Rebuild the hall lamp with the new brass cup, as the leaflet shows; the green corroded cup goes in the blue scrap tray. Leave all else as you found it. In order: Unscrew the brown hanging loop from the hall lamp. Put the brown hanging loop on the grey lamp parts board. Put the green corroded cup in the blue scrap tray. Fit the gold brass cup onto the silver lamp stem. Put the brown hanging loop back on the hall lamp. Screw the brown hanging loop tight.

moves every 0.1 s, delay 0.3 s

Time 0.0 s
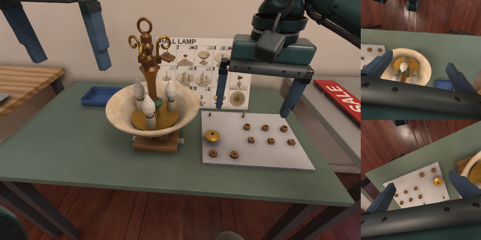C540 R534553320500600500403500525110e593530287 L457528317500600500403500526110e398485272 E514540

hold
E490498
E465494
E434489
E410485
E406484
E424487
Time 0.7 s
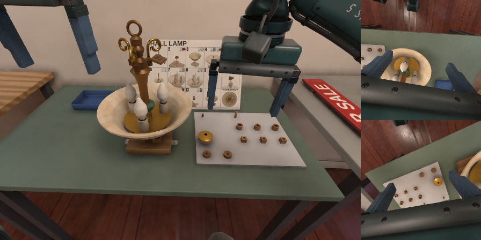C539 R522553323500600500401500513110e586531298 L447528311500600500401499514110e393486260 E507539

hold
hold
hold
hold
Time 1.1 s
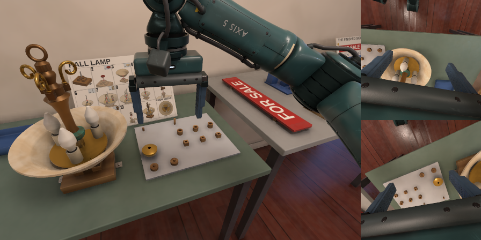C535 R489555325500600500402500479110e557532322 L422529288499600500402499480110e389487222 E488535

hold
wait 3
L499500502501501500500
L498501506503502501500
L497502511506504501500
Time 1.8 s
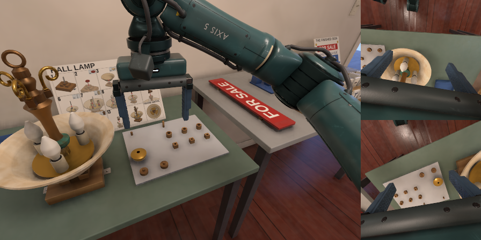C535 R487555324500600500403500476110e555532324 L421529286499600500403499477110e389487219 E486535

L495503516508506502500e499501499
L493503522511508503500e500500499
L491501527514511505500e499501498
L490499530516513506500e497503498
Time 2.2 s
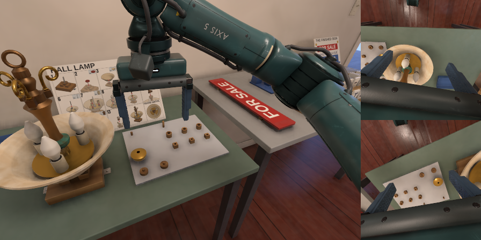C535 R487555324500600500403500476110e555532324 L419530291498600508401499483110e389487219 E486535

L489498534518515508500e497503498
L489495537520518510500e496503498
L489490539521520513500e496504498
L490486541523523516500e496505498
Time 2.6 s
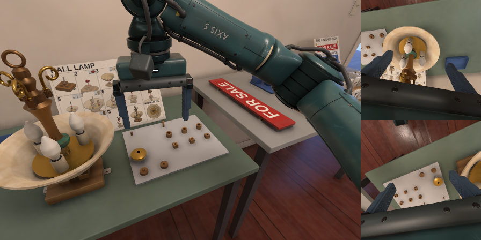C535 R487555324500600500403500476110e555532324 L415530304493595532400493501110e388488219 E486535

L493482541524525519500e496505498
L496477540525527523500e495505498
L501472537526529526500e495505498
L508470533526531529500e495505497
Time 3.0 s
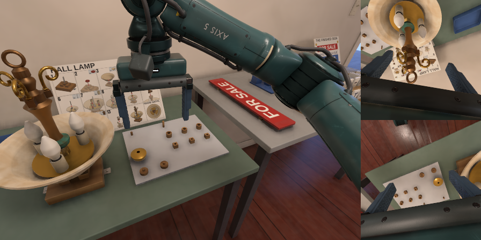C535 R487555324500600500403500476110e555532324 L411524321490577563410466527110e386490218 E486535

L514468527526531532500e495506497
L521468520527532535500e495507497
L528470511528532537500e494508497
L532472503529532538500e492509497
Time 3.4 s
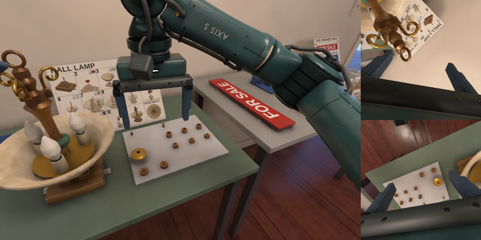C535 R487555324500600500403500476110e555532324 L414512336499544590450422538110e384492218 E486535

L533478494528531537500e490512497
L531486487527528534500e489515497
L527494482525525531500e488517496
L524503478523523529500e488517497
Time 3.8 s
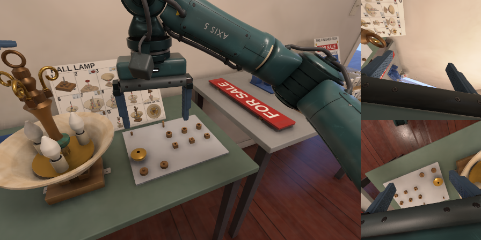C535 R487555324500600500403500476110e555532324 L427500338529511595515401507110e381496216 E486535

L524511474522524530500e488518496
L521517472520523529500e490518497
L518524471518521527500
L515529471516521526500
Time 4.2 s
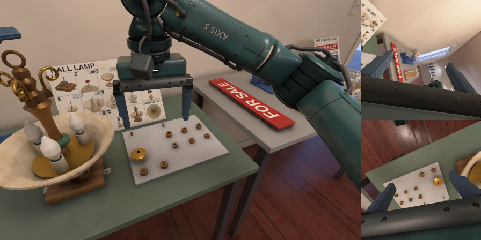C535 R487555324500600500403500476110e555532324 L438500328559499580551423462110e377503215 E486535

L511533471514520525500e493514497
L507535472513519524500e492515497
L504537473511518523500e493514498
L501537476509516521500e495512498
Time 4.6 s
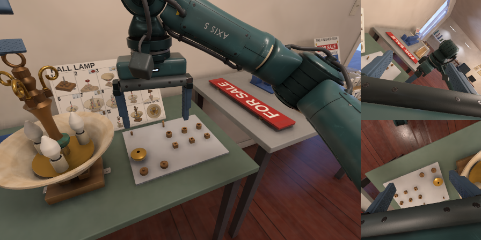C535 R487554324500600500403500476110e555532324 L444512316580509560558459429110e373509213 E486535

L498536478508515520500e496511498
L496532480507514518500e496511498
L494529482505512515500
L494526485504510513500
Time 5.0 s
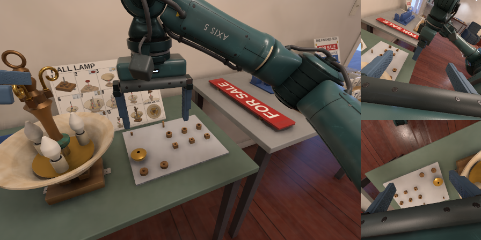C535 R487555324500600500403500476110e555532324 L445528305586529542547490412110e370516212 E486535

L494522488503509512500
L495517491502507509500e498505500
L495513493501505507500
L497509495501503504500
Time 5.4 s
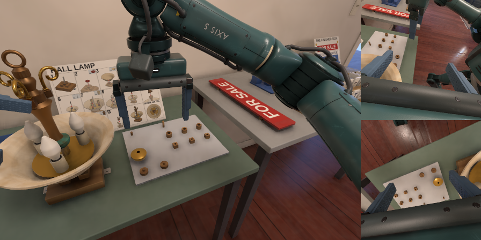C535 R487555324500600500403500476110e555532324 L442540299584544531533505406110e369519211 E486535

hold
hold
hold
hold
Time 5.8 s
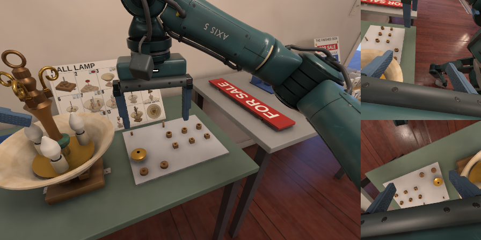C535 R487555324500600500403500476110e555532324 L441544296583549528528508404110e369521211 E486535

hold
L500501501499498499500
L502502503498494496500e500502496
L503503504497490493500
L503503503496490493500e499507492
L502502502497494495500
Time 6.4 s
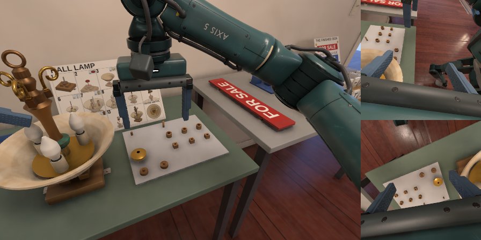C535 R487555324500600500403500476110e555532324 L441544297583548530530507405110e369521210 E486535

hold
hold
hold
R495488500500510500492e498483497 L496502501500497501485
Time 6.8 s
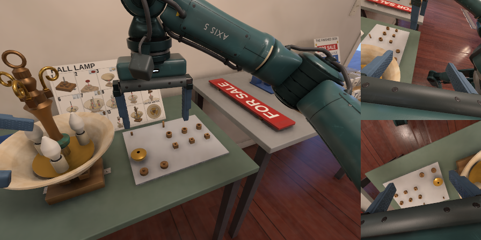C535 R487555324500600500403500476110e555532324 L442545298583542537541500409110e368524208 E486535

R490475500500521500480e495463492 L493503503500494501470
R485463499500531500500e492447485 L491503503501492500500
R483456499500538500478e488441478 L491503503500492500466
R481452499500541500500e484438470 L491503503500493500500
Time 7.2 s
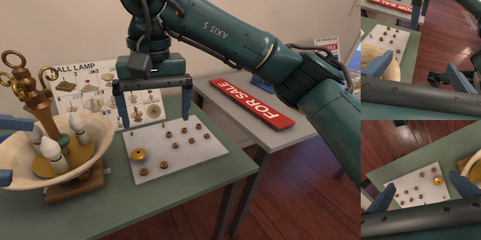C535 R486551324500600500401500486103e554524322 L441546298581543539544500410104e368525207 E486535

R481453500500541500481e480441463 L491503504500493500469
R480454500501543500500e474451461 L491503504500493500500e503498491
R480459500501544501480e469469468 L492503503500493501500e503496491
R480470500501544501500e469484477 L495502502500495501500
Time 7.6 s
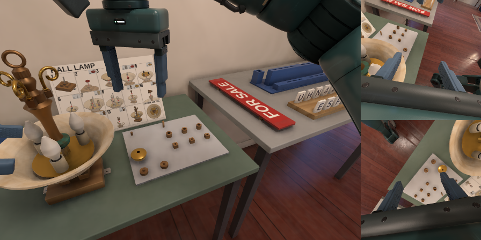C535 R478532324500600499409501542072e547498310 L437547300577542549554500416068e368528203 E486535

R481482500500543500486e470493483 L498501501
R483491500500537500500
R487495500500528500500
R493498500500515500500
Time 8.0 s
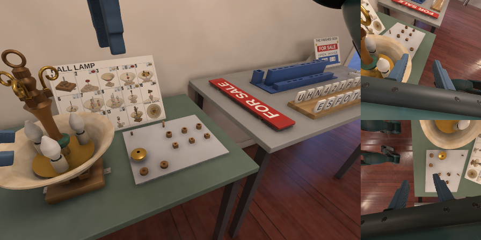C535 R469517324500600500455500589043e533489298 L434547301572543555560500420050e369526201 E486535

hold
hold
hold
B501500501
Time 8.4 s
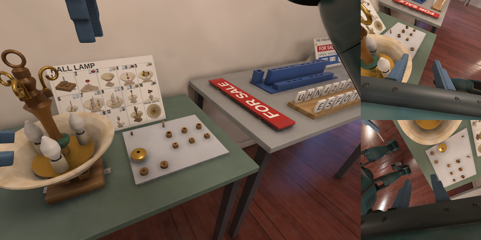C535 R465515324500600500487500599040e528489296 L434548301572543555560500420050e369526200 E486535

B508503509
L500500500 B522507525
B536512541
B547517553
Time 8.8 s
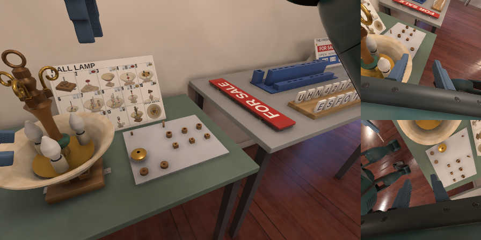C535 R465514324500600500487500599040e528489297 L434547301572543555560501420050e369526201 E486535

B551519558
R499500500 B550518557
B544515550
B533511537
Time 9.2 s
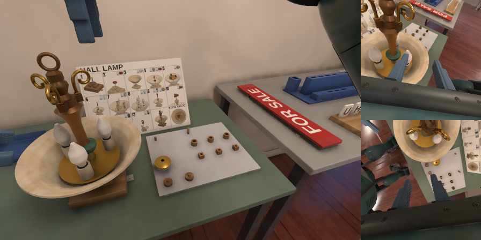C535 R465515324500600500487500599040e528489296 L434548301572543555560500420050e369526200 E486535

B517506521
hold
hold
hold
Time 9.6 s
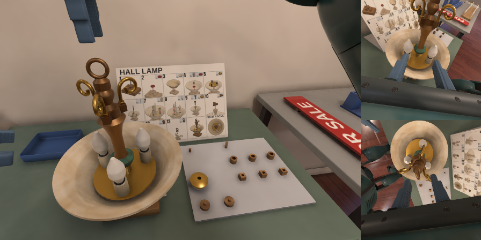C535 R465515324500600499487501599040e528489296 L434548301572543555560500420050e370526200 E486535

hold
hold
hold
R501508498500500500494
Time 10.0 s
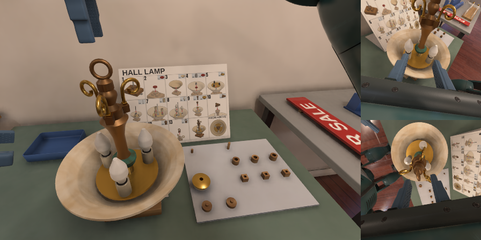C535 R465515324500600500487500599040e528489296 L434548301572543555560500420050e369526200 E486535

R502517496500500500487
R503523496
R502524497500501500496
R501522498
R500517499
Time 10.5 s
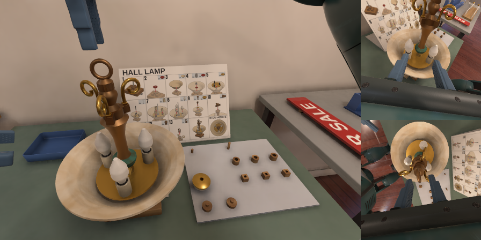C535 R466519323500600500487500599027e533489299 L434548301572543555560500420050e369526200 E486535

R500509500
hold
hold
R500500500500500500476
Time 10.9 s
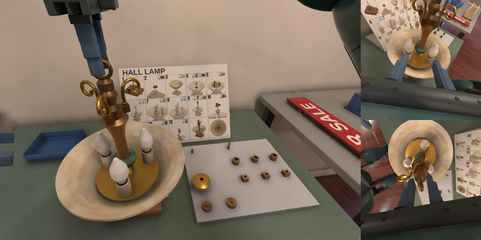C535 R466528322500600500488500599024e536491301 L434548301572543555560500420050e369526200 E486535

hold
hold
hold
hold
hold
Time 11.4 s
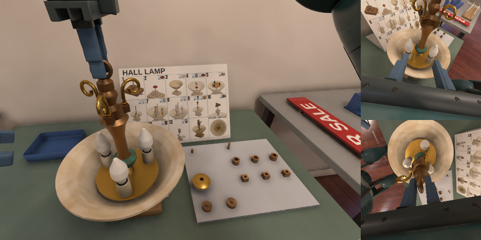C535 R466528322500600500488500599009e536491301 L434548301572543555560500420050e369526200 E486535

hold
hold
R500500502500477500500
R500500502500455500500
R500500502500446500500e500507507
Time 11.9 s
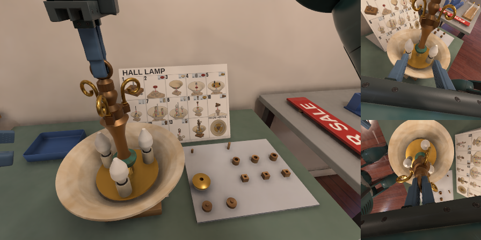C535 R466528322500600500488500599006e536491301 L434548301572543555560500420050e369526200 E486535

R499500502500449500540
R499500502500467500540
R499500502500487501540
R500500500500498500533
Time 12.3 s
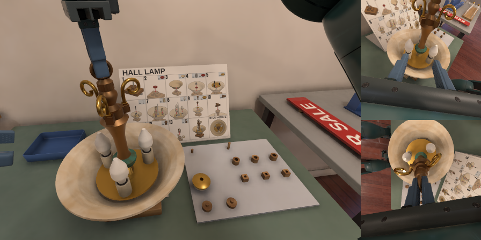C535 R466528322501600500432500573006e536494304 L434548301572543555560500420050e369526201 E486535

hold
R500500500500500500500
hold
hold
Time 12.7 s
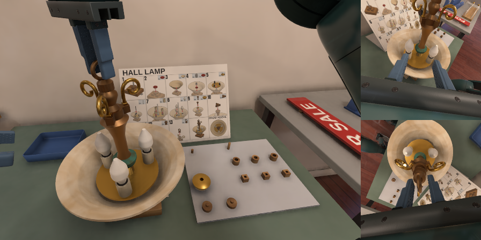C535 R466528322500600500419500559038e536495305 L434548301572543555560500420050e369526200 E486535

R500500499
R498499492
R496498484 L501501501
R501499481 L507504504
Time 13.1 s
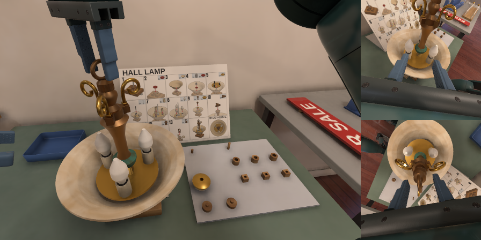C535 R466529322500600500419500558048e536495305 L434548301572543555560500420050e369526200 E486535

R508500484 L513507508
R517500487 L516509511
R522499490 L517510511
R525499502 L518510511
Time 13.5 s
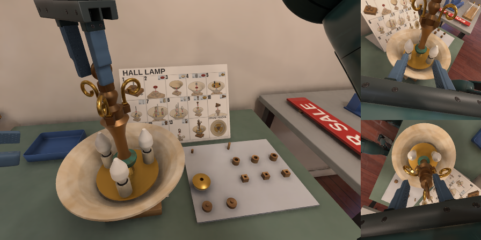C535 R467528315500600500419500559048e538493304 L437549303572543555560500420050e368527204 E486535

R522499515 L518510511
R511500524e506503503 L516510510
R500500527 L513508509
R486500519 L507504505
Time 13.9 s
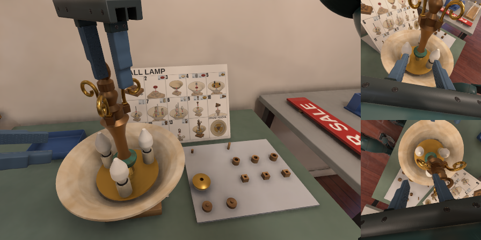C535 R475528316500600500419500558048e548493306 L445554308572543555560500420050e369520213 E486535

R477500509 L502502502
R475500494
R480500481
R492500474
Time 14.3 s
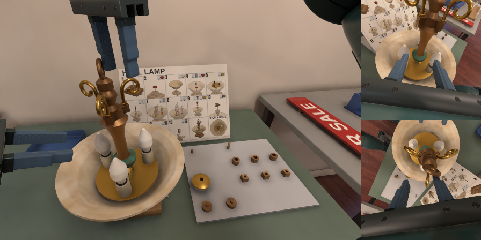C535 R471527323500600500419500559048e541494306 L449556310572543555560500420050e369517218 E486535

R506500476
R518500486
R524499497
R524499511e521500503
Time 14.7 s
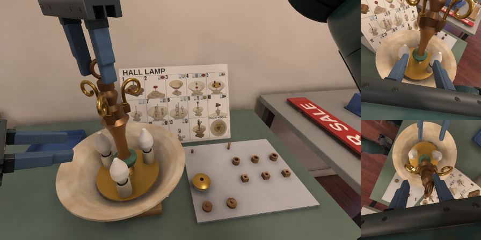C535 R468528314500600500419500559049e540493304 L449556310572542555560500420050e369518218 E486535

R518499522
R504500526
R490500523
R479500511
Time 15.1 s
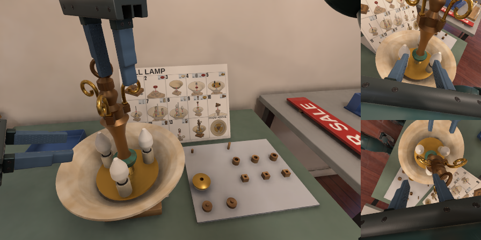C535 R477527318500600500419500558048e548493305 L449556310572542555560500420050e369518218 E486535

R475500498
R478500484
R485500476
R501500475
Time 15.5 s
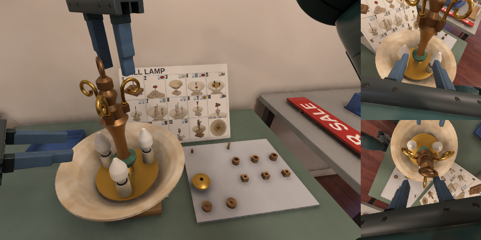C535 R470527322500600500419500559048e540494305 L449556310572543555560500420050e369517218 E486535

R516500481
R524499494e525495501
R524499509
R519499520
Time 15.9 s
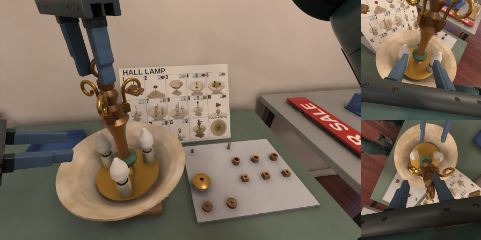C535 R469527313500600500419500558049e542492304 L449556310572542555560500420050e370517218 E486535

R512500527
R497500525
R482500517
R475500502
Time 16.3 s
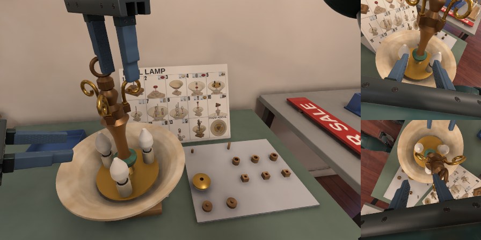C535 R477527320500600500419500558048e548493306 L449556310572542555560500420050e369518218 E486535

R477501488
R486500477
R495499473
R510499479
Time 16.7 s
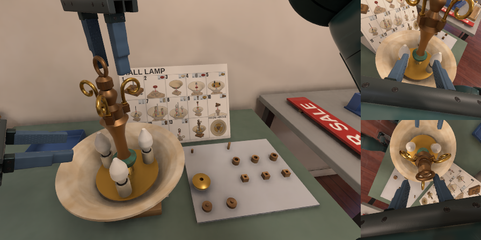C535 R468527321500600500419500559048e538494305 L449556310572543555560500420050e369517218 E486535

R521499488e524494500
R525499503e524497502
R522499516
R511500525
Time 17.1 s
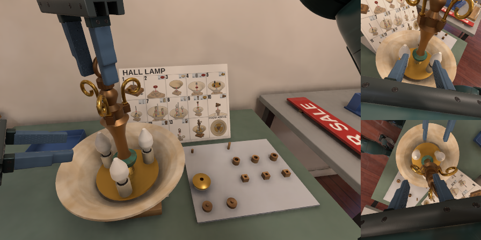C535 R471527313500600500419500558049e543492304 L449556310572542555560500420050e369517218 E486535

R501500527
R487500518
R480500509
R485501503
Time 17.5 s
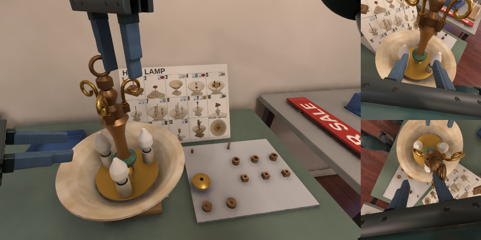C535 R476526321500600500419500558047e546493306 L449556310572542555560500420050e369517218 E486535

hold
R495500503
R490500506
R488502501
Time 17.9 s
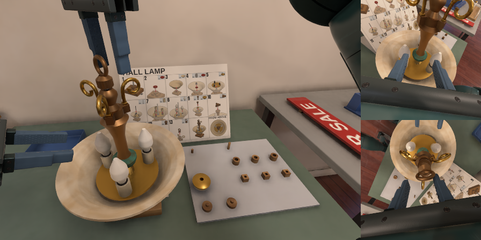C535 R471526323500600500419500559048e540494305 L449556310572542555560500420050e369517218 E486535

R490504493
R495503493
hold
R500500500
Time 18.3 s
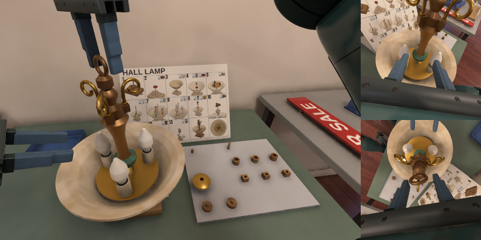C535 R466527323500600500419500559048e536495305 L449556310572542555560500420050e369517218 E486535

hold
R500500499500500500496
hold
R501500499
R501500499500500500481
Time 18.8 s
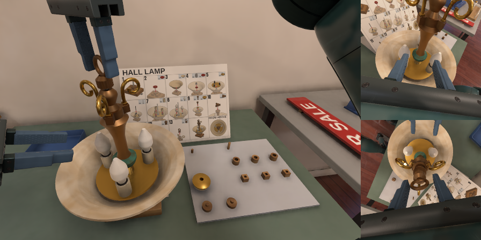C535 R466528323500600500419500558048e536495305 L449556310572542555560500420050e369517218 E486535

hold
hold
hold
R500499500500497500500 L502500501
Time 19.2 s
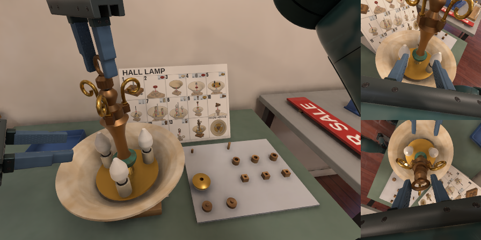C535 R466528322500600500419500558036e536495305 L449556310572542555560500420050e369517218 E486535

R500499500500480500500 L510502507
R500499500500461500500 L520505514
R500498500500453500500e499501500 L528509520
R500498500500451500500e499497498 L532511522
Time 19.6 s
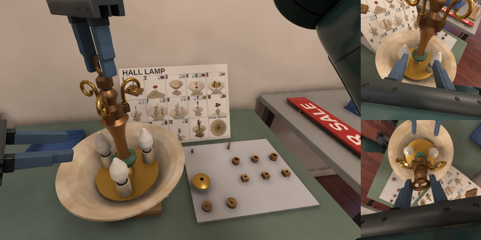C535 R466528322500600500416500554035e536496305 L449556311572542555560500420050e370516221 E486535

R500498500500451500500e499499499 L531512521
R500497500500451500500e499498499 L527513519
R500497500500452500500 L522513516
R500498500500455499500 L517510513
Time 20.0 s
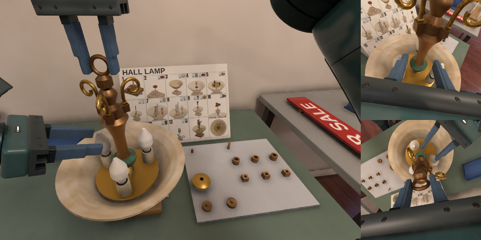C535 R466527322500600500401500487035e536496306 L462560319572543554560500420050e375511240 E486535

R500501500500472499500 L510506508
R500500499500490500500
R500500500500498500500
hold
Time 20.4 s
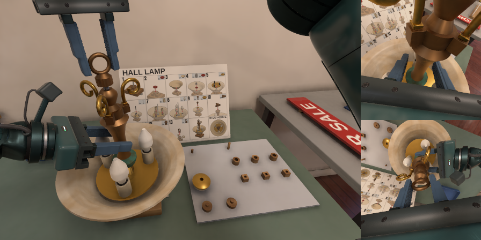C535 R466527322500600500431500428035e535497307 L471565326573542554560500420050e379511251 E486535

hold
L500500500500500500460
hold
hold
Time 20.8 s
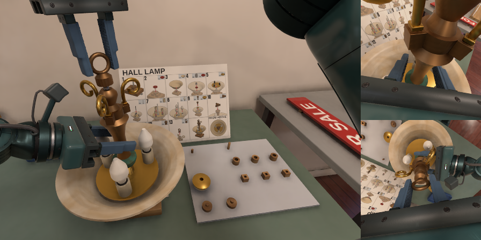C535 R466527322500600500434500425035e535498307 L471565326572542555560500420050e379511251 E486535

hold
hold
R500500500
hold
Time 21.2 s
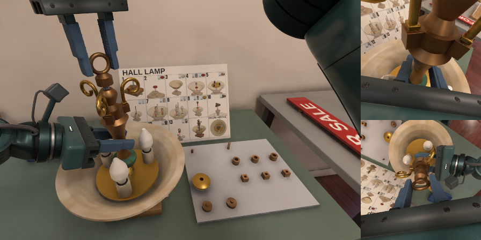C535 R466527322500600500433500425035e535498307 L471565326573542554560500420032e379511251 E486535

hold
R500487500
R503476502500502500500
R515480511500508500500e506490494
R528491522500514500500e521493500
R536500527500518500500e530494503
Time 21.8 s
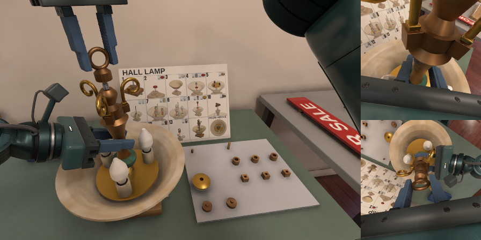C535 R467522323500600500433500426035e534496305 L471565326573542554560500420032e379511252 E486535

R537507528500519500500e532498504
R535514527500519500500e531503507
R533521526500519500500
R530528523500519500500
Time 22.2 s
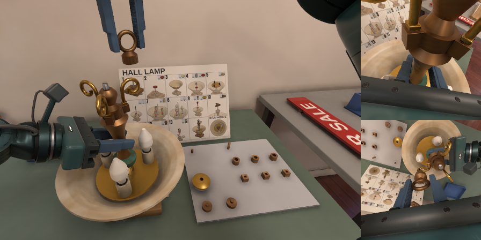C535 R481521333500600500417500445035e545494306 L471565326573542554560500420032e379511251 E486535

R527534521500519500500 L499498502
R525539520500519500500 L498488502
R524542519500519499500 L498476502
R524542518500519500500e523514505 L498463503501499500500
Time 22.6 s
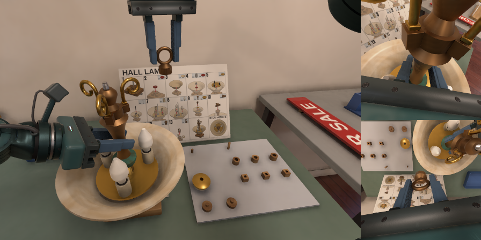C535 R494532343500600500404500471035e559498310 L471565326573542554560500420032e379511251 E486535

R524541518500519500500e522513504 L498456503
R525542519500520500500e520516505 L498453503
R524543519500520500500 L498453503
R524543519500519500500 L498452504
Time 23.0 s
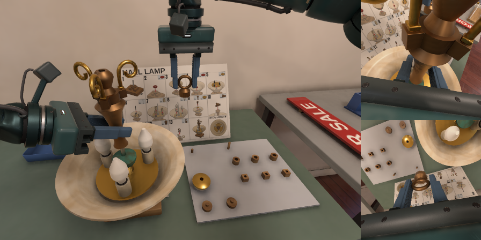C535 R505551351500600500400500500035e569505313 L471552325573543554560500420032e382503246 E486535

R524542519500519500500 L498452504
R524542519500519500500 L498452504
R524542519501519500500 L497452504
R524543519501519500500 L496452502
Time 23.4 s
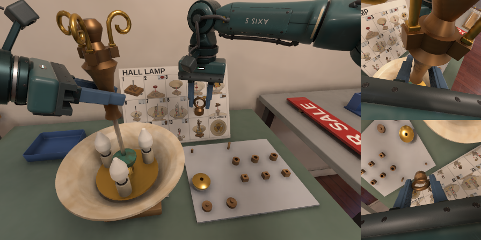C535 R516569360500600499404500529035e576513315 L472533325573543554559500420032e385494239 E486535

R522544517500517500500 L493455499
R517548513500513500500 L482469487501499500500
R510550508500508500500 L469484475
R504546503501504500500 L462494470500500499500
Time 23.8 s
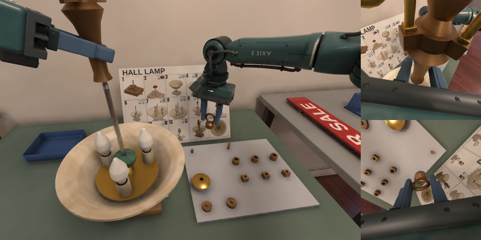C535 R526589367500600500416500555035e580522317 L470514325572543554560500420032e388489233 E486535

R501541501 L461498470
R500530500 L462499470
R500519500500500500500 L464499471
R500509500 L471500477
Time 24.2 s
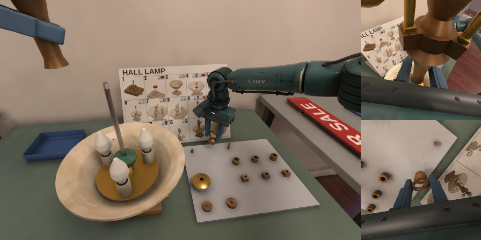C535 R529609369500600500421500561035e580532319 L455510314572542555561500421032e380497218 E486535

L480500484
L490500492
hold
hold
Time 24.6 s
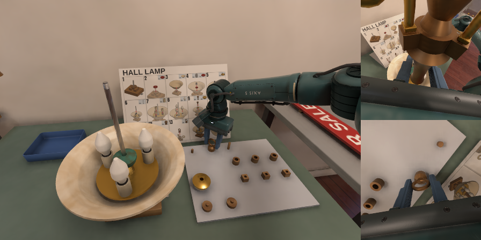C535 R529614370500600500421500561035e580534320 L442510304572542555561500420032e374509208 E486535

hold
R500500500
hold
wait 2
R500500500500500500515
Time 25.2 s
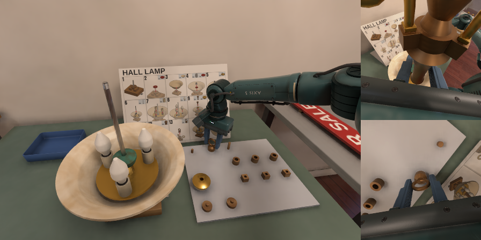C535 R529614370500600500421500561035e580534320 L441510303572542555561500420032e374509207 E486535

hold
hold
R500500500
R500499500
R500490500
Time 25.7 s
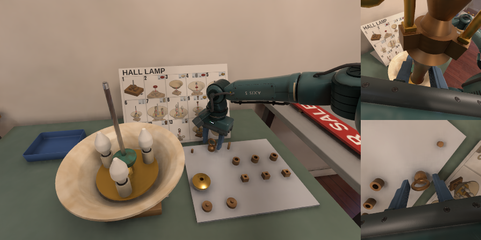C535 R529614370500600500421500561050e580534320 L441510303572542555561500420032e374509207 E486535

R500478499500500500503
R496466495499501501500
R490458491497502502508
R481457485495504503500
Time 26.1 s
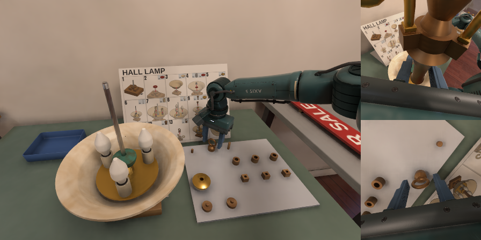C535 R529609369500600500421500561052e580532319 L441510303572542555561500420032e374509207 E486535

R472461478493506505506
R468464475492507506500
R467464474491506506500e490485499
R468464475491506506500e489485499
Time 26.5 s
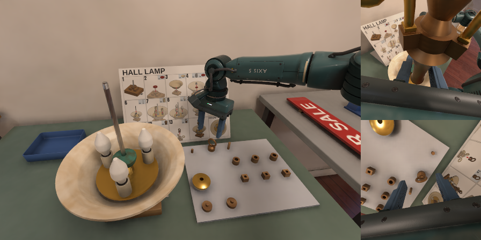C535 R521592363495600494425500566066e580526318 L441510303572542555561500420032e374509207 E486535

R468464476492507506500e491488499
R467464475492507507500e491488499
R467465474492506507505
R465467473493506506500
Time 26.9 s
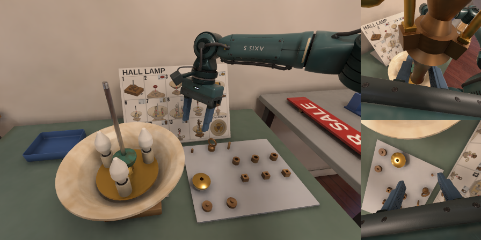C535 R507576352485597482432502573066e576519317 L441510303572542555561500420032e374509207 E486535

R463473472494505505500
R460481471496503504500
R459490470498502503500
R460496469e478490499
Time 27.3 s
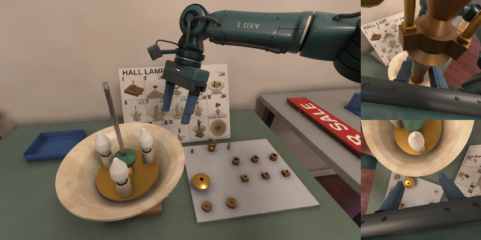C535 R491562341474593474438504578071e571515317 L441510303572542555561500420032e374509207 E486535

R462499471
R469500476500500500503
R477500483
R487499490500500501497
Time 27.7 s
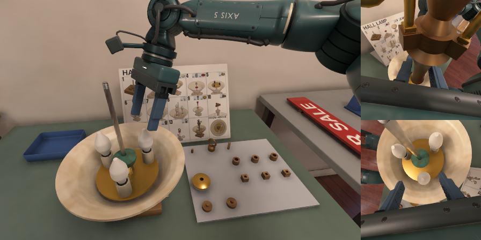C535 R474559328472592473439505579071e561511317 L441510303572542555561500420032e374509207 E486535

hold
hold
hold
hold
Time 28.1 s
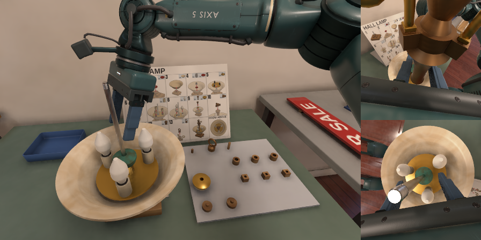C535 R467559323471592473439504579069e556510317 L441510303572542555561500420032e374509207 E486535

hold
R498513498
R497527496
R497536497
R499537499e499513505
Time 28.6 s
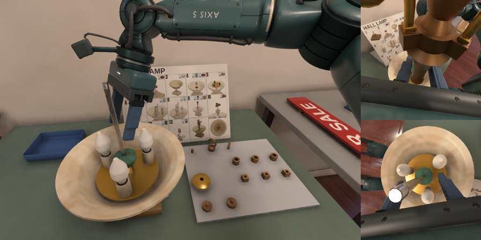C535 R467561323471592473440504580069e556511318 L441510303572542555561500420032e374509207 E486535

R500533500e499511504
R500526500
R500514500
R500504500
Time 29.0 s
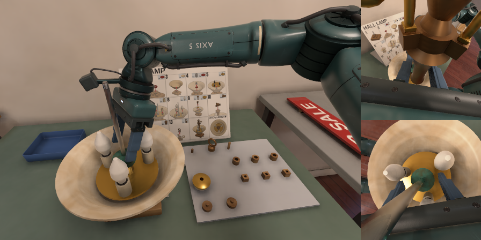C535 R466576322471592473439504579069e555517320 L441510303572542555561500420032e374509207 E486535

R500500500
R500500500500500500475
hold
hold
hold
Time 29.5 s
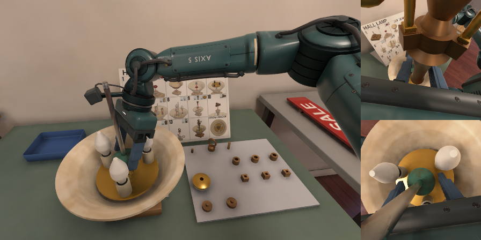C535 R466580322471592473439504579069e555518320 L441510303572542555561500420032e374509207 E486535

hold
hold
hold
hold
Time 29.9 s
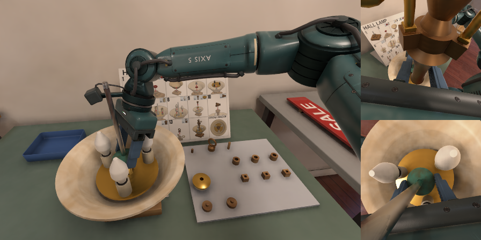C535 R466580322471592473439504579054e555518320 L441510303572542555561500420032e374509207 E486535

R500488500
R500475500
R501463500
R501457499
R500454499e499479491
R500454499
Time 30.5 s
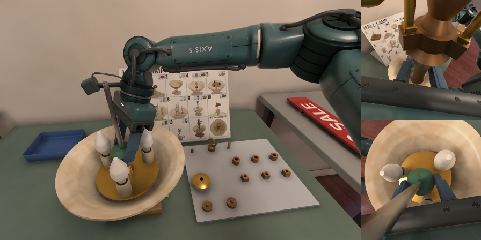C535 R467570322471592473439504579054e556515319 L441510303572542555561500420032e374509207 E486535

R500454500
R500455500
R500454499
R500454499
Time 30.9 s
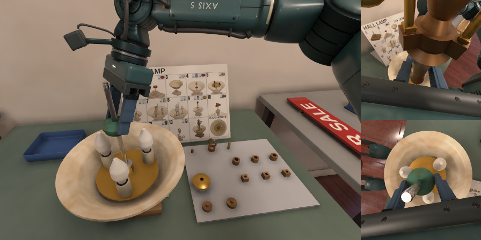C535 R466551322471592473439504579054e554507315 L441510303572542555561500420032e374509207 E486535

R500455499e489482488
R501457499
R501464499
R500474500
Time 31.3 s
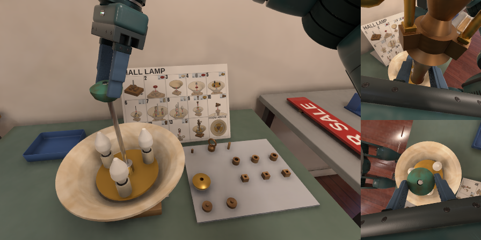C535 R466531322471592473439504579054e550500311 L441510303572542555561500420032e374509207 E486535

R499486501
R500496500
hold
hold
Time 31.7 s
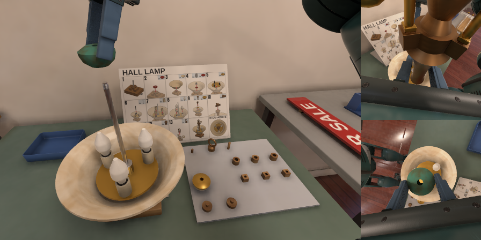C535 R466519322471592473439504579054e546496308 L441510303572542555561500420032e374509207 E486535

hold
B500501500
B501503501
B501506502
B501508503
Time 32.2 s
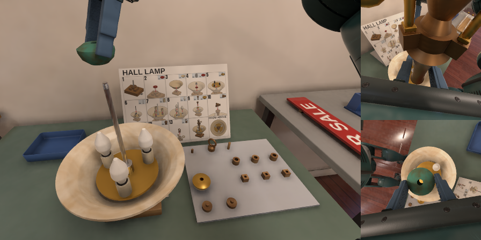C535 R467519322471592473439504579054e546496308 L441510303572542555561500420032e374509207 E486535

B501511504
B502513505
B503515505
B503517506
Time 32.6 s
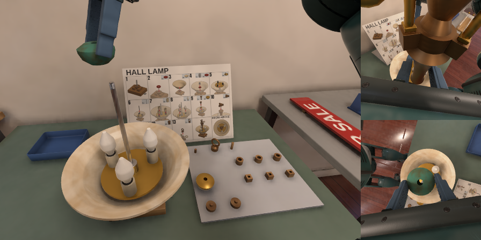C535 R467519322471592473439504579054e546496308 L441510303572542555561500420032e374509207 E486535

B503519507
B503521507
B504523508
B504526509
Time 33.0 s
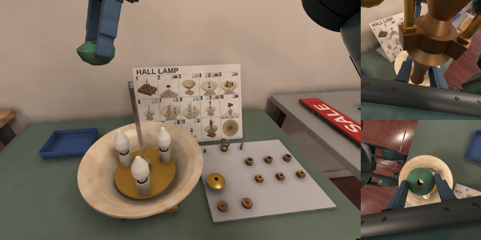C535 R467519322471592473439504579054e546496308 L441510303572542555561500420032e374509207 E486535

B504527510
B504528510
B505530510
B505532511
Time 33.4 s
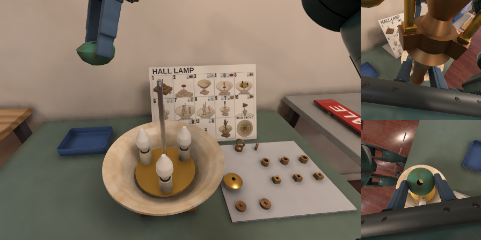C535 R467519322471592473439504579054e547496308 L441510303572542555561500420032e374509207 E486535

B505534512
B505535512
B505536512
B506537513
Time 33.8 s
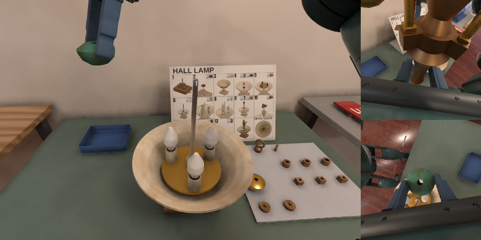C535 R467519322471592473439504579054e547496308 L441510303572542555561500420032e374509207 E486535

B506537513
B506538514
B506539514
B506540514
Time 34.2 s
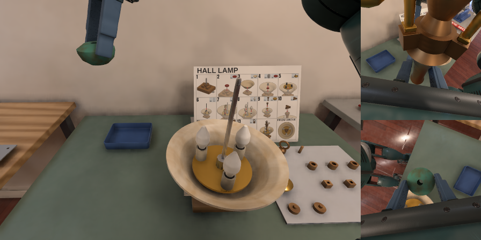C535 R467519322471592473439504579054e547496308 L441510303572542555561500420032e374509207 E486535

B506540514
B506540514
B506540514
B506540514
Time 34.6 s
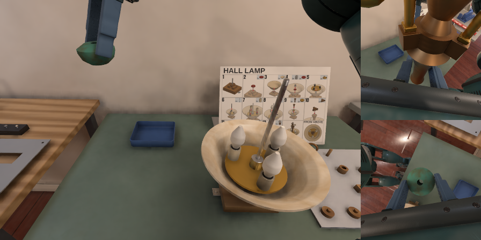C535 R467519322471592473439504579054e547496308 L441510303572542555561500420032e374509207 E486535

B506540514
B506540514
B506539514
B506539514
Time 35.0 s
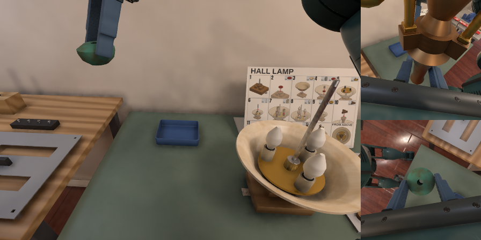C535 R467519322471592473439504579054e546496308 L441510303572542555561500420032e374509207 E486535

B506538513
B505537512
B505536512
B505535513
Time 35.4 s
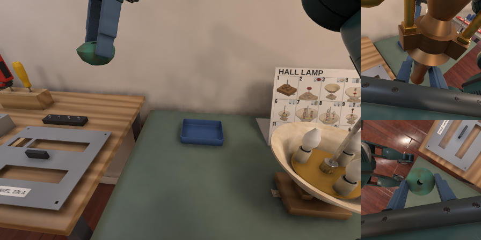C535 R467519322471592473439504579054e547496308 L441510303572542555561500420032e374509207 E486535

B505533512
B505532511
B505531511
B505529511
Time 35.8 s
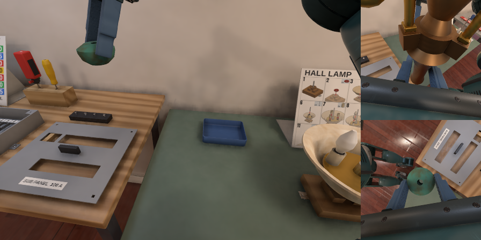C535 R467519322471592473439504579054e547496308 L441510303572542555561500420032e374509207 E486535

B504528510
B504526509
B504524508
B504522507
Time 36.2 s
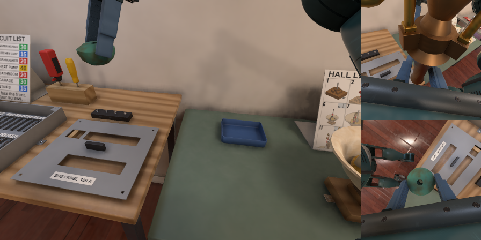C535 R467519322471592473439504579054e547496308 L441510303572542555561500420032e374509207 E486535

B503520507
B502518506
B502515506
B502513505
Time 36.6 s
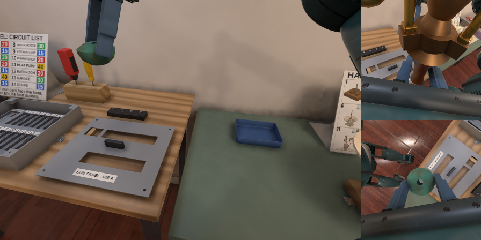C535 R467519322471592473439504579054e547496308 L441510303572542555561500420032e374509207 E486535

B502511504
B502509503
B501506502
B501504501
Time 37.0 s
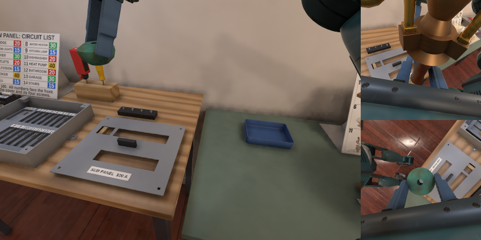C535 R467519322471592473439504579054e547496308 L441510303572542555561500420032e374509207 E486535

hold
hold
hold
hold
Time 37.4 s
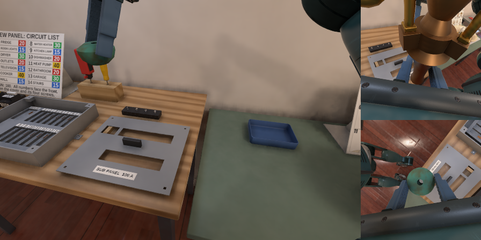C535 R467519322471592473439504579054e547496308 L441510303572542555561500420032e374509207 E486535

hold
R510506505500503500500
R522512511500507500500
R534518517500510500500
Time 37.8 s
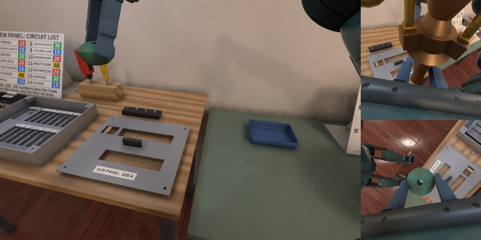C535 R467519322471592473439504579054e547496308 L441510303572542555561500420032e374509207 E486535

R540521520500512500500
R542523522500513500500
R543523522500513500500e544511498
R543523522500513500500e542511495
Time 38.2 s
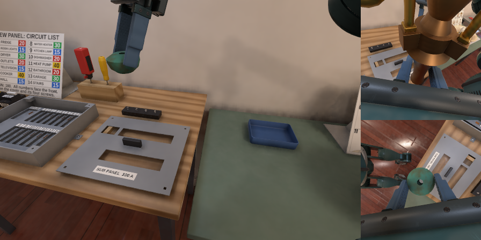C535 R479526328468592478451504587054e562499310 L441510303572542555561500420032e374509207 E486535

R543523521500513500500e539513494
R543524522500513500500e537515493
R544524522500514500500e534515492
R543523522500514499500e531515491
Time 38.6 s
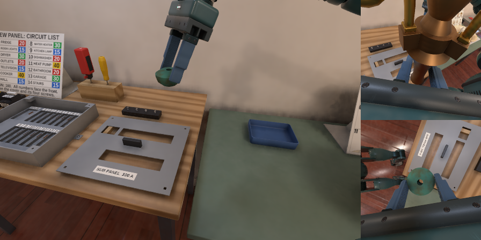C535 R498537338464592484469504595054e581505309 L441510303572542555561500420032e374509207 E486535

R543523522500513499500e529516490
R543524522500513500500e527516489
R544524522500513500500
R544523522500513500500
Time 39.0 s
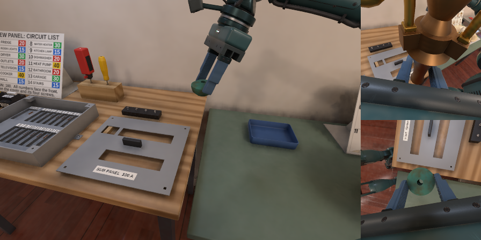C535 R517547347462592492489504599054e595512305 L441510303572542555561500420032e374509207 E486535

R544523522500513500500
R543524522500513500500
R543523522500513499500
R544523522500514499500e512510492
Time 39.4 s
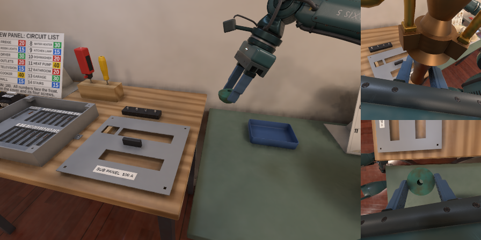C535 R536557357460592500509504599054e605519300 L441510303572542555561500420032e374509207 E486535

R544523522500514500500e511508491
R544523522501513500500
R544524522501513500500
R544524522500513500500
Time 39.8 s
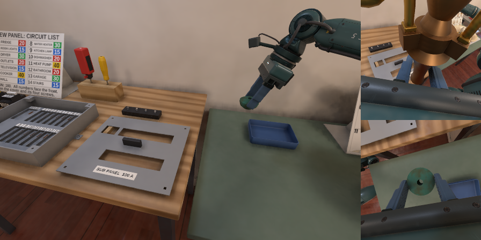C535 R555568367461592507529505596054e611525296 L441510303572542555561500420032e374509207 E486535

R543523522500513500500
R543523522500514499500
R544523522500514499500
R543523521501513500500
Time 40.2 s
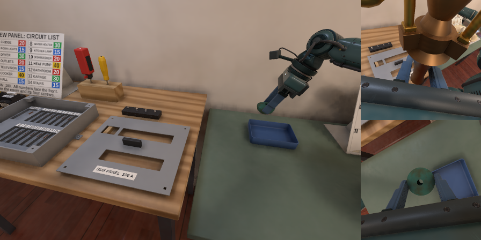C535 R574579376463592515547505588054e613530295 L441510303572542555561500420032e374509207 E486535

R541525521501512500500
R533531517500510500500
R521536511500507500500e492511509
R510535505
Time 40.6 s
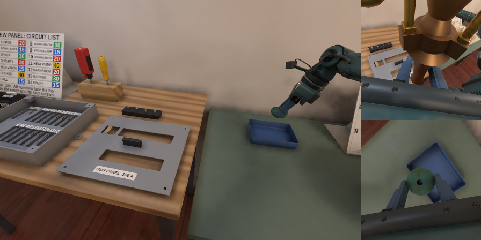C535 R593589386467592522564505577054e611534298 L441510303572542555561500420032e374509207 E486535

R502527502
R500515500
hold
hold
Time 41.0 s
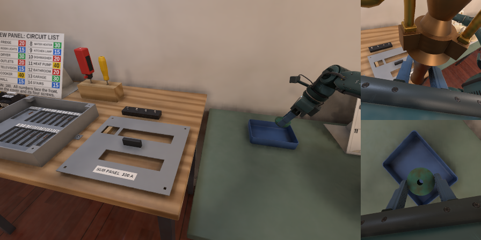C535 R599604389468592524568505573054e608539302 L441510303572542555561500420032e374509207 E486535

hold
R500509500
R500518500
R499522500
R499521500
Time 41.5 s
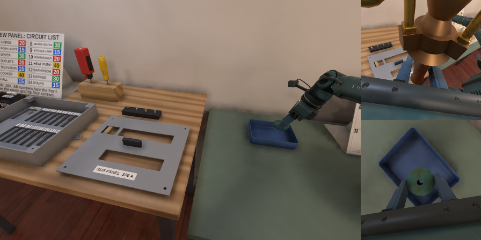C535 R599605389469592524568504573054e608540302 L441510303572542555561500420032e374509207 E486535

R500518500
R501513500
R500507500
hold
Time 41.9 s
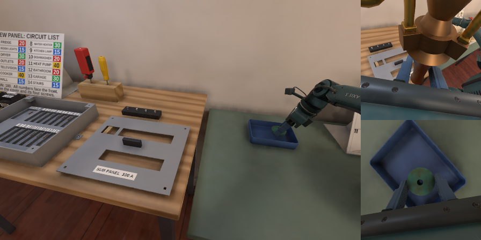C535 R599615389469592524568505573054e607545304 L441510303572542555561500420032e374509207 E486535

hold
R500500500500500500500
hold
hold
hold
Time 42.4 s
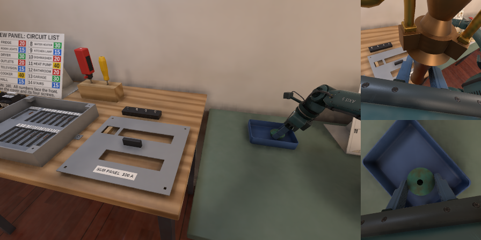C535 R599616389469592524568504573054e607545304 L441510303572542555561500420032e374509207 E486535

R500501500500500500514
hold
hold
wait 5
R500499500
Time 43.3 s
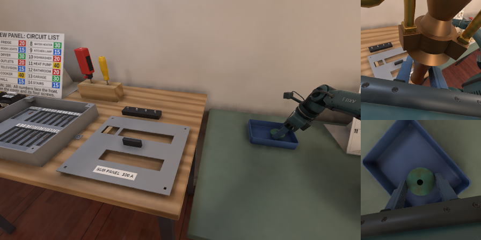C535 R599617389469592524568504573066e607545304 L441510303572542555561500420032e374509207 E486535

R500489500
R500477499
R498464498500499500500
R496456496500498500500
R487454491500495500500
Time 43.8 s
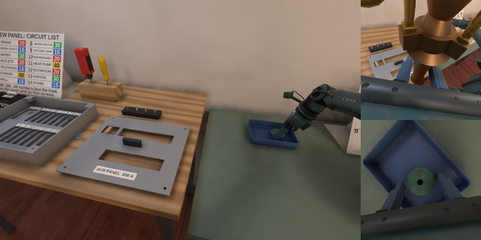C535 R599614389469592524568504573068e608543303 L441510303572542555561500420032e374509207 E486535

R477457484500491500500
R470459480499488500500
R467462478499487500500
R465463477500486500500e505486491
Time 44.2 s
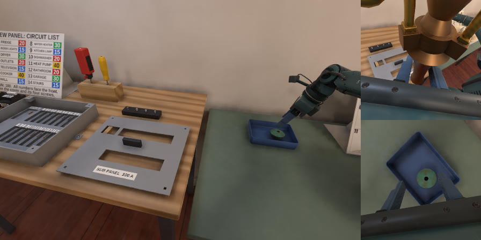C535 R595595386467592523564504577068e612536298 L441510303572542555561500420032e374509207 E486535

R465463477500486500500
R466463477500486500500
R466464477499486500500
R466464477499486501500
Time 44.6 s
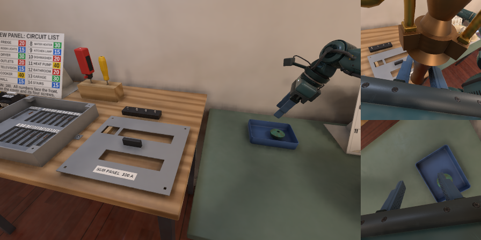C535 R580578376464592516548504588068e615530293 L441510303572542555561500420032e374509207 E486535

R465463477499486501500
R465463477500486500500
R466463477500486500500e490482505
R466463477500486500500
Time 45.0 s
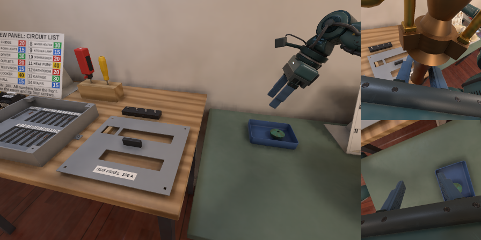C535 R566563366462592508529504596068e613526293 L441510303572542555561500420032e374509207 E486535

R466463477500486501500
R466464477499486501500
R467464477499486500500
R466463477500486500500
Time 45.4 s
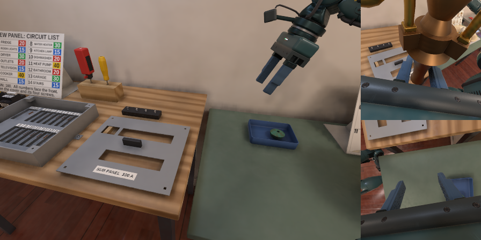C535 R551546356461592500508503600068e609518296 L441510303572542555561500420032e374509207 E486535

R467463477500486500500e478477506
R467464478500486500500e475476506
R467464478500486500500e473478506
R467464477500486500500e471479506
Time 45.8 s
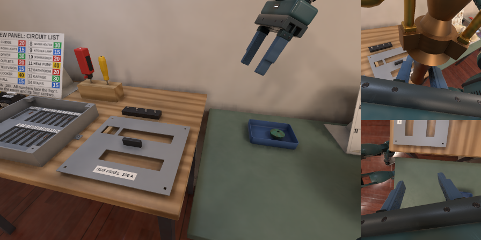C535 R536530346462592491487504599068e600509299 L441510303572542555561500420032e374509207 E486535

R469465478500487501500e471479504
R474470482500489501500
R480478486499492500500
R488488492499496500500
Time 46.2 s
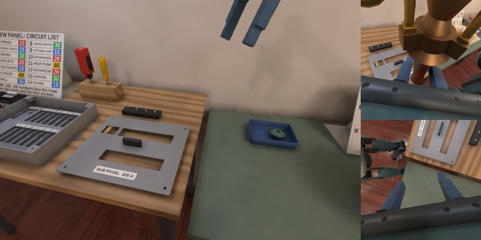C535 R521514336465592484467504594068e588500301 L441510303572542555561500420032e374509207 E486535

hold
hold
hold
hold
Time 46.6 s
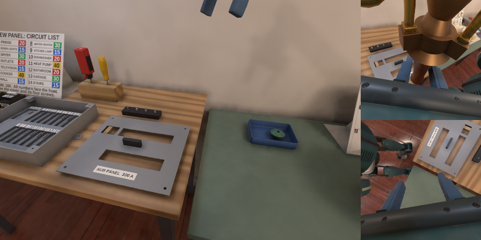C535 R514506332466592480457505590068e582496302 L441510303572542555561500420032e374509207 E486535

B500499500
B500497499
B499495498
B498492497
B498490496
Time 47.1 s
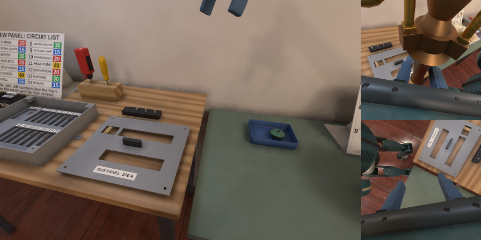C535 R514506332466592480458504590068e582496302 L441510303572542555561500420032e374509207 E486535

B498488495
B498485495
B497483494
B497481493
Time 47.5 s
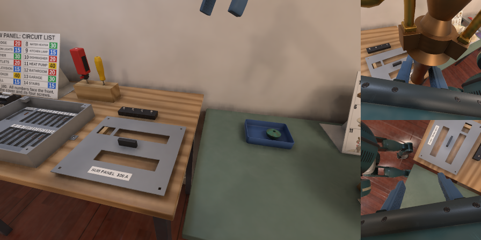C535 R514506332466592480458504590068e583496302 L441510303572542555561500420032e375509207 E486535

B496479493
B496477492
B496475491
B496473490
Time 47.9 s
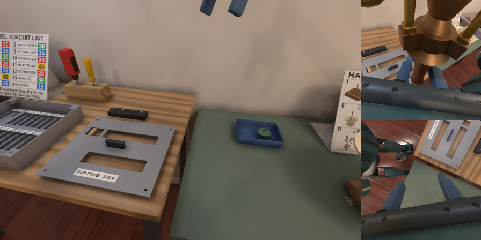C535 R514506332466592480458504590068e583496302 L441510303572542555561500420032e375509207 E486535

B495471490
B494470489
B494468489
B494467488
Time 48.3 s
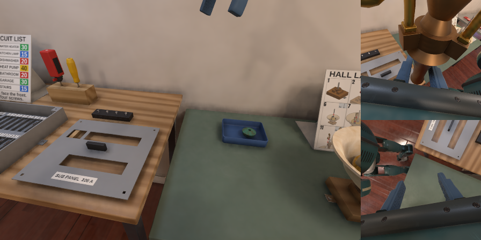C535 R514506332466592480458505590068e584496302 L441510303572542555561500420032e376509208 E486535

B494466487
B494464487
B494463487
B493463487
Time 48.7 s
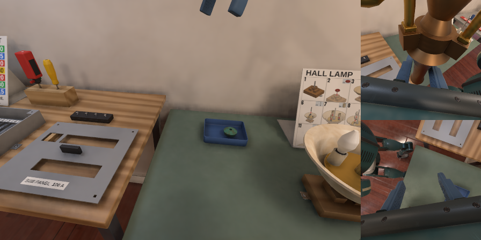C535 R514506332466592480458505590068e584496302 L441510303572542555561500420032e376509208 E486535

B493462486
B493461486
B493460486
B493460486
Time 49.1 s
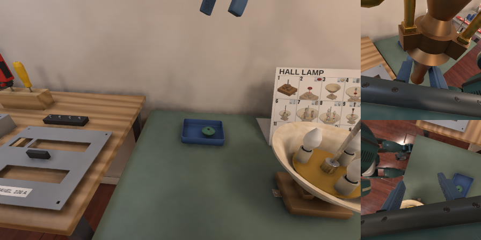C535 R514506332466592480458505590068e584496302 L441510303572542555561500420032e376509208 E486535

B493460485
B493460485
B493460486
B493460486
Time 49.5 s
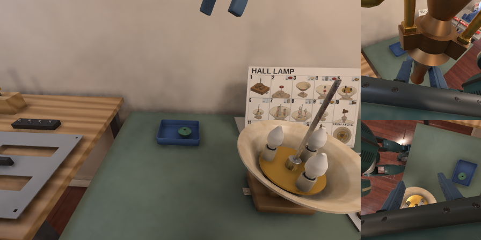C535 R514506332466592480458504590068e584496302 L441510303572542555561500420032e376509208 E486535

B493461486
B493461486
B493462486
B493462486
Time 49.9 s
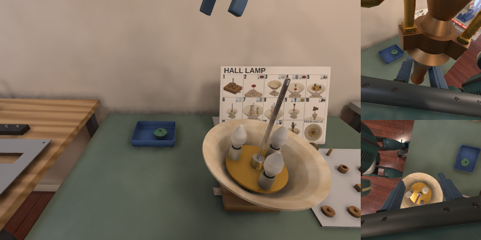C535 R514506332466592480458504590068e584496302 L441510303572542555561500420032e376509208 E486535

B494463487
B494464488
B494466488
B494467488
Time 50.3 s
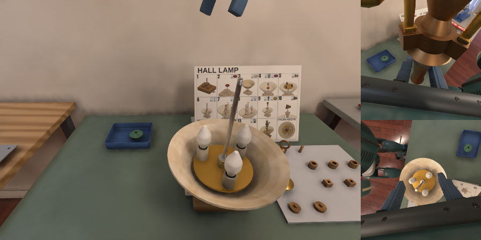C535 R514506332466592480458504590068e584496302 L441510303572542555561500420032e376509208 E486535

B495469488
B495470489
B495471490
B495473490
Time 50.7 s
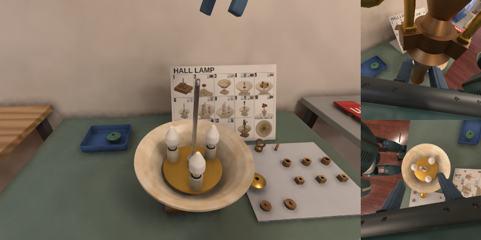C535 R514506332466592480458504590068e584496302 L441510303572542555561500420032e375509208 E486535

B495475491
B496477492
B497479493
B497481493
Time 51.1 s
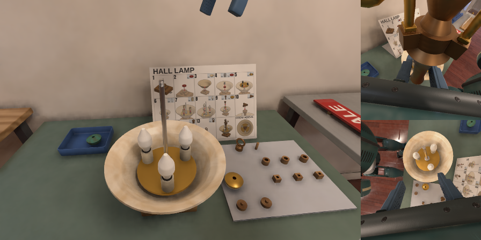C535 R514506332466592480458504590068e583496302 L441510303572542555561500420032e375509207 E486535

B497483494
B497485494
B498488495
B499490496
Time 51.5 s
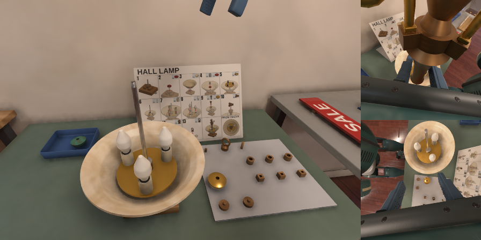C535 R514506332466592480458504590068e583496302 L441510303572542555561500420032e375509207 E486535

B499492498
B499495499
B499497499
hold
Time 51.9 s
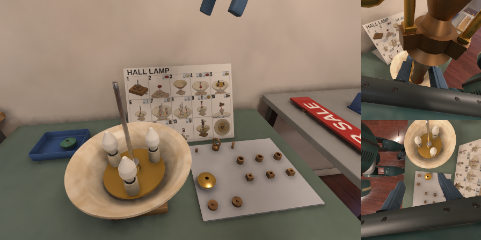C535 R514506332466592480458504590068e582496302 L441510303572542555561500420032e374509207 E486535

hold
hold
hold
R500512500
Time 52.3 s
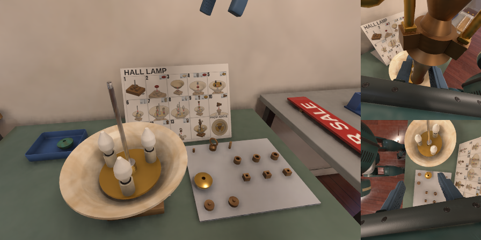C535 R514506332466592480458504590068e582496302 L441510303572542555561500420032e374509207 E486535

R501525500500500500505
R502537501
R501544501500500500503
R501548501e518519502
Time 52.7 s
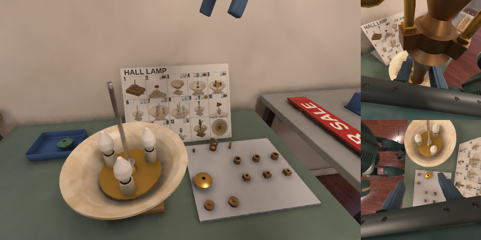C535 R514510332466592480458504590068e584499303 L441510303572542555561500420032e374509207 E486535

R501548501e517518501
R501549500e515519502
R501550500e513518502
R501549501
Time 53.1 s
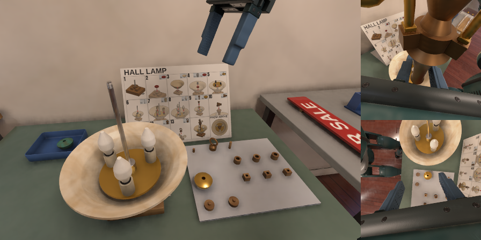C535 R515529332466592480458505590071e592507304 L441510303572542555561500420032e374509207 E486535

R501549501500499500505
R502549501
R502549501
R501549501e506516502
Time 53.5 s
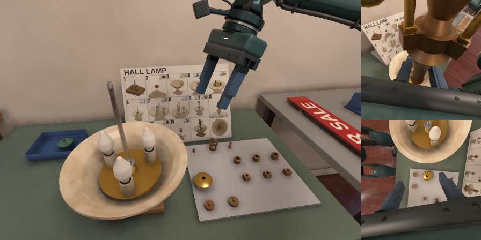C535 R515551332466592480457505590071e597515305 L441510303572542555561500420032e374509207 E486535

R501549501e505515502
R501549501e502516504
R501549500
R501547500500500500503
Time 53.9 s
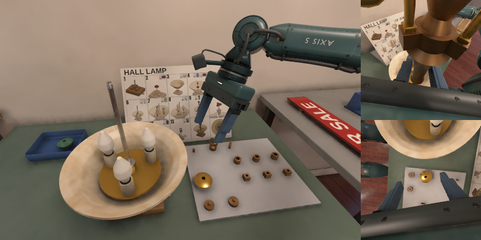C535 R515573332467592479457505590076e599523306 L441510303572542555561500420032e374509207 E486535

R501544500
R500536501501500500495
R500526501
R500513500
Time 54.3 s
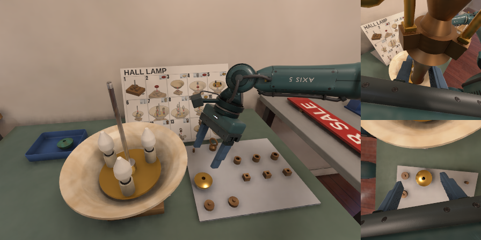C535 R516594332467592479457505590079e599531309 L441510303572542555561500420032e374509207 E486535

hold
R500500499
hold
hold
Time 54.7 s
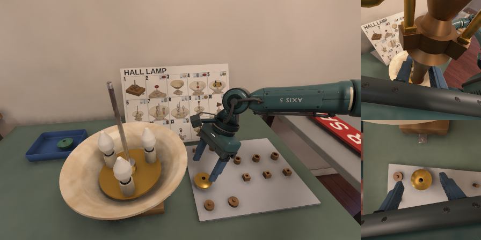C535 R516603333467592479457504590074e599534310 L441510303572542555561500420032e374509207 E486535

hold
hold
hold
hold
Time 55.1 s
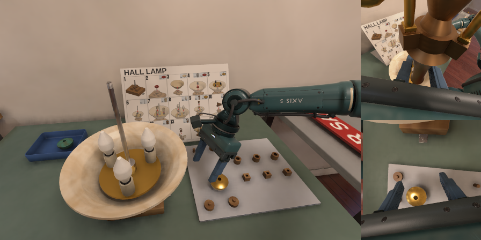C535 R516603332467592480457504590074e599534310 L441510303572542555561500420032e374509207 E486535

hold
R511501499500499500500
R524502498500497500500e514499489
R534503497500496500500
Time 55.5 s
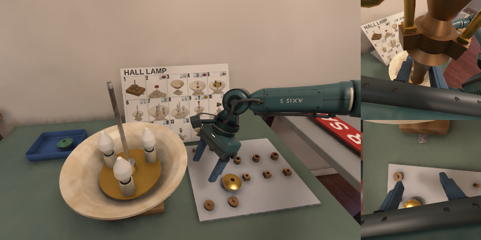C535 R516603332467592480457504590074e599534310 L441510303572542555561500420032e374509207 E486535

R538503497500495500500
R534503497500496500500
R525502497499497500500
R513501499
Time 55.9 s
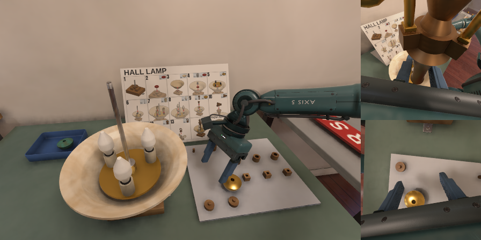C535 R527604332467592478453504588074e607535303 L441510303572542555561500420032e374509207 E486535

hold
hold
hold
R505504498
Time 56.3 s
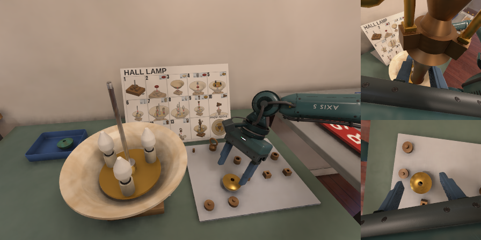C535 R536605331468592476449504586074e611536299 L441510303572542555561500420032e374509207 E486535

R509510497
R507516498
R503519500
R500519500
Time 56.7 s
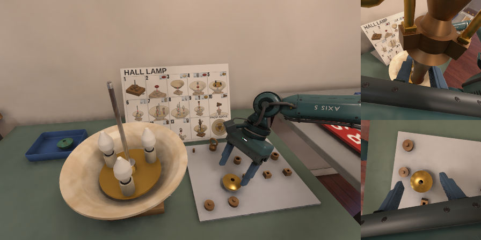C535 R538607330468592476449505586074e612537298 L441510303572542555561500420032e374509207 E486535

R500516500
R500509500
hold
hold
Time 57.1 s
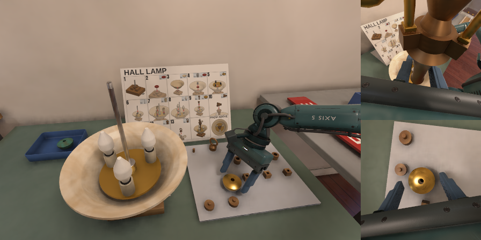C535 R538615330468592476449505586074e612540299 L441510303572542555561500420032e374509207 E486535

hold
R500499500500500500470
hold
R500500500
hold
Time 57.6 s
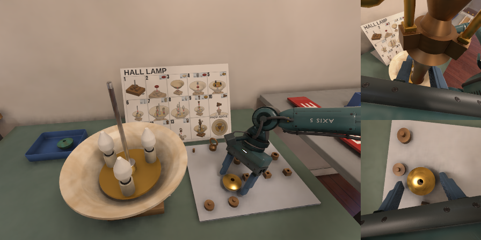C535 R538616330468592476449505586073e611540299 L441510303572542555561500420032e374509207 E486535

hold
hold
R500494500
R500482500
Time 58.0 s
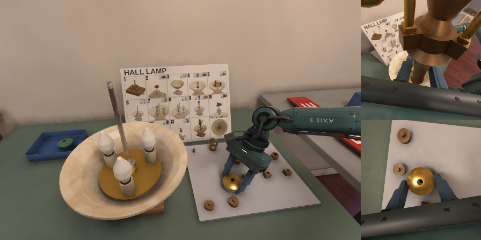C535 R538615330468592476449505586054e611540299 L441510303572542555561500420032e374509207 E486535

R499468500e502487496
R496458500500499500500e502484496
R489454499
R480455497500499500500
R473458496500498500500
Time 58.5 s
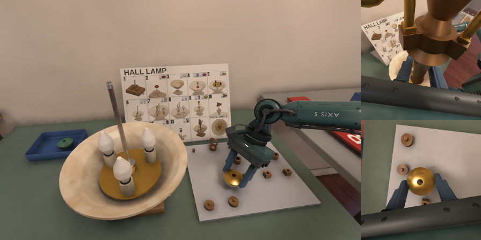C535 R538605330468592477449504586054e612535297 L441510303572542555561500420032e374509207 E486535

R471458497500498500500
R471458497500498500500
R471459497500498500500e479478512
R471458497500498500500e478476511
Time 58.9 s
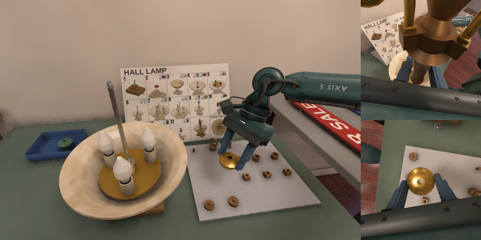C535 R529586329469592476447504585054e607529301 L441510303572542555561500420032e374509207 E486535

R471457497500498500500e477477510
R472458496e476479509
R471459496500498501500e475479507
R471458497500498501500
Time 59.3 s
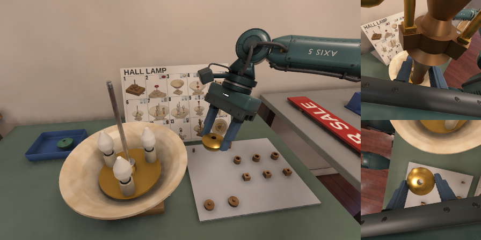C535 R516568328470592475445505583054e598519306 L441510303572542555561500420032e374509207 E486535

R471458497500498500500
R471458497500498500500
R472459496
R472458496500498500500e467478499
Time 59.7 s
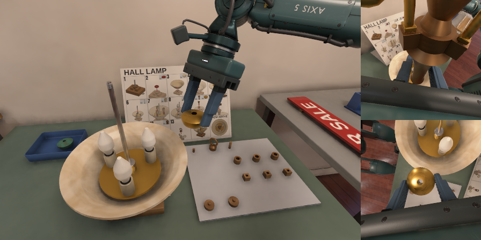C535 R503550327470592474443504582054e585510310 L441510303572542555561500420032e374509207 E486535

R471458497e464478497
R468462497500498501500e461481497
R464469496
R461480495
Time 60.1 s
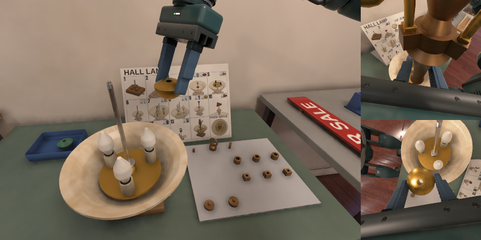C535 R491531325472592473440505580054e570501310 L441510303572542555561500420032e374509207 E486535

R460494495
R469506497500500500500
R484514499
R495514500
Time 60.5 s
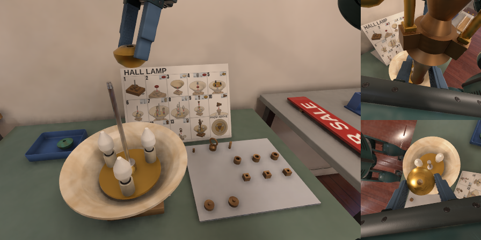C535 R475520323471592473439505579054e552497309 L441510303572542555561500420032e374509207 E486535

R500507500
hold
hold
R500501500
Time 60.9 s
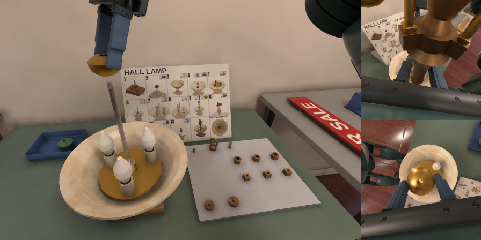C535 R468525323472592473439505579054e550498310 L441510303572542555561500420032e374509207 E486535

R499502499
R499504499
R500505500
R500506500
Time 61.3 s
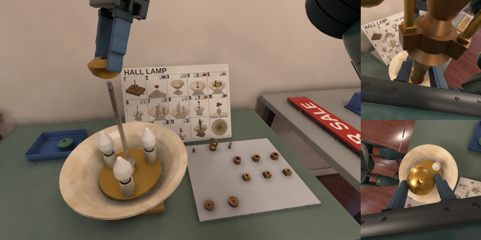C535 R468525323471592473439505579054e550498310 L441510303572542555561500420032e374509207 E486535

R500506500
R500505500
R500505500
R500505500
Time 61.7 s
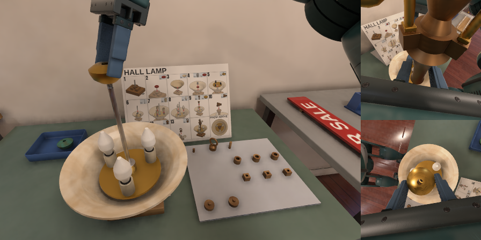C535 R468528323471592473439505579054e551499311 L441510303572542555561500420032e374509207 E486535

R500504500
hold
hold
hold
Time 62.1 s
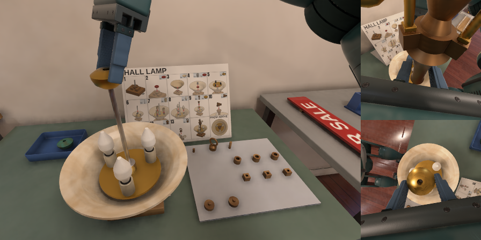C535 R468530323471592473439505579054e551500311 L441510303572542555561500420032e374509207 E486535

R501511500e504501501
R501523500e507505503
R500531500
R500536500
R500539499
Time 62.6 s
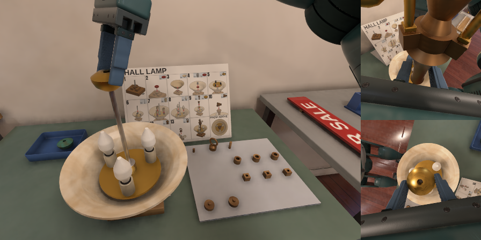C535 R468534323472592473439505579054e553501312 L441510303572542555561500420032e374510207 E486535

R501539500
R500539500
R500539500e504512506
R500539500
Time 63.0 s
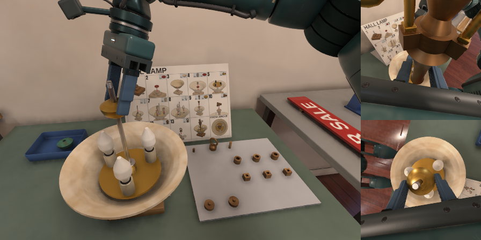C535 R468549323471592473439505579054e556507316 L441510303572542555561500420032e374509207 E486535

R501538500
R501536500
R500531500
R500524500
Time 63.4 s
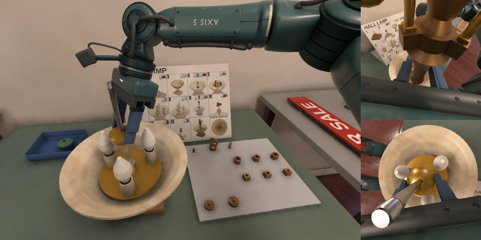C535 R468567323472592473439505579054e557514319 L441510303572542555561500420032e374509207 E486535

R500516499
R500507499
hold
hold
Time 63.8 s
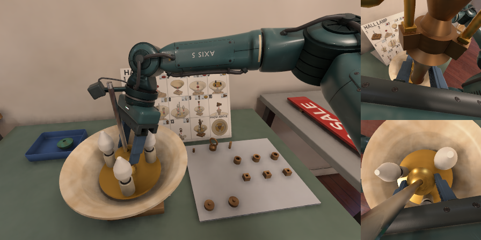C535 R468579323471592473439505579054e557519320 L441510303572542555561500420032e374509207 E486535

R501501500500500500514
R501501500500500500513
hold
R500500500
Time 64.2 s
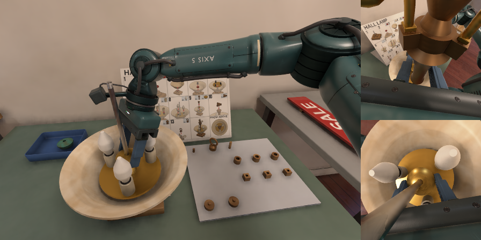C535 R468580322471592473439504579055e557519321 L441510303572542555561500420032e374509207 E486535

R500493500
R500480500
R500467500e499483494
R500459500
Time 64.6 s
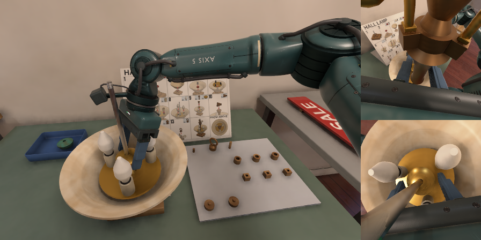C535 R468579322471592473439504579067e557519320 L441510303572542555561500420032e374509207 E486535

R505458504500500500503
R515463512
R527474521500500500494 L506499504
R537488528 L516500511500499501500
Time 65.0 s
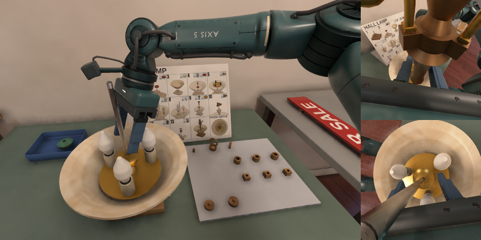C535 R469563323471592473439504579069e558512318 L441510303572542555561500420032e374509207 E486535

R542500532500499499490e525506499 L527500520501498501500
R544506533501498498500e523506498 L536501527501498501500
R542511533503497497496e520507498 L540501530502498501500
R541519532505496496500e516509500 L542500531502498501500
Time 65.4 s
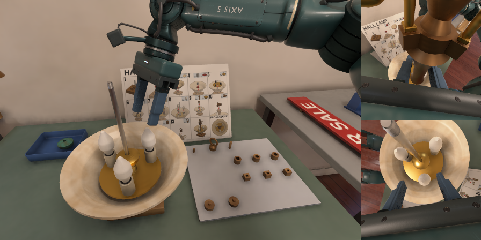C535 R484557335472592473439504579060e567512317 L448511308571543556562501421032e377503211 E486535

R540525530506495494497e513509500 L540501529502498501500
R539530529508493493500 L537502527
R537533529509492492500 L527506520501499500500
R536533529509492492500 L513512510501499500500
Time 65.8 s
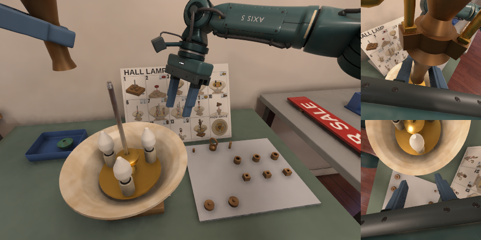C535 R502564348478595477435503576053e574516316 L466512321569544558563503423032e388488225 E486535

R536533528510493492500 L502512502
R535532528510493493500
R533535526509493494503 L499500500
R528538523508494495500e506511501
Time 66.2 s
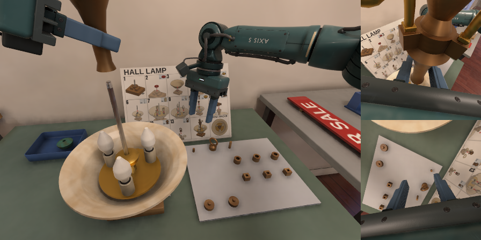C535 R518578361491599489426501568053e579521317 L473516326568543559564504423032e393485233 E486535

R518537515505496496497
R507531506
R501521501
R500509500501500500500
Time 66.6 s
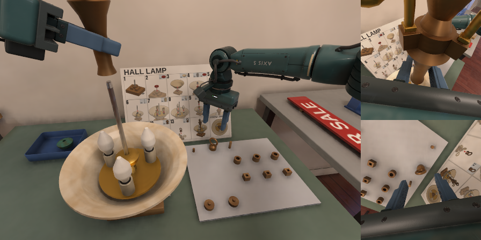C535 R530594370500600499421500561053e581526317 L473516326568543559564504423032e393485233 E486535

R500501500
hold
hold
hold
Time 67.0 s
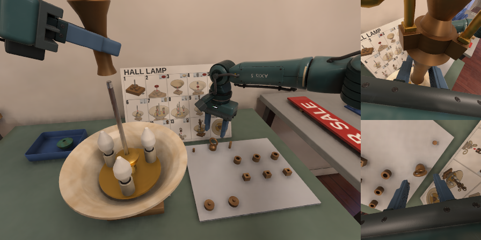C535 R530600371500600500420500561050e581529318 L473516326568543559564504423032e393485233 E486535

hold
L500500499
L501502498
L500504498
L500505498
L500505499
L500505500
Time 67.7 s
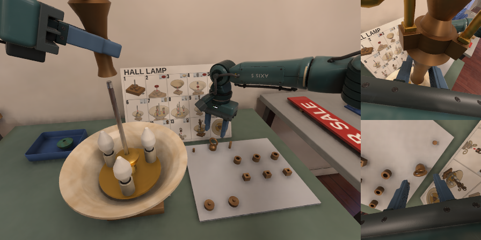C535 R530600371500600500420500561050e581529318 L473517326568543559564504424032e392485233 E486535

L500505500
L500505499
L500505499
L500504500
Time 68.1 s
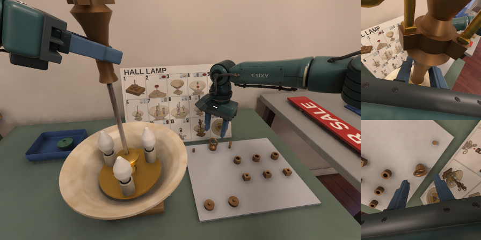C535 R530600371500600500420500561050e581529318 L473520326568543559564504424032e392486233 E486535

L500502500
hold
hold
L499511500
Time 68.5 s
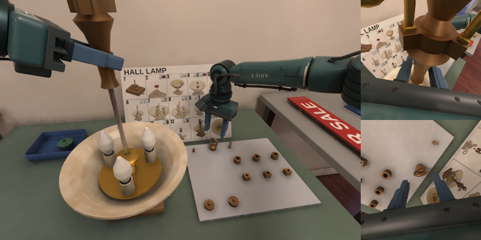C535 R530600371500600500420500561050e581529318 L473522326568543559564504424032e392486234 E486535

L499523500
L500533500
L500537500
L499540500
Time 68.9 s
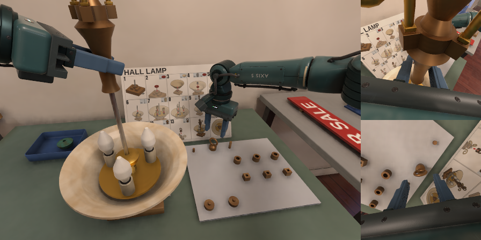C535 R530600371500600500420500561050e581529318 L473527326568543559564504424032e390488235 E486535

L499540500
L499540500
R500502500 L500539501
R500509499500502500500 L499537501
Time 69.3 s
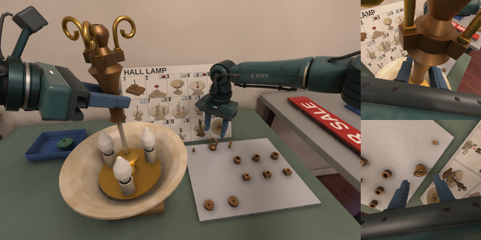C535 R530600371500600500420500561050e582529318 L473544326568543560564504424032e388493243 E486535

R500517499500503500500 L499533501
R501522499500503500500 L499525501
R501524499500502500500 L499516500
R500522499 L499507500
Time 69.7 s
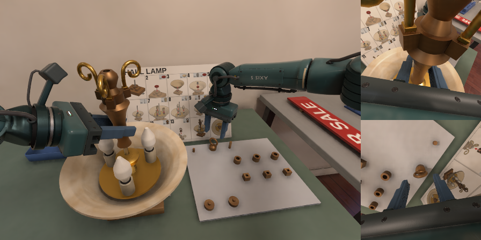C535 R530604370500600500422500562050e581530318 L473560327568543560564504424032e385501251 E486535

R500517500 L500502501500500501518
R500509500
R500503500
hold
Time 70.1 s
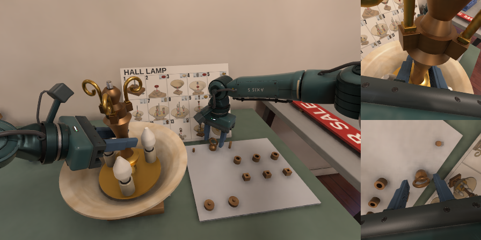C535 R530613370500600500423500564050e581535319 L473565327568543560565504424034e385504253 E486535

L500500499
hold
hold
hold
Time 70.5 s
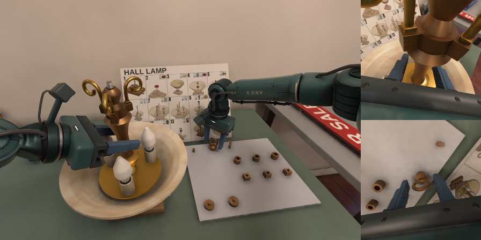C535 R530613370500600500423500564050e581535319 L473565327568543560565504424050e385503253 E486535

R500500500500500500475
hold
hold
hold
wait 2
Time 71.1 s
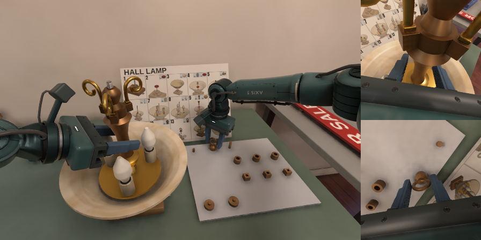C535 R530613370500600500423500564036e581535319 L473565327568543560565504424050e385503253 E486535

R500493500 L496497497
R500481500 L488492490
R499467499500499500500 L481488483
R496456497500497500500e502477495 L477485479
R490452493500492500500 L476485478
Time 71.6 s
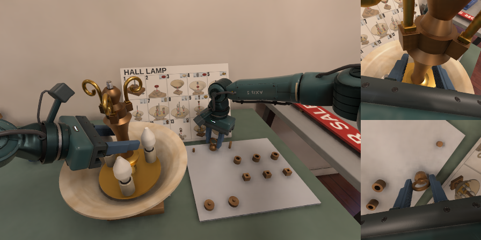C535 R530611370500600500423500564035e581533319 L471564326567543560565504424050e383503249 E486535

R484455488500486500500 L475485478
R480458485500483500500 L474486478
R479459484499482500500 L473487478499500499500
R479459484499481500500 L473487479
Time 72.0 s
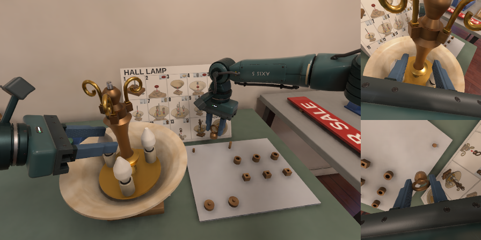C535 R527593368500600500418500557035e582524317 L461558317567543560565505424050e376505231 E486535

R479459484500481500500 L473488479
R480460484500482500500 L474489479
R481463486500484499500e487482497 L475490480e501518462
R482466487500484499500e486482496 L477491483500500500504e505509467
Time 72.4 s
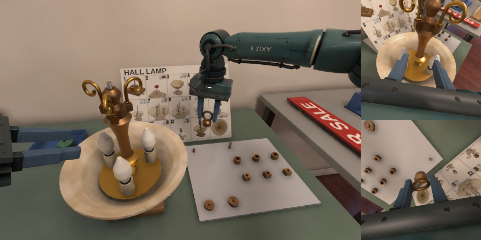C535 R518575361500600500405500532035e578517316 L449552308568543560565504424050e372513211 E486535

R482463486500483500500 L481491485e507505472
R480460485500482500500 L484493488500500500513e506503478
R479459484500482500500 L489496493
R479460484499482500500 L495499497500500500517
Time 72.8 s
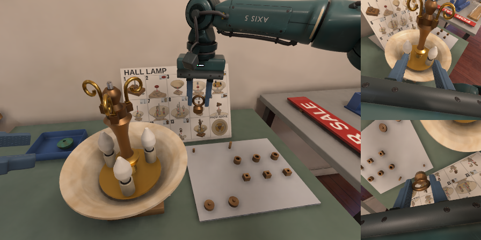C535 R510559355500600500400500507035e573510314 L439548299568543560565504424054e373519196 E486535

R479459484499481500500
R479460484500482500500
R478460483500482500500
R477461482500482500500
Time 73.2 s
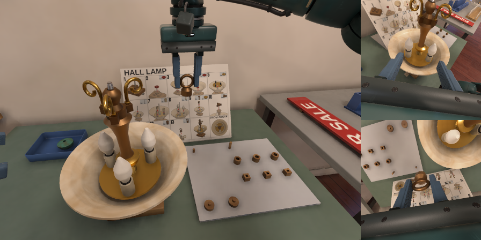C535 R501541348500600500402500479035e564503312 L436547297568543560565504424079e374520193 E486535

R472466479500484500500
R466474474500488500500e467484485
R462485471500493500500e468482481
R461494470500496500500e470487483
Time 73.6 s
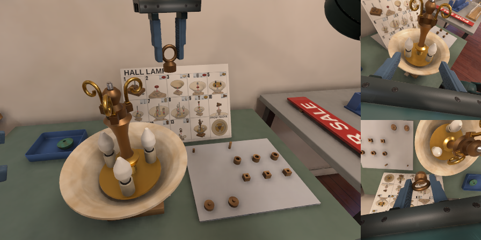C535 R491524340500600500412500453035e551497309 L436547297568543560565504424080e374519193 E486535

R463501472
R469506477
R482512487
R494515495
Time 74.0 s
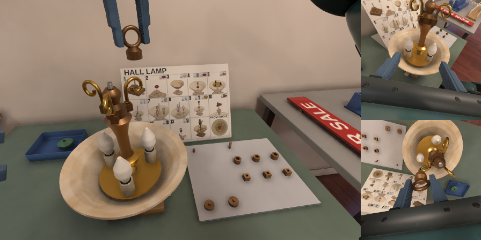C535 R475518328501600500417500444035e538491302 L436546297568543560565504424080e374519193 E486535

R500510500
hold
hold
hold
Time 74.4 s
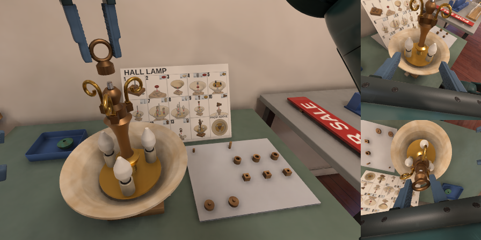C535 R468523323500600500417500444035e536492303 L435546297568543560565504424080e374519193 E486535

R500501500
R500503500
R500505500
R500505500
R500505500
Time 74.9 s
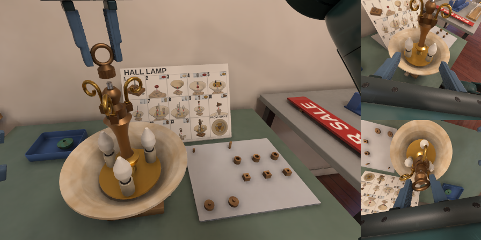C535 R468524323500600500417500444035e536493303 L435546297568543560565504424080e374519193 E486535

R500505500
R500506500
R500506500
R500505500
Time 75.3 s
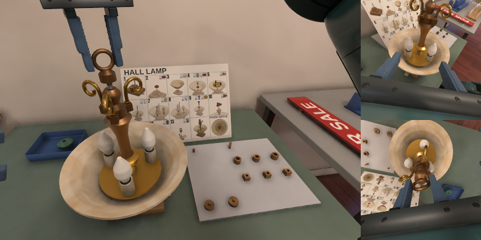C535 R468526323500600499417500444035e537493304 L435546297568543560565504424080e374519193 E486535

R500500500
R500500501
hold
hold
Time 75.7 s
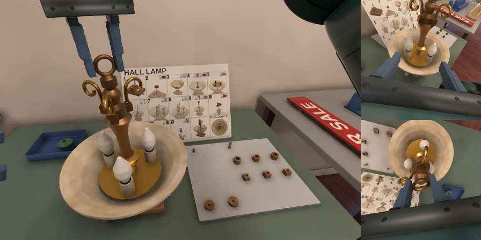C535 R468527323500600500417500444035e538494304 L435546297568543560565504424080e374519193 E486535

hold
hold
hold
R499500501501524500500
R499500501501547500500
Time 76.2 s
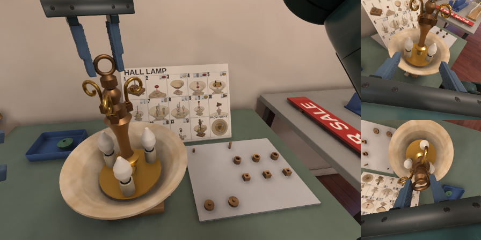C535 R468527323500600499417500444035e538494304 L435546297568543560565504424080e374519193 E486535

R499501501501555500500e500490490
R499500501500556500500
R499499501500556500500
R499498501500552500500e497489489
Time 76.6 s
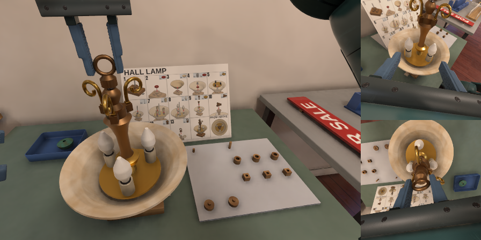C535 R468527323500600500400500495035e538491302 L435546297568543560565504424080e374519193 E486535

R499497501501533500500
hold
hold
R499497500500500500500
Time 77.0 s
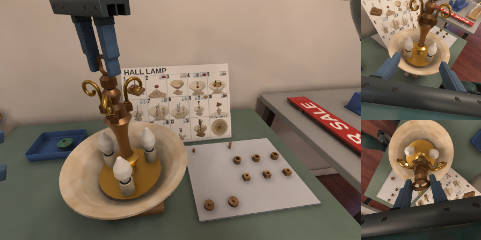C535 R468528323500600500421500561035e537487298 L435546297568543560565504424080e374519193 E486535

hold
hold
R500500500500500500500
hold
hold
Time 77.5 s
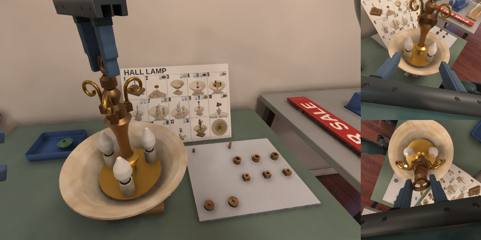C535 R468528323500600500422500563035e537487298 L435546297568543560565504424080e374519193 E486535

hold
R500500500500499500514
R500500500500499500513
R500500500500500500500
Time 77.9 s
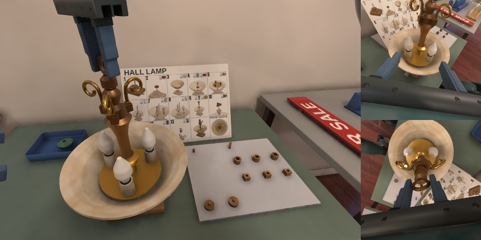C535 R468528323500600500422500563035e537487298 L435547297568543560565504424080e374519193 E486535

hold
R502499502
R507497508500499500500
R512496510
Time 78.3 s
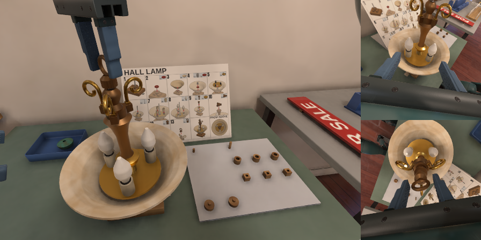C535 R468528323500600500422500563048e537487298 L436547297568543560565504424080e374519193 E486535

R516497503
R518499496
R516499492
R513500489
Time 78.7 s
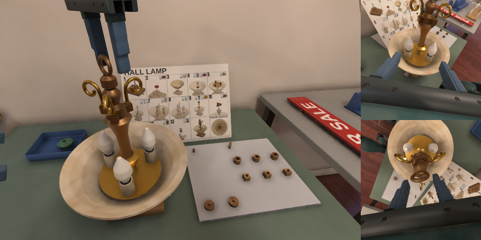C535 R472526325500600500421500562048e541487299 L435547297568543560565504424080e374519193 E486535

R510500485
R504500482
R493500479
R483500481e487495492
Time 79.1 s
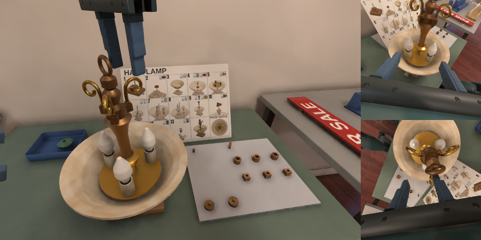C535 R478526320500600500421500562048e549485298 L435546297568543560565504424080e374519193 E486535

R475500489e477498494
R476500503
R485501517
R497501525
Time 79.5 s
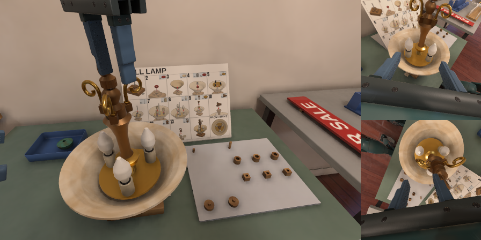C535 R473526314500600500422500562047e544484296 L436546297568543560565504424080e374519193 E486535

R510501526
R520501520
R526501505
R522500489
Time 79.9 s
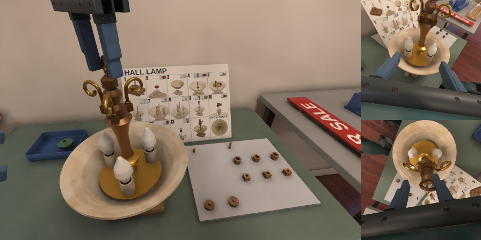C535 R471527322500600500421500562048e541487298 L436547297568543560565504424080e374519193 E486535

R510500478e515491491
R496500474
R483500477
R476500485
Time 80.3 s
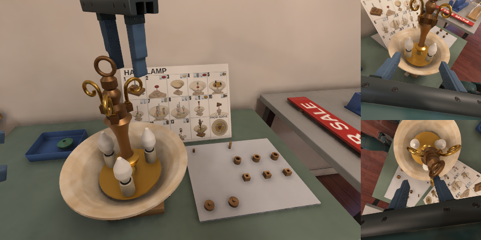C535 R478527319500600500422500562048e549485297 L435547297568543560565504424080e374519193 E486535

R475500503
R482500517
R496501524
R511501524
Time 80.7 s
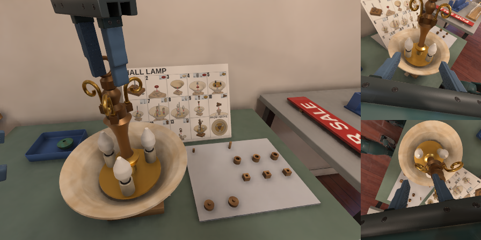C535 R470527314501600500422500562047e542484296 L435546297568543560565504424080e374519193 E486535

R522501519
R526501508e524496501
R522500490
R513499478
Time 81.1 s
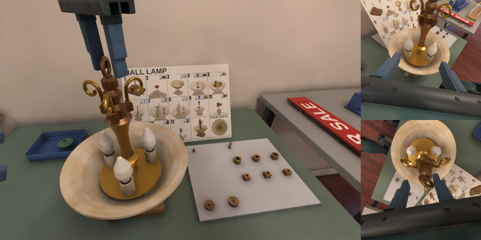C535 R473527323500600500421500562048e543487299 L435546297568543560565504424080e374519193 E486535

R498499474
R484500477
R475500487
R475500501
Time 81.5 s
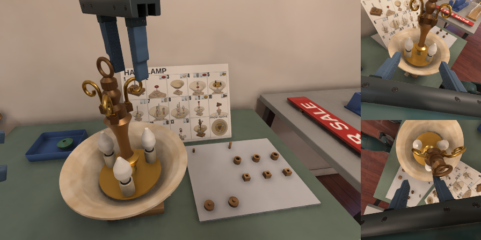C535 R478527317500600500422500562048e549484297 L435546297568543560565504424080e374519193 E486535

R483501516
R493501524
R507501526e502504505
R519501521
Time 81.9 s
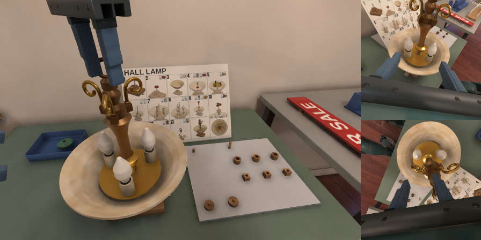C535 R469527316500600500422500562047e541485297 L435546297568543560565504424080e374519193 E486535

R526500506
R523500490
R512500479
R498500475
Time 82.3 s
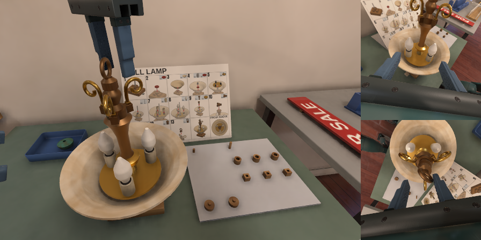C535 R475528324500600500421500562048e545486299 L435547297568543560565504424080e374519193 E486535

R485500476
R477500484
R475500500e474502497
R481501515
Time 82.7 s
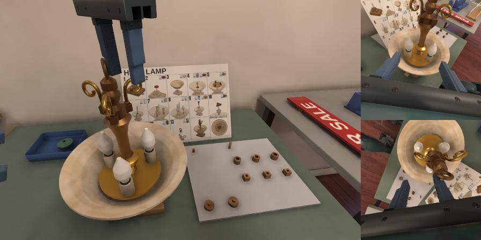C535 R476528315500600500422500562048e548484296 L435547297568543560565504424080e374519193 E486535

R494501523
R508501525
R518501520
R520501512
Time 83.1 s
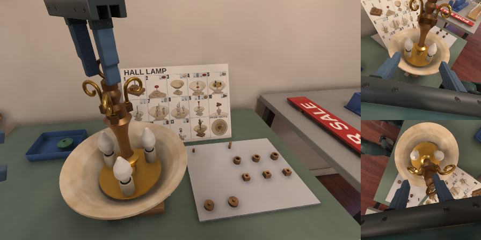C535 R469528318500600500421500562048e540486297 L436547297568543560565504424080e374519193 E486535

R511500503
R498500499
R483500498
R477501498
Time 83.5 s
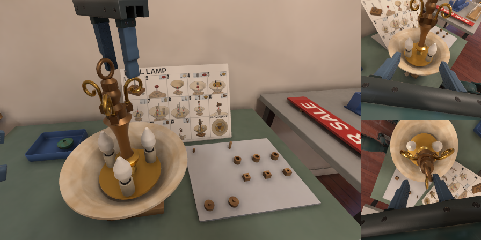C535 R475528324500600500421500562048e545487299 L435546297568543560565504424080e374519193 E486535

R485502499
R496501500
hold
hold
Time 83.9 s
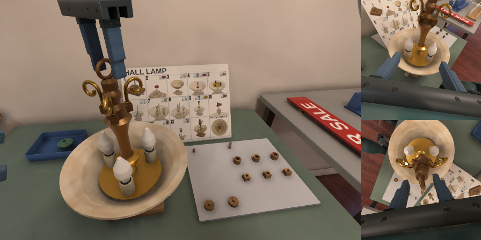C535 R468528323500600500421500562048e538488299 L436547297568543560565504424080e374519193 E486535

R500500500500500500460
R500500500500500500460
R500500500500500500460
R500500500500500500464
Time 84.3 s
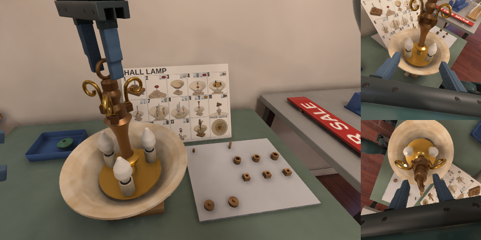C535 R468528323500600500421500562044e538488299 L436547297568543560565504424080e374519193 E486535

hold
hold
hold
hold
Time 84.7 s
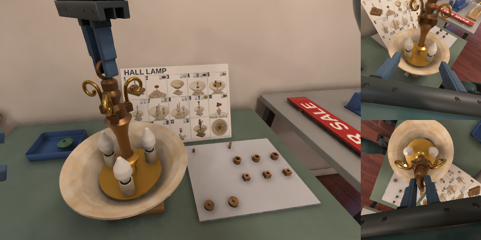C535 R468528323500600500421500562009e538488299 L435546297568543560565504424080e374519193 E486535

R500500501500504500500
R500500501500512500500e499496495
R500500501500520500500
R500500500500523500500
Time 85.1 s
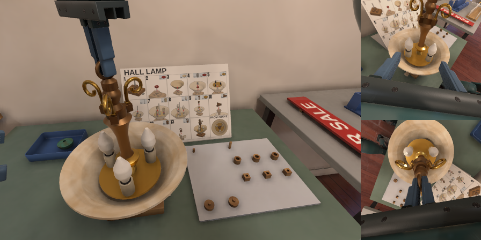C535 R468528323500600500423500564006e538488299 L435546297568543560565504424080e374519193 E486535

R500500501500523500500
R500500501500523500500
R500500501500523500500
R500500501500523500500
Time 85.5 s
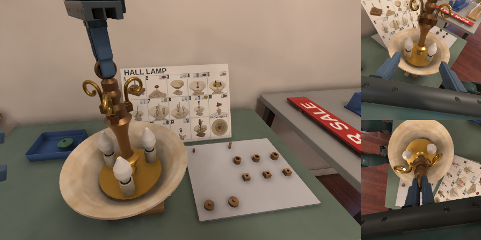C535 R468528323500600500446500584006e537486297 L435546297568543560565504424080e374519193 E486535

R499500501500519500500e498495493
R499500501500511500500
hold
hold
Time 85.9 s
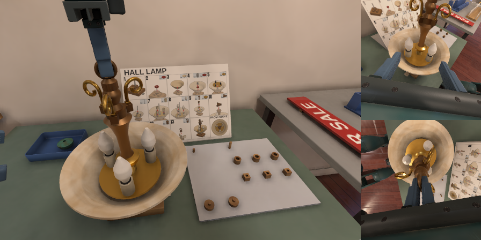C535 R468528323500600500474500597006e537484294 L435546297568543560565504424080e374519193 E486535

hold
hold
R500500500500500500500
hold
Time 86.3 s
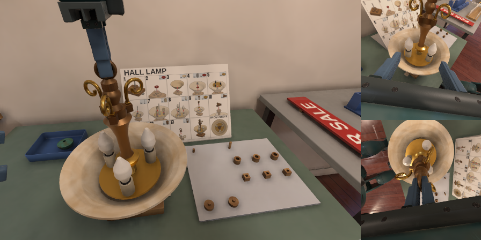C535 R468528323500600500477500597006e536484294 L435547297568543560565504424080e374519193 E486535

hold
hold
R499500500500500500518
hold
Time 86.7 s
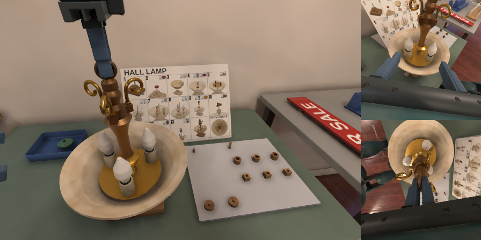C535 R468528323500600500477500597006e537484294 L435547297568543560565504424080e374519193 E486535

hold
hold
R501495500500501500508
R500483501
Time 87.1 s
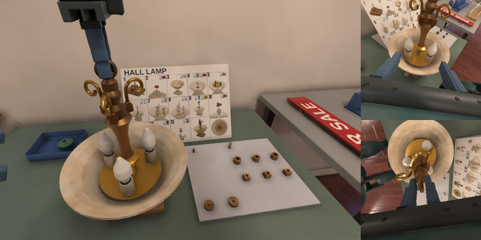C535 R468528323500600500477500597024e537484294 L436547297568543560565504424080e374519193 E486535

R504473500500500500515
R515470498500500500500
R528476496500500500519
R542487495
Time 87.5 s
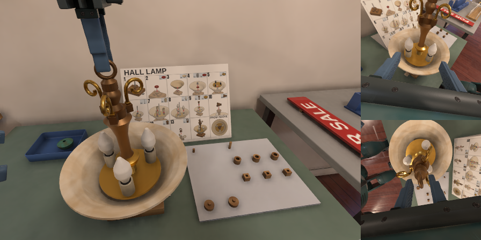C535 R469522323500600500478500598041e536483293 L436547297568543560565504424080e374519193 E486535

R551497494500500500517e552489493
R553500494e553492491
R548500494500500500511
R538500495
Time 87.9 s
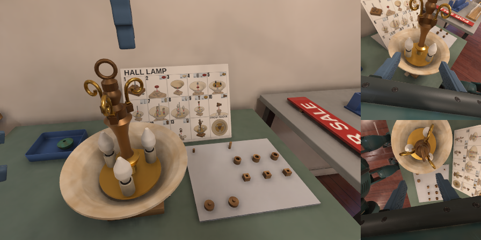C535 R485516321500600500478500598069e552479290 L435547297568543560565504424080e374519193 E486535

R526500497
R512500498
hold
hold
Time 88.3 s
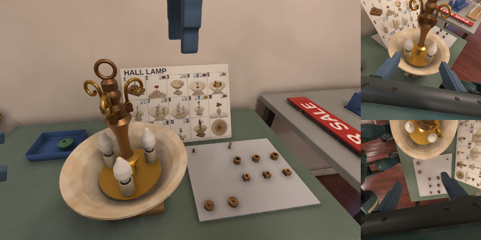C535 R502516319499600500478500598080e568479288 L435547297568543560565504424080e374519193 E486535

hold
hold
hold
hold
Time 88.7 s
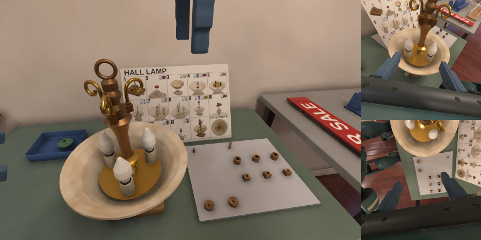C535 R503516319500600500478500598080e569479288 L436547297568543560565504424080e374519193 E486535

hold
hold
hold
hold
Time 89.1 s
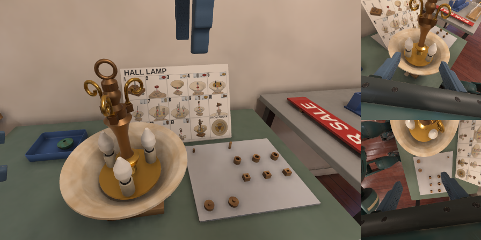C535 R503516319500600500478500598080e569479288 L435547297568543560565504424080e374519193 E486535

hold
hold
hold
hold
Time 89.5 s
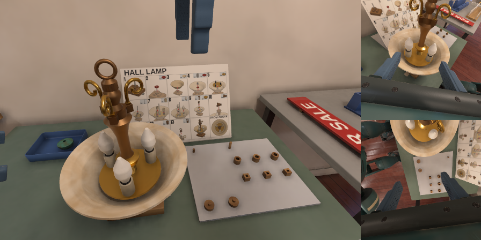C535 R503516319500600500478500598080e569479288 L435547297568543560565504424080e374519193 E486535

done
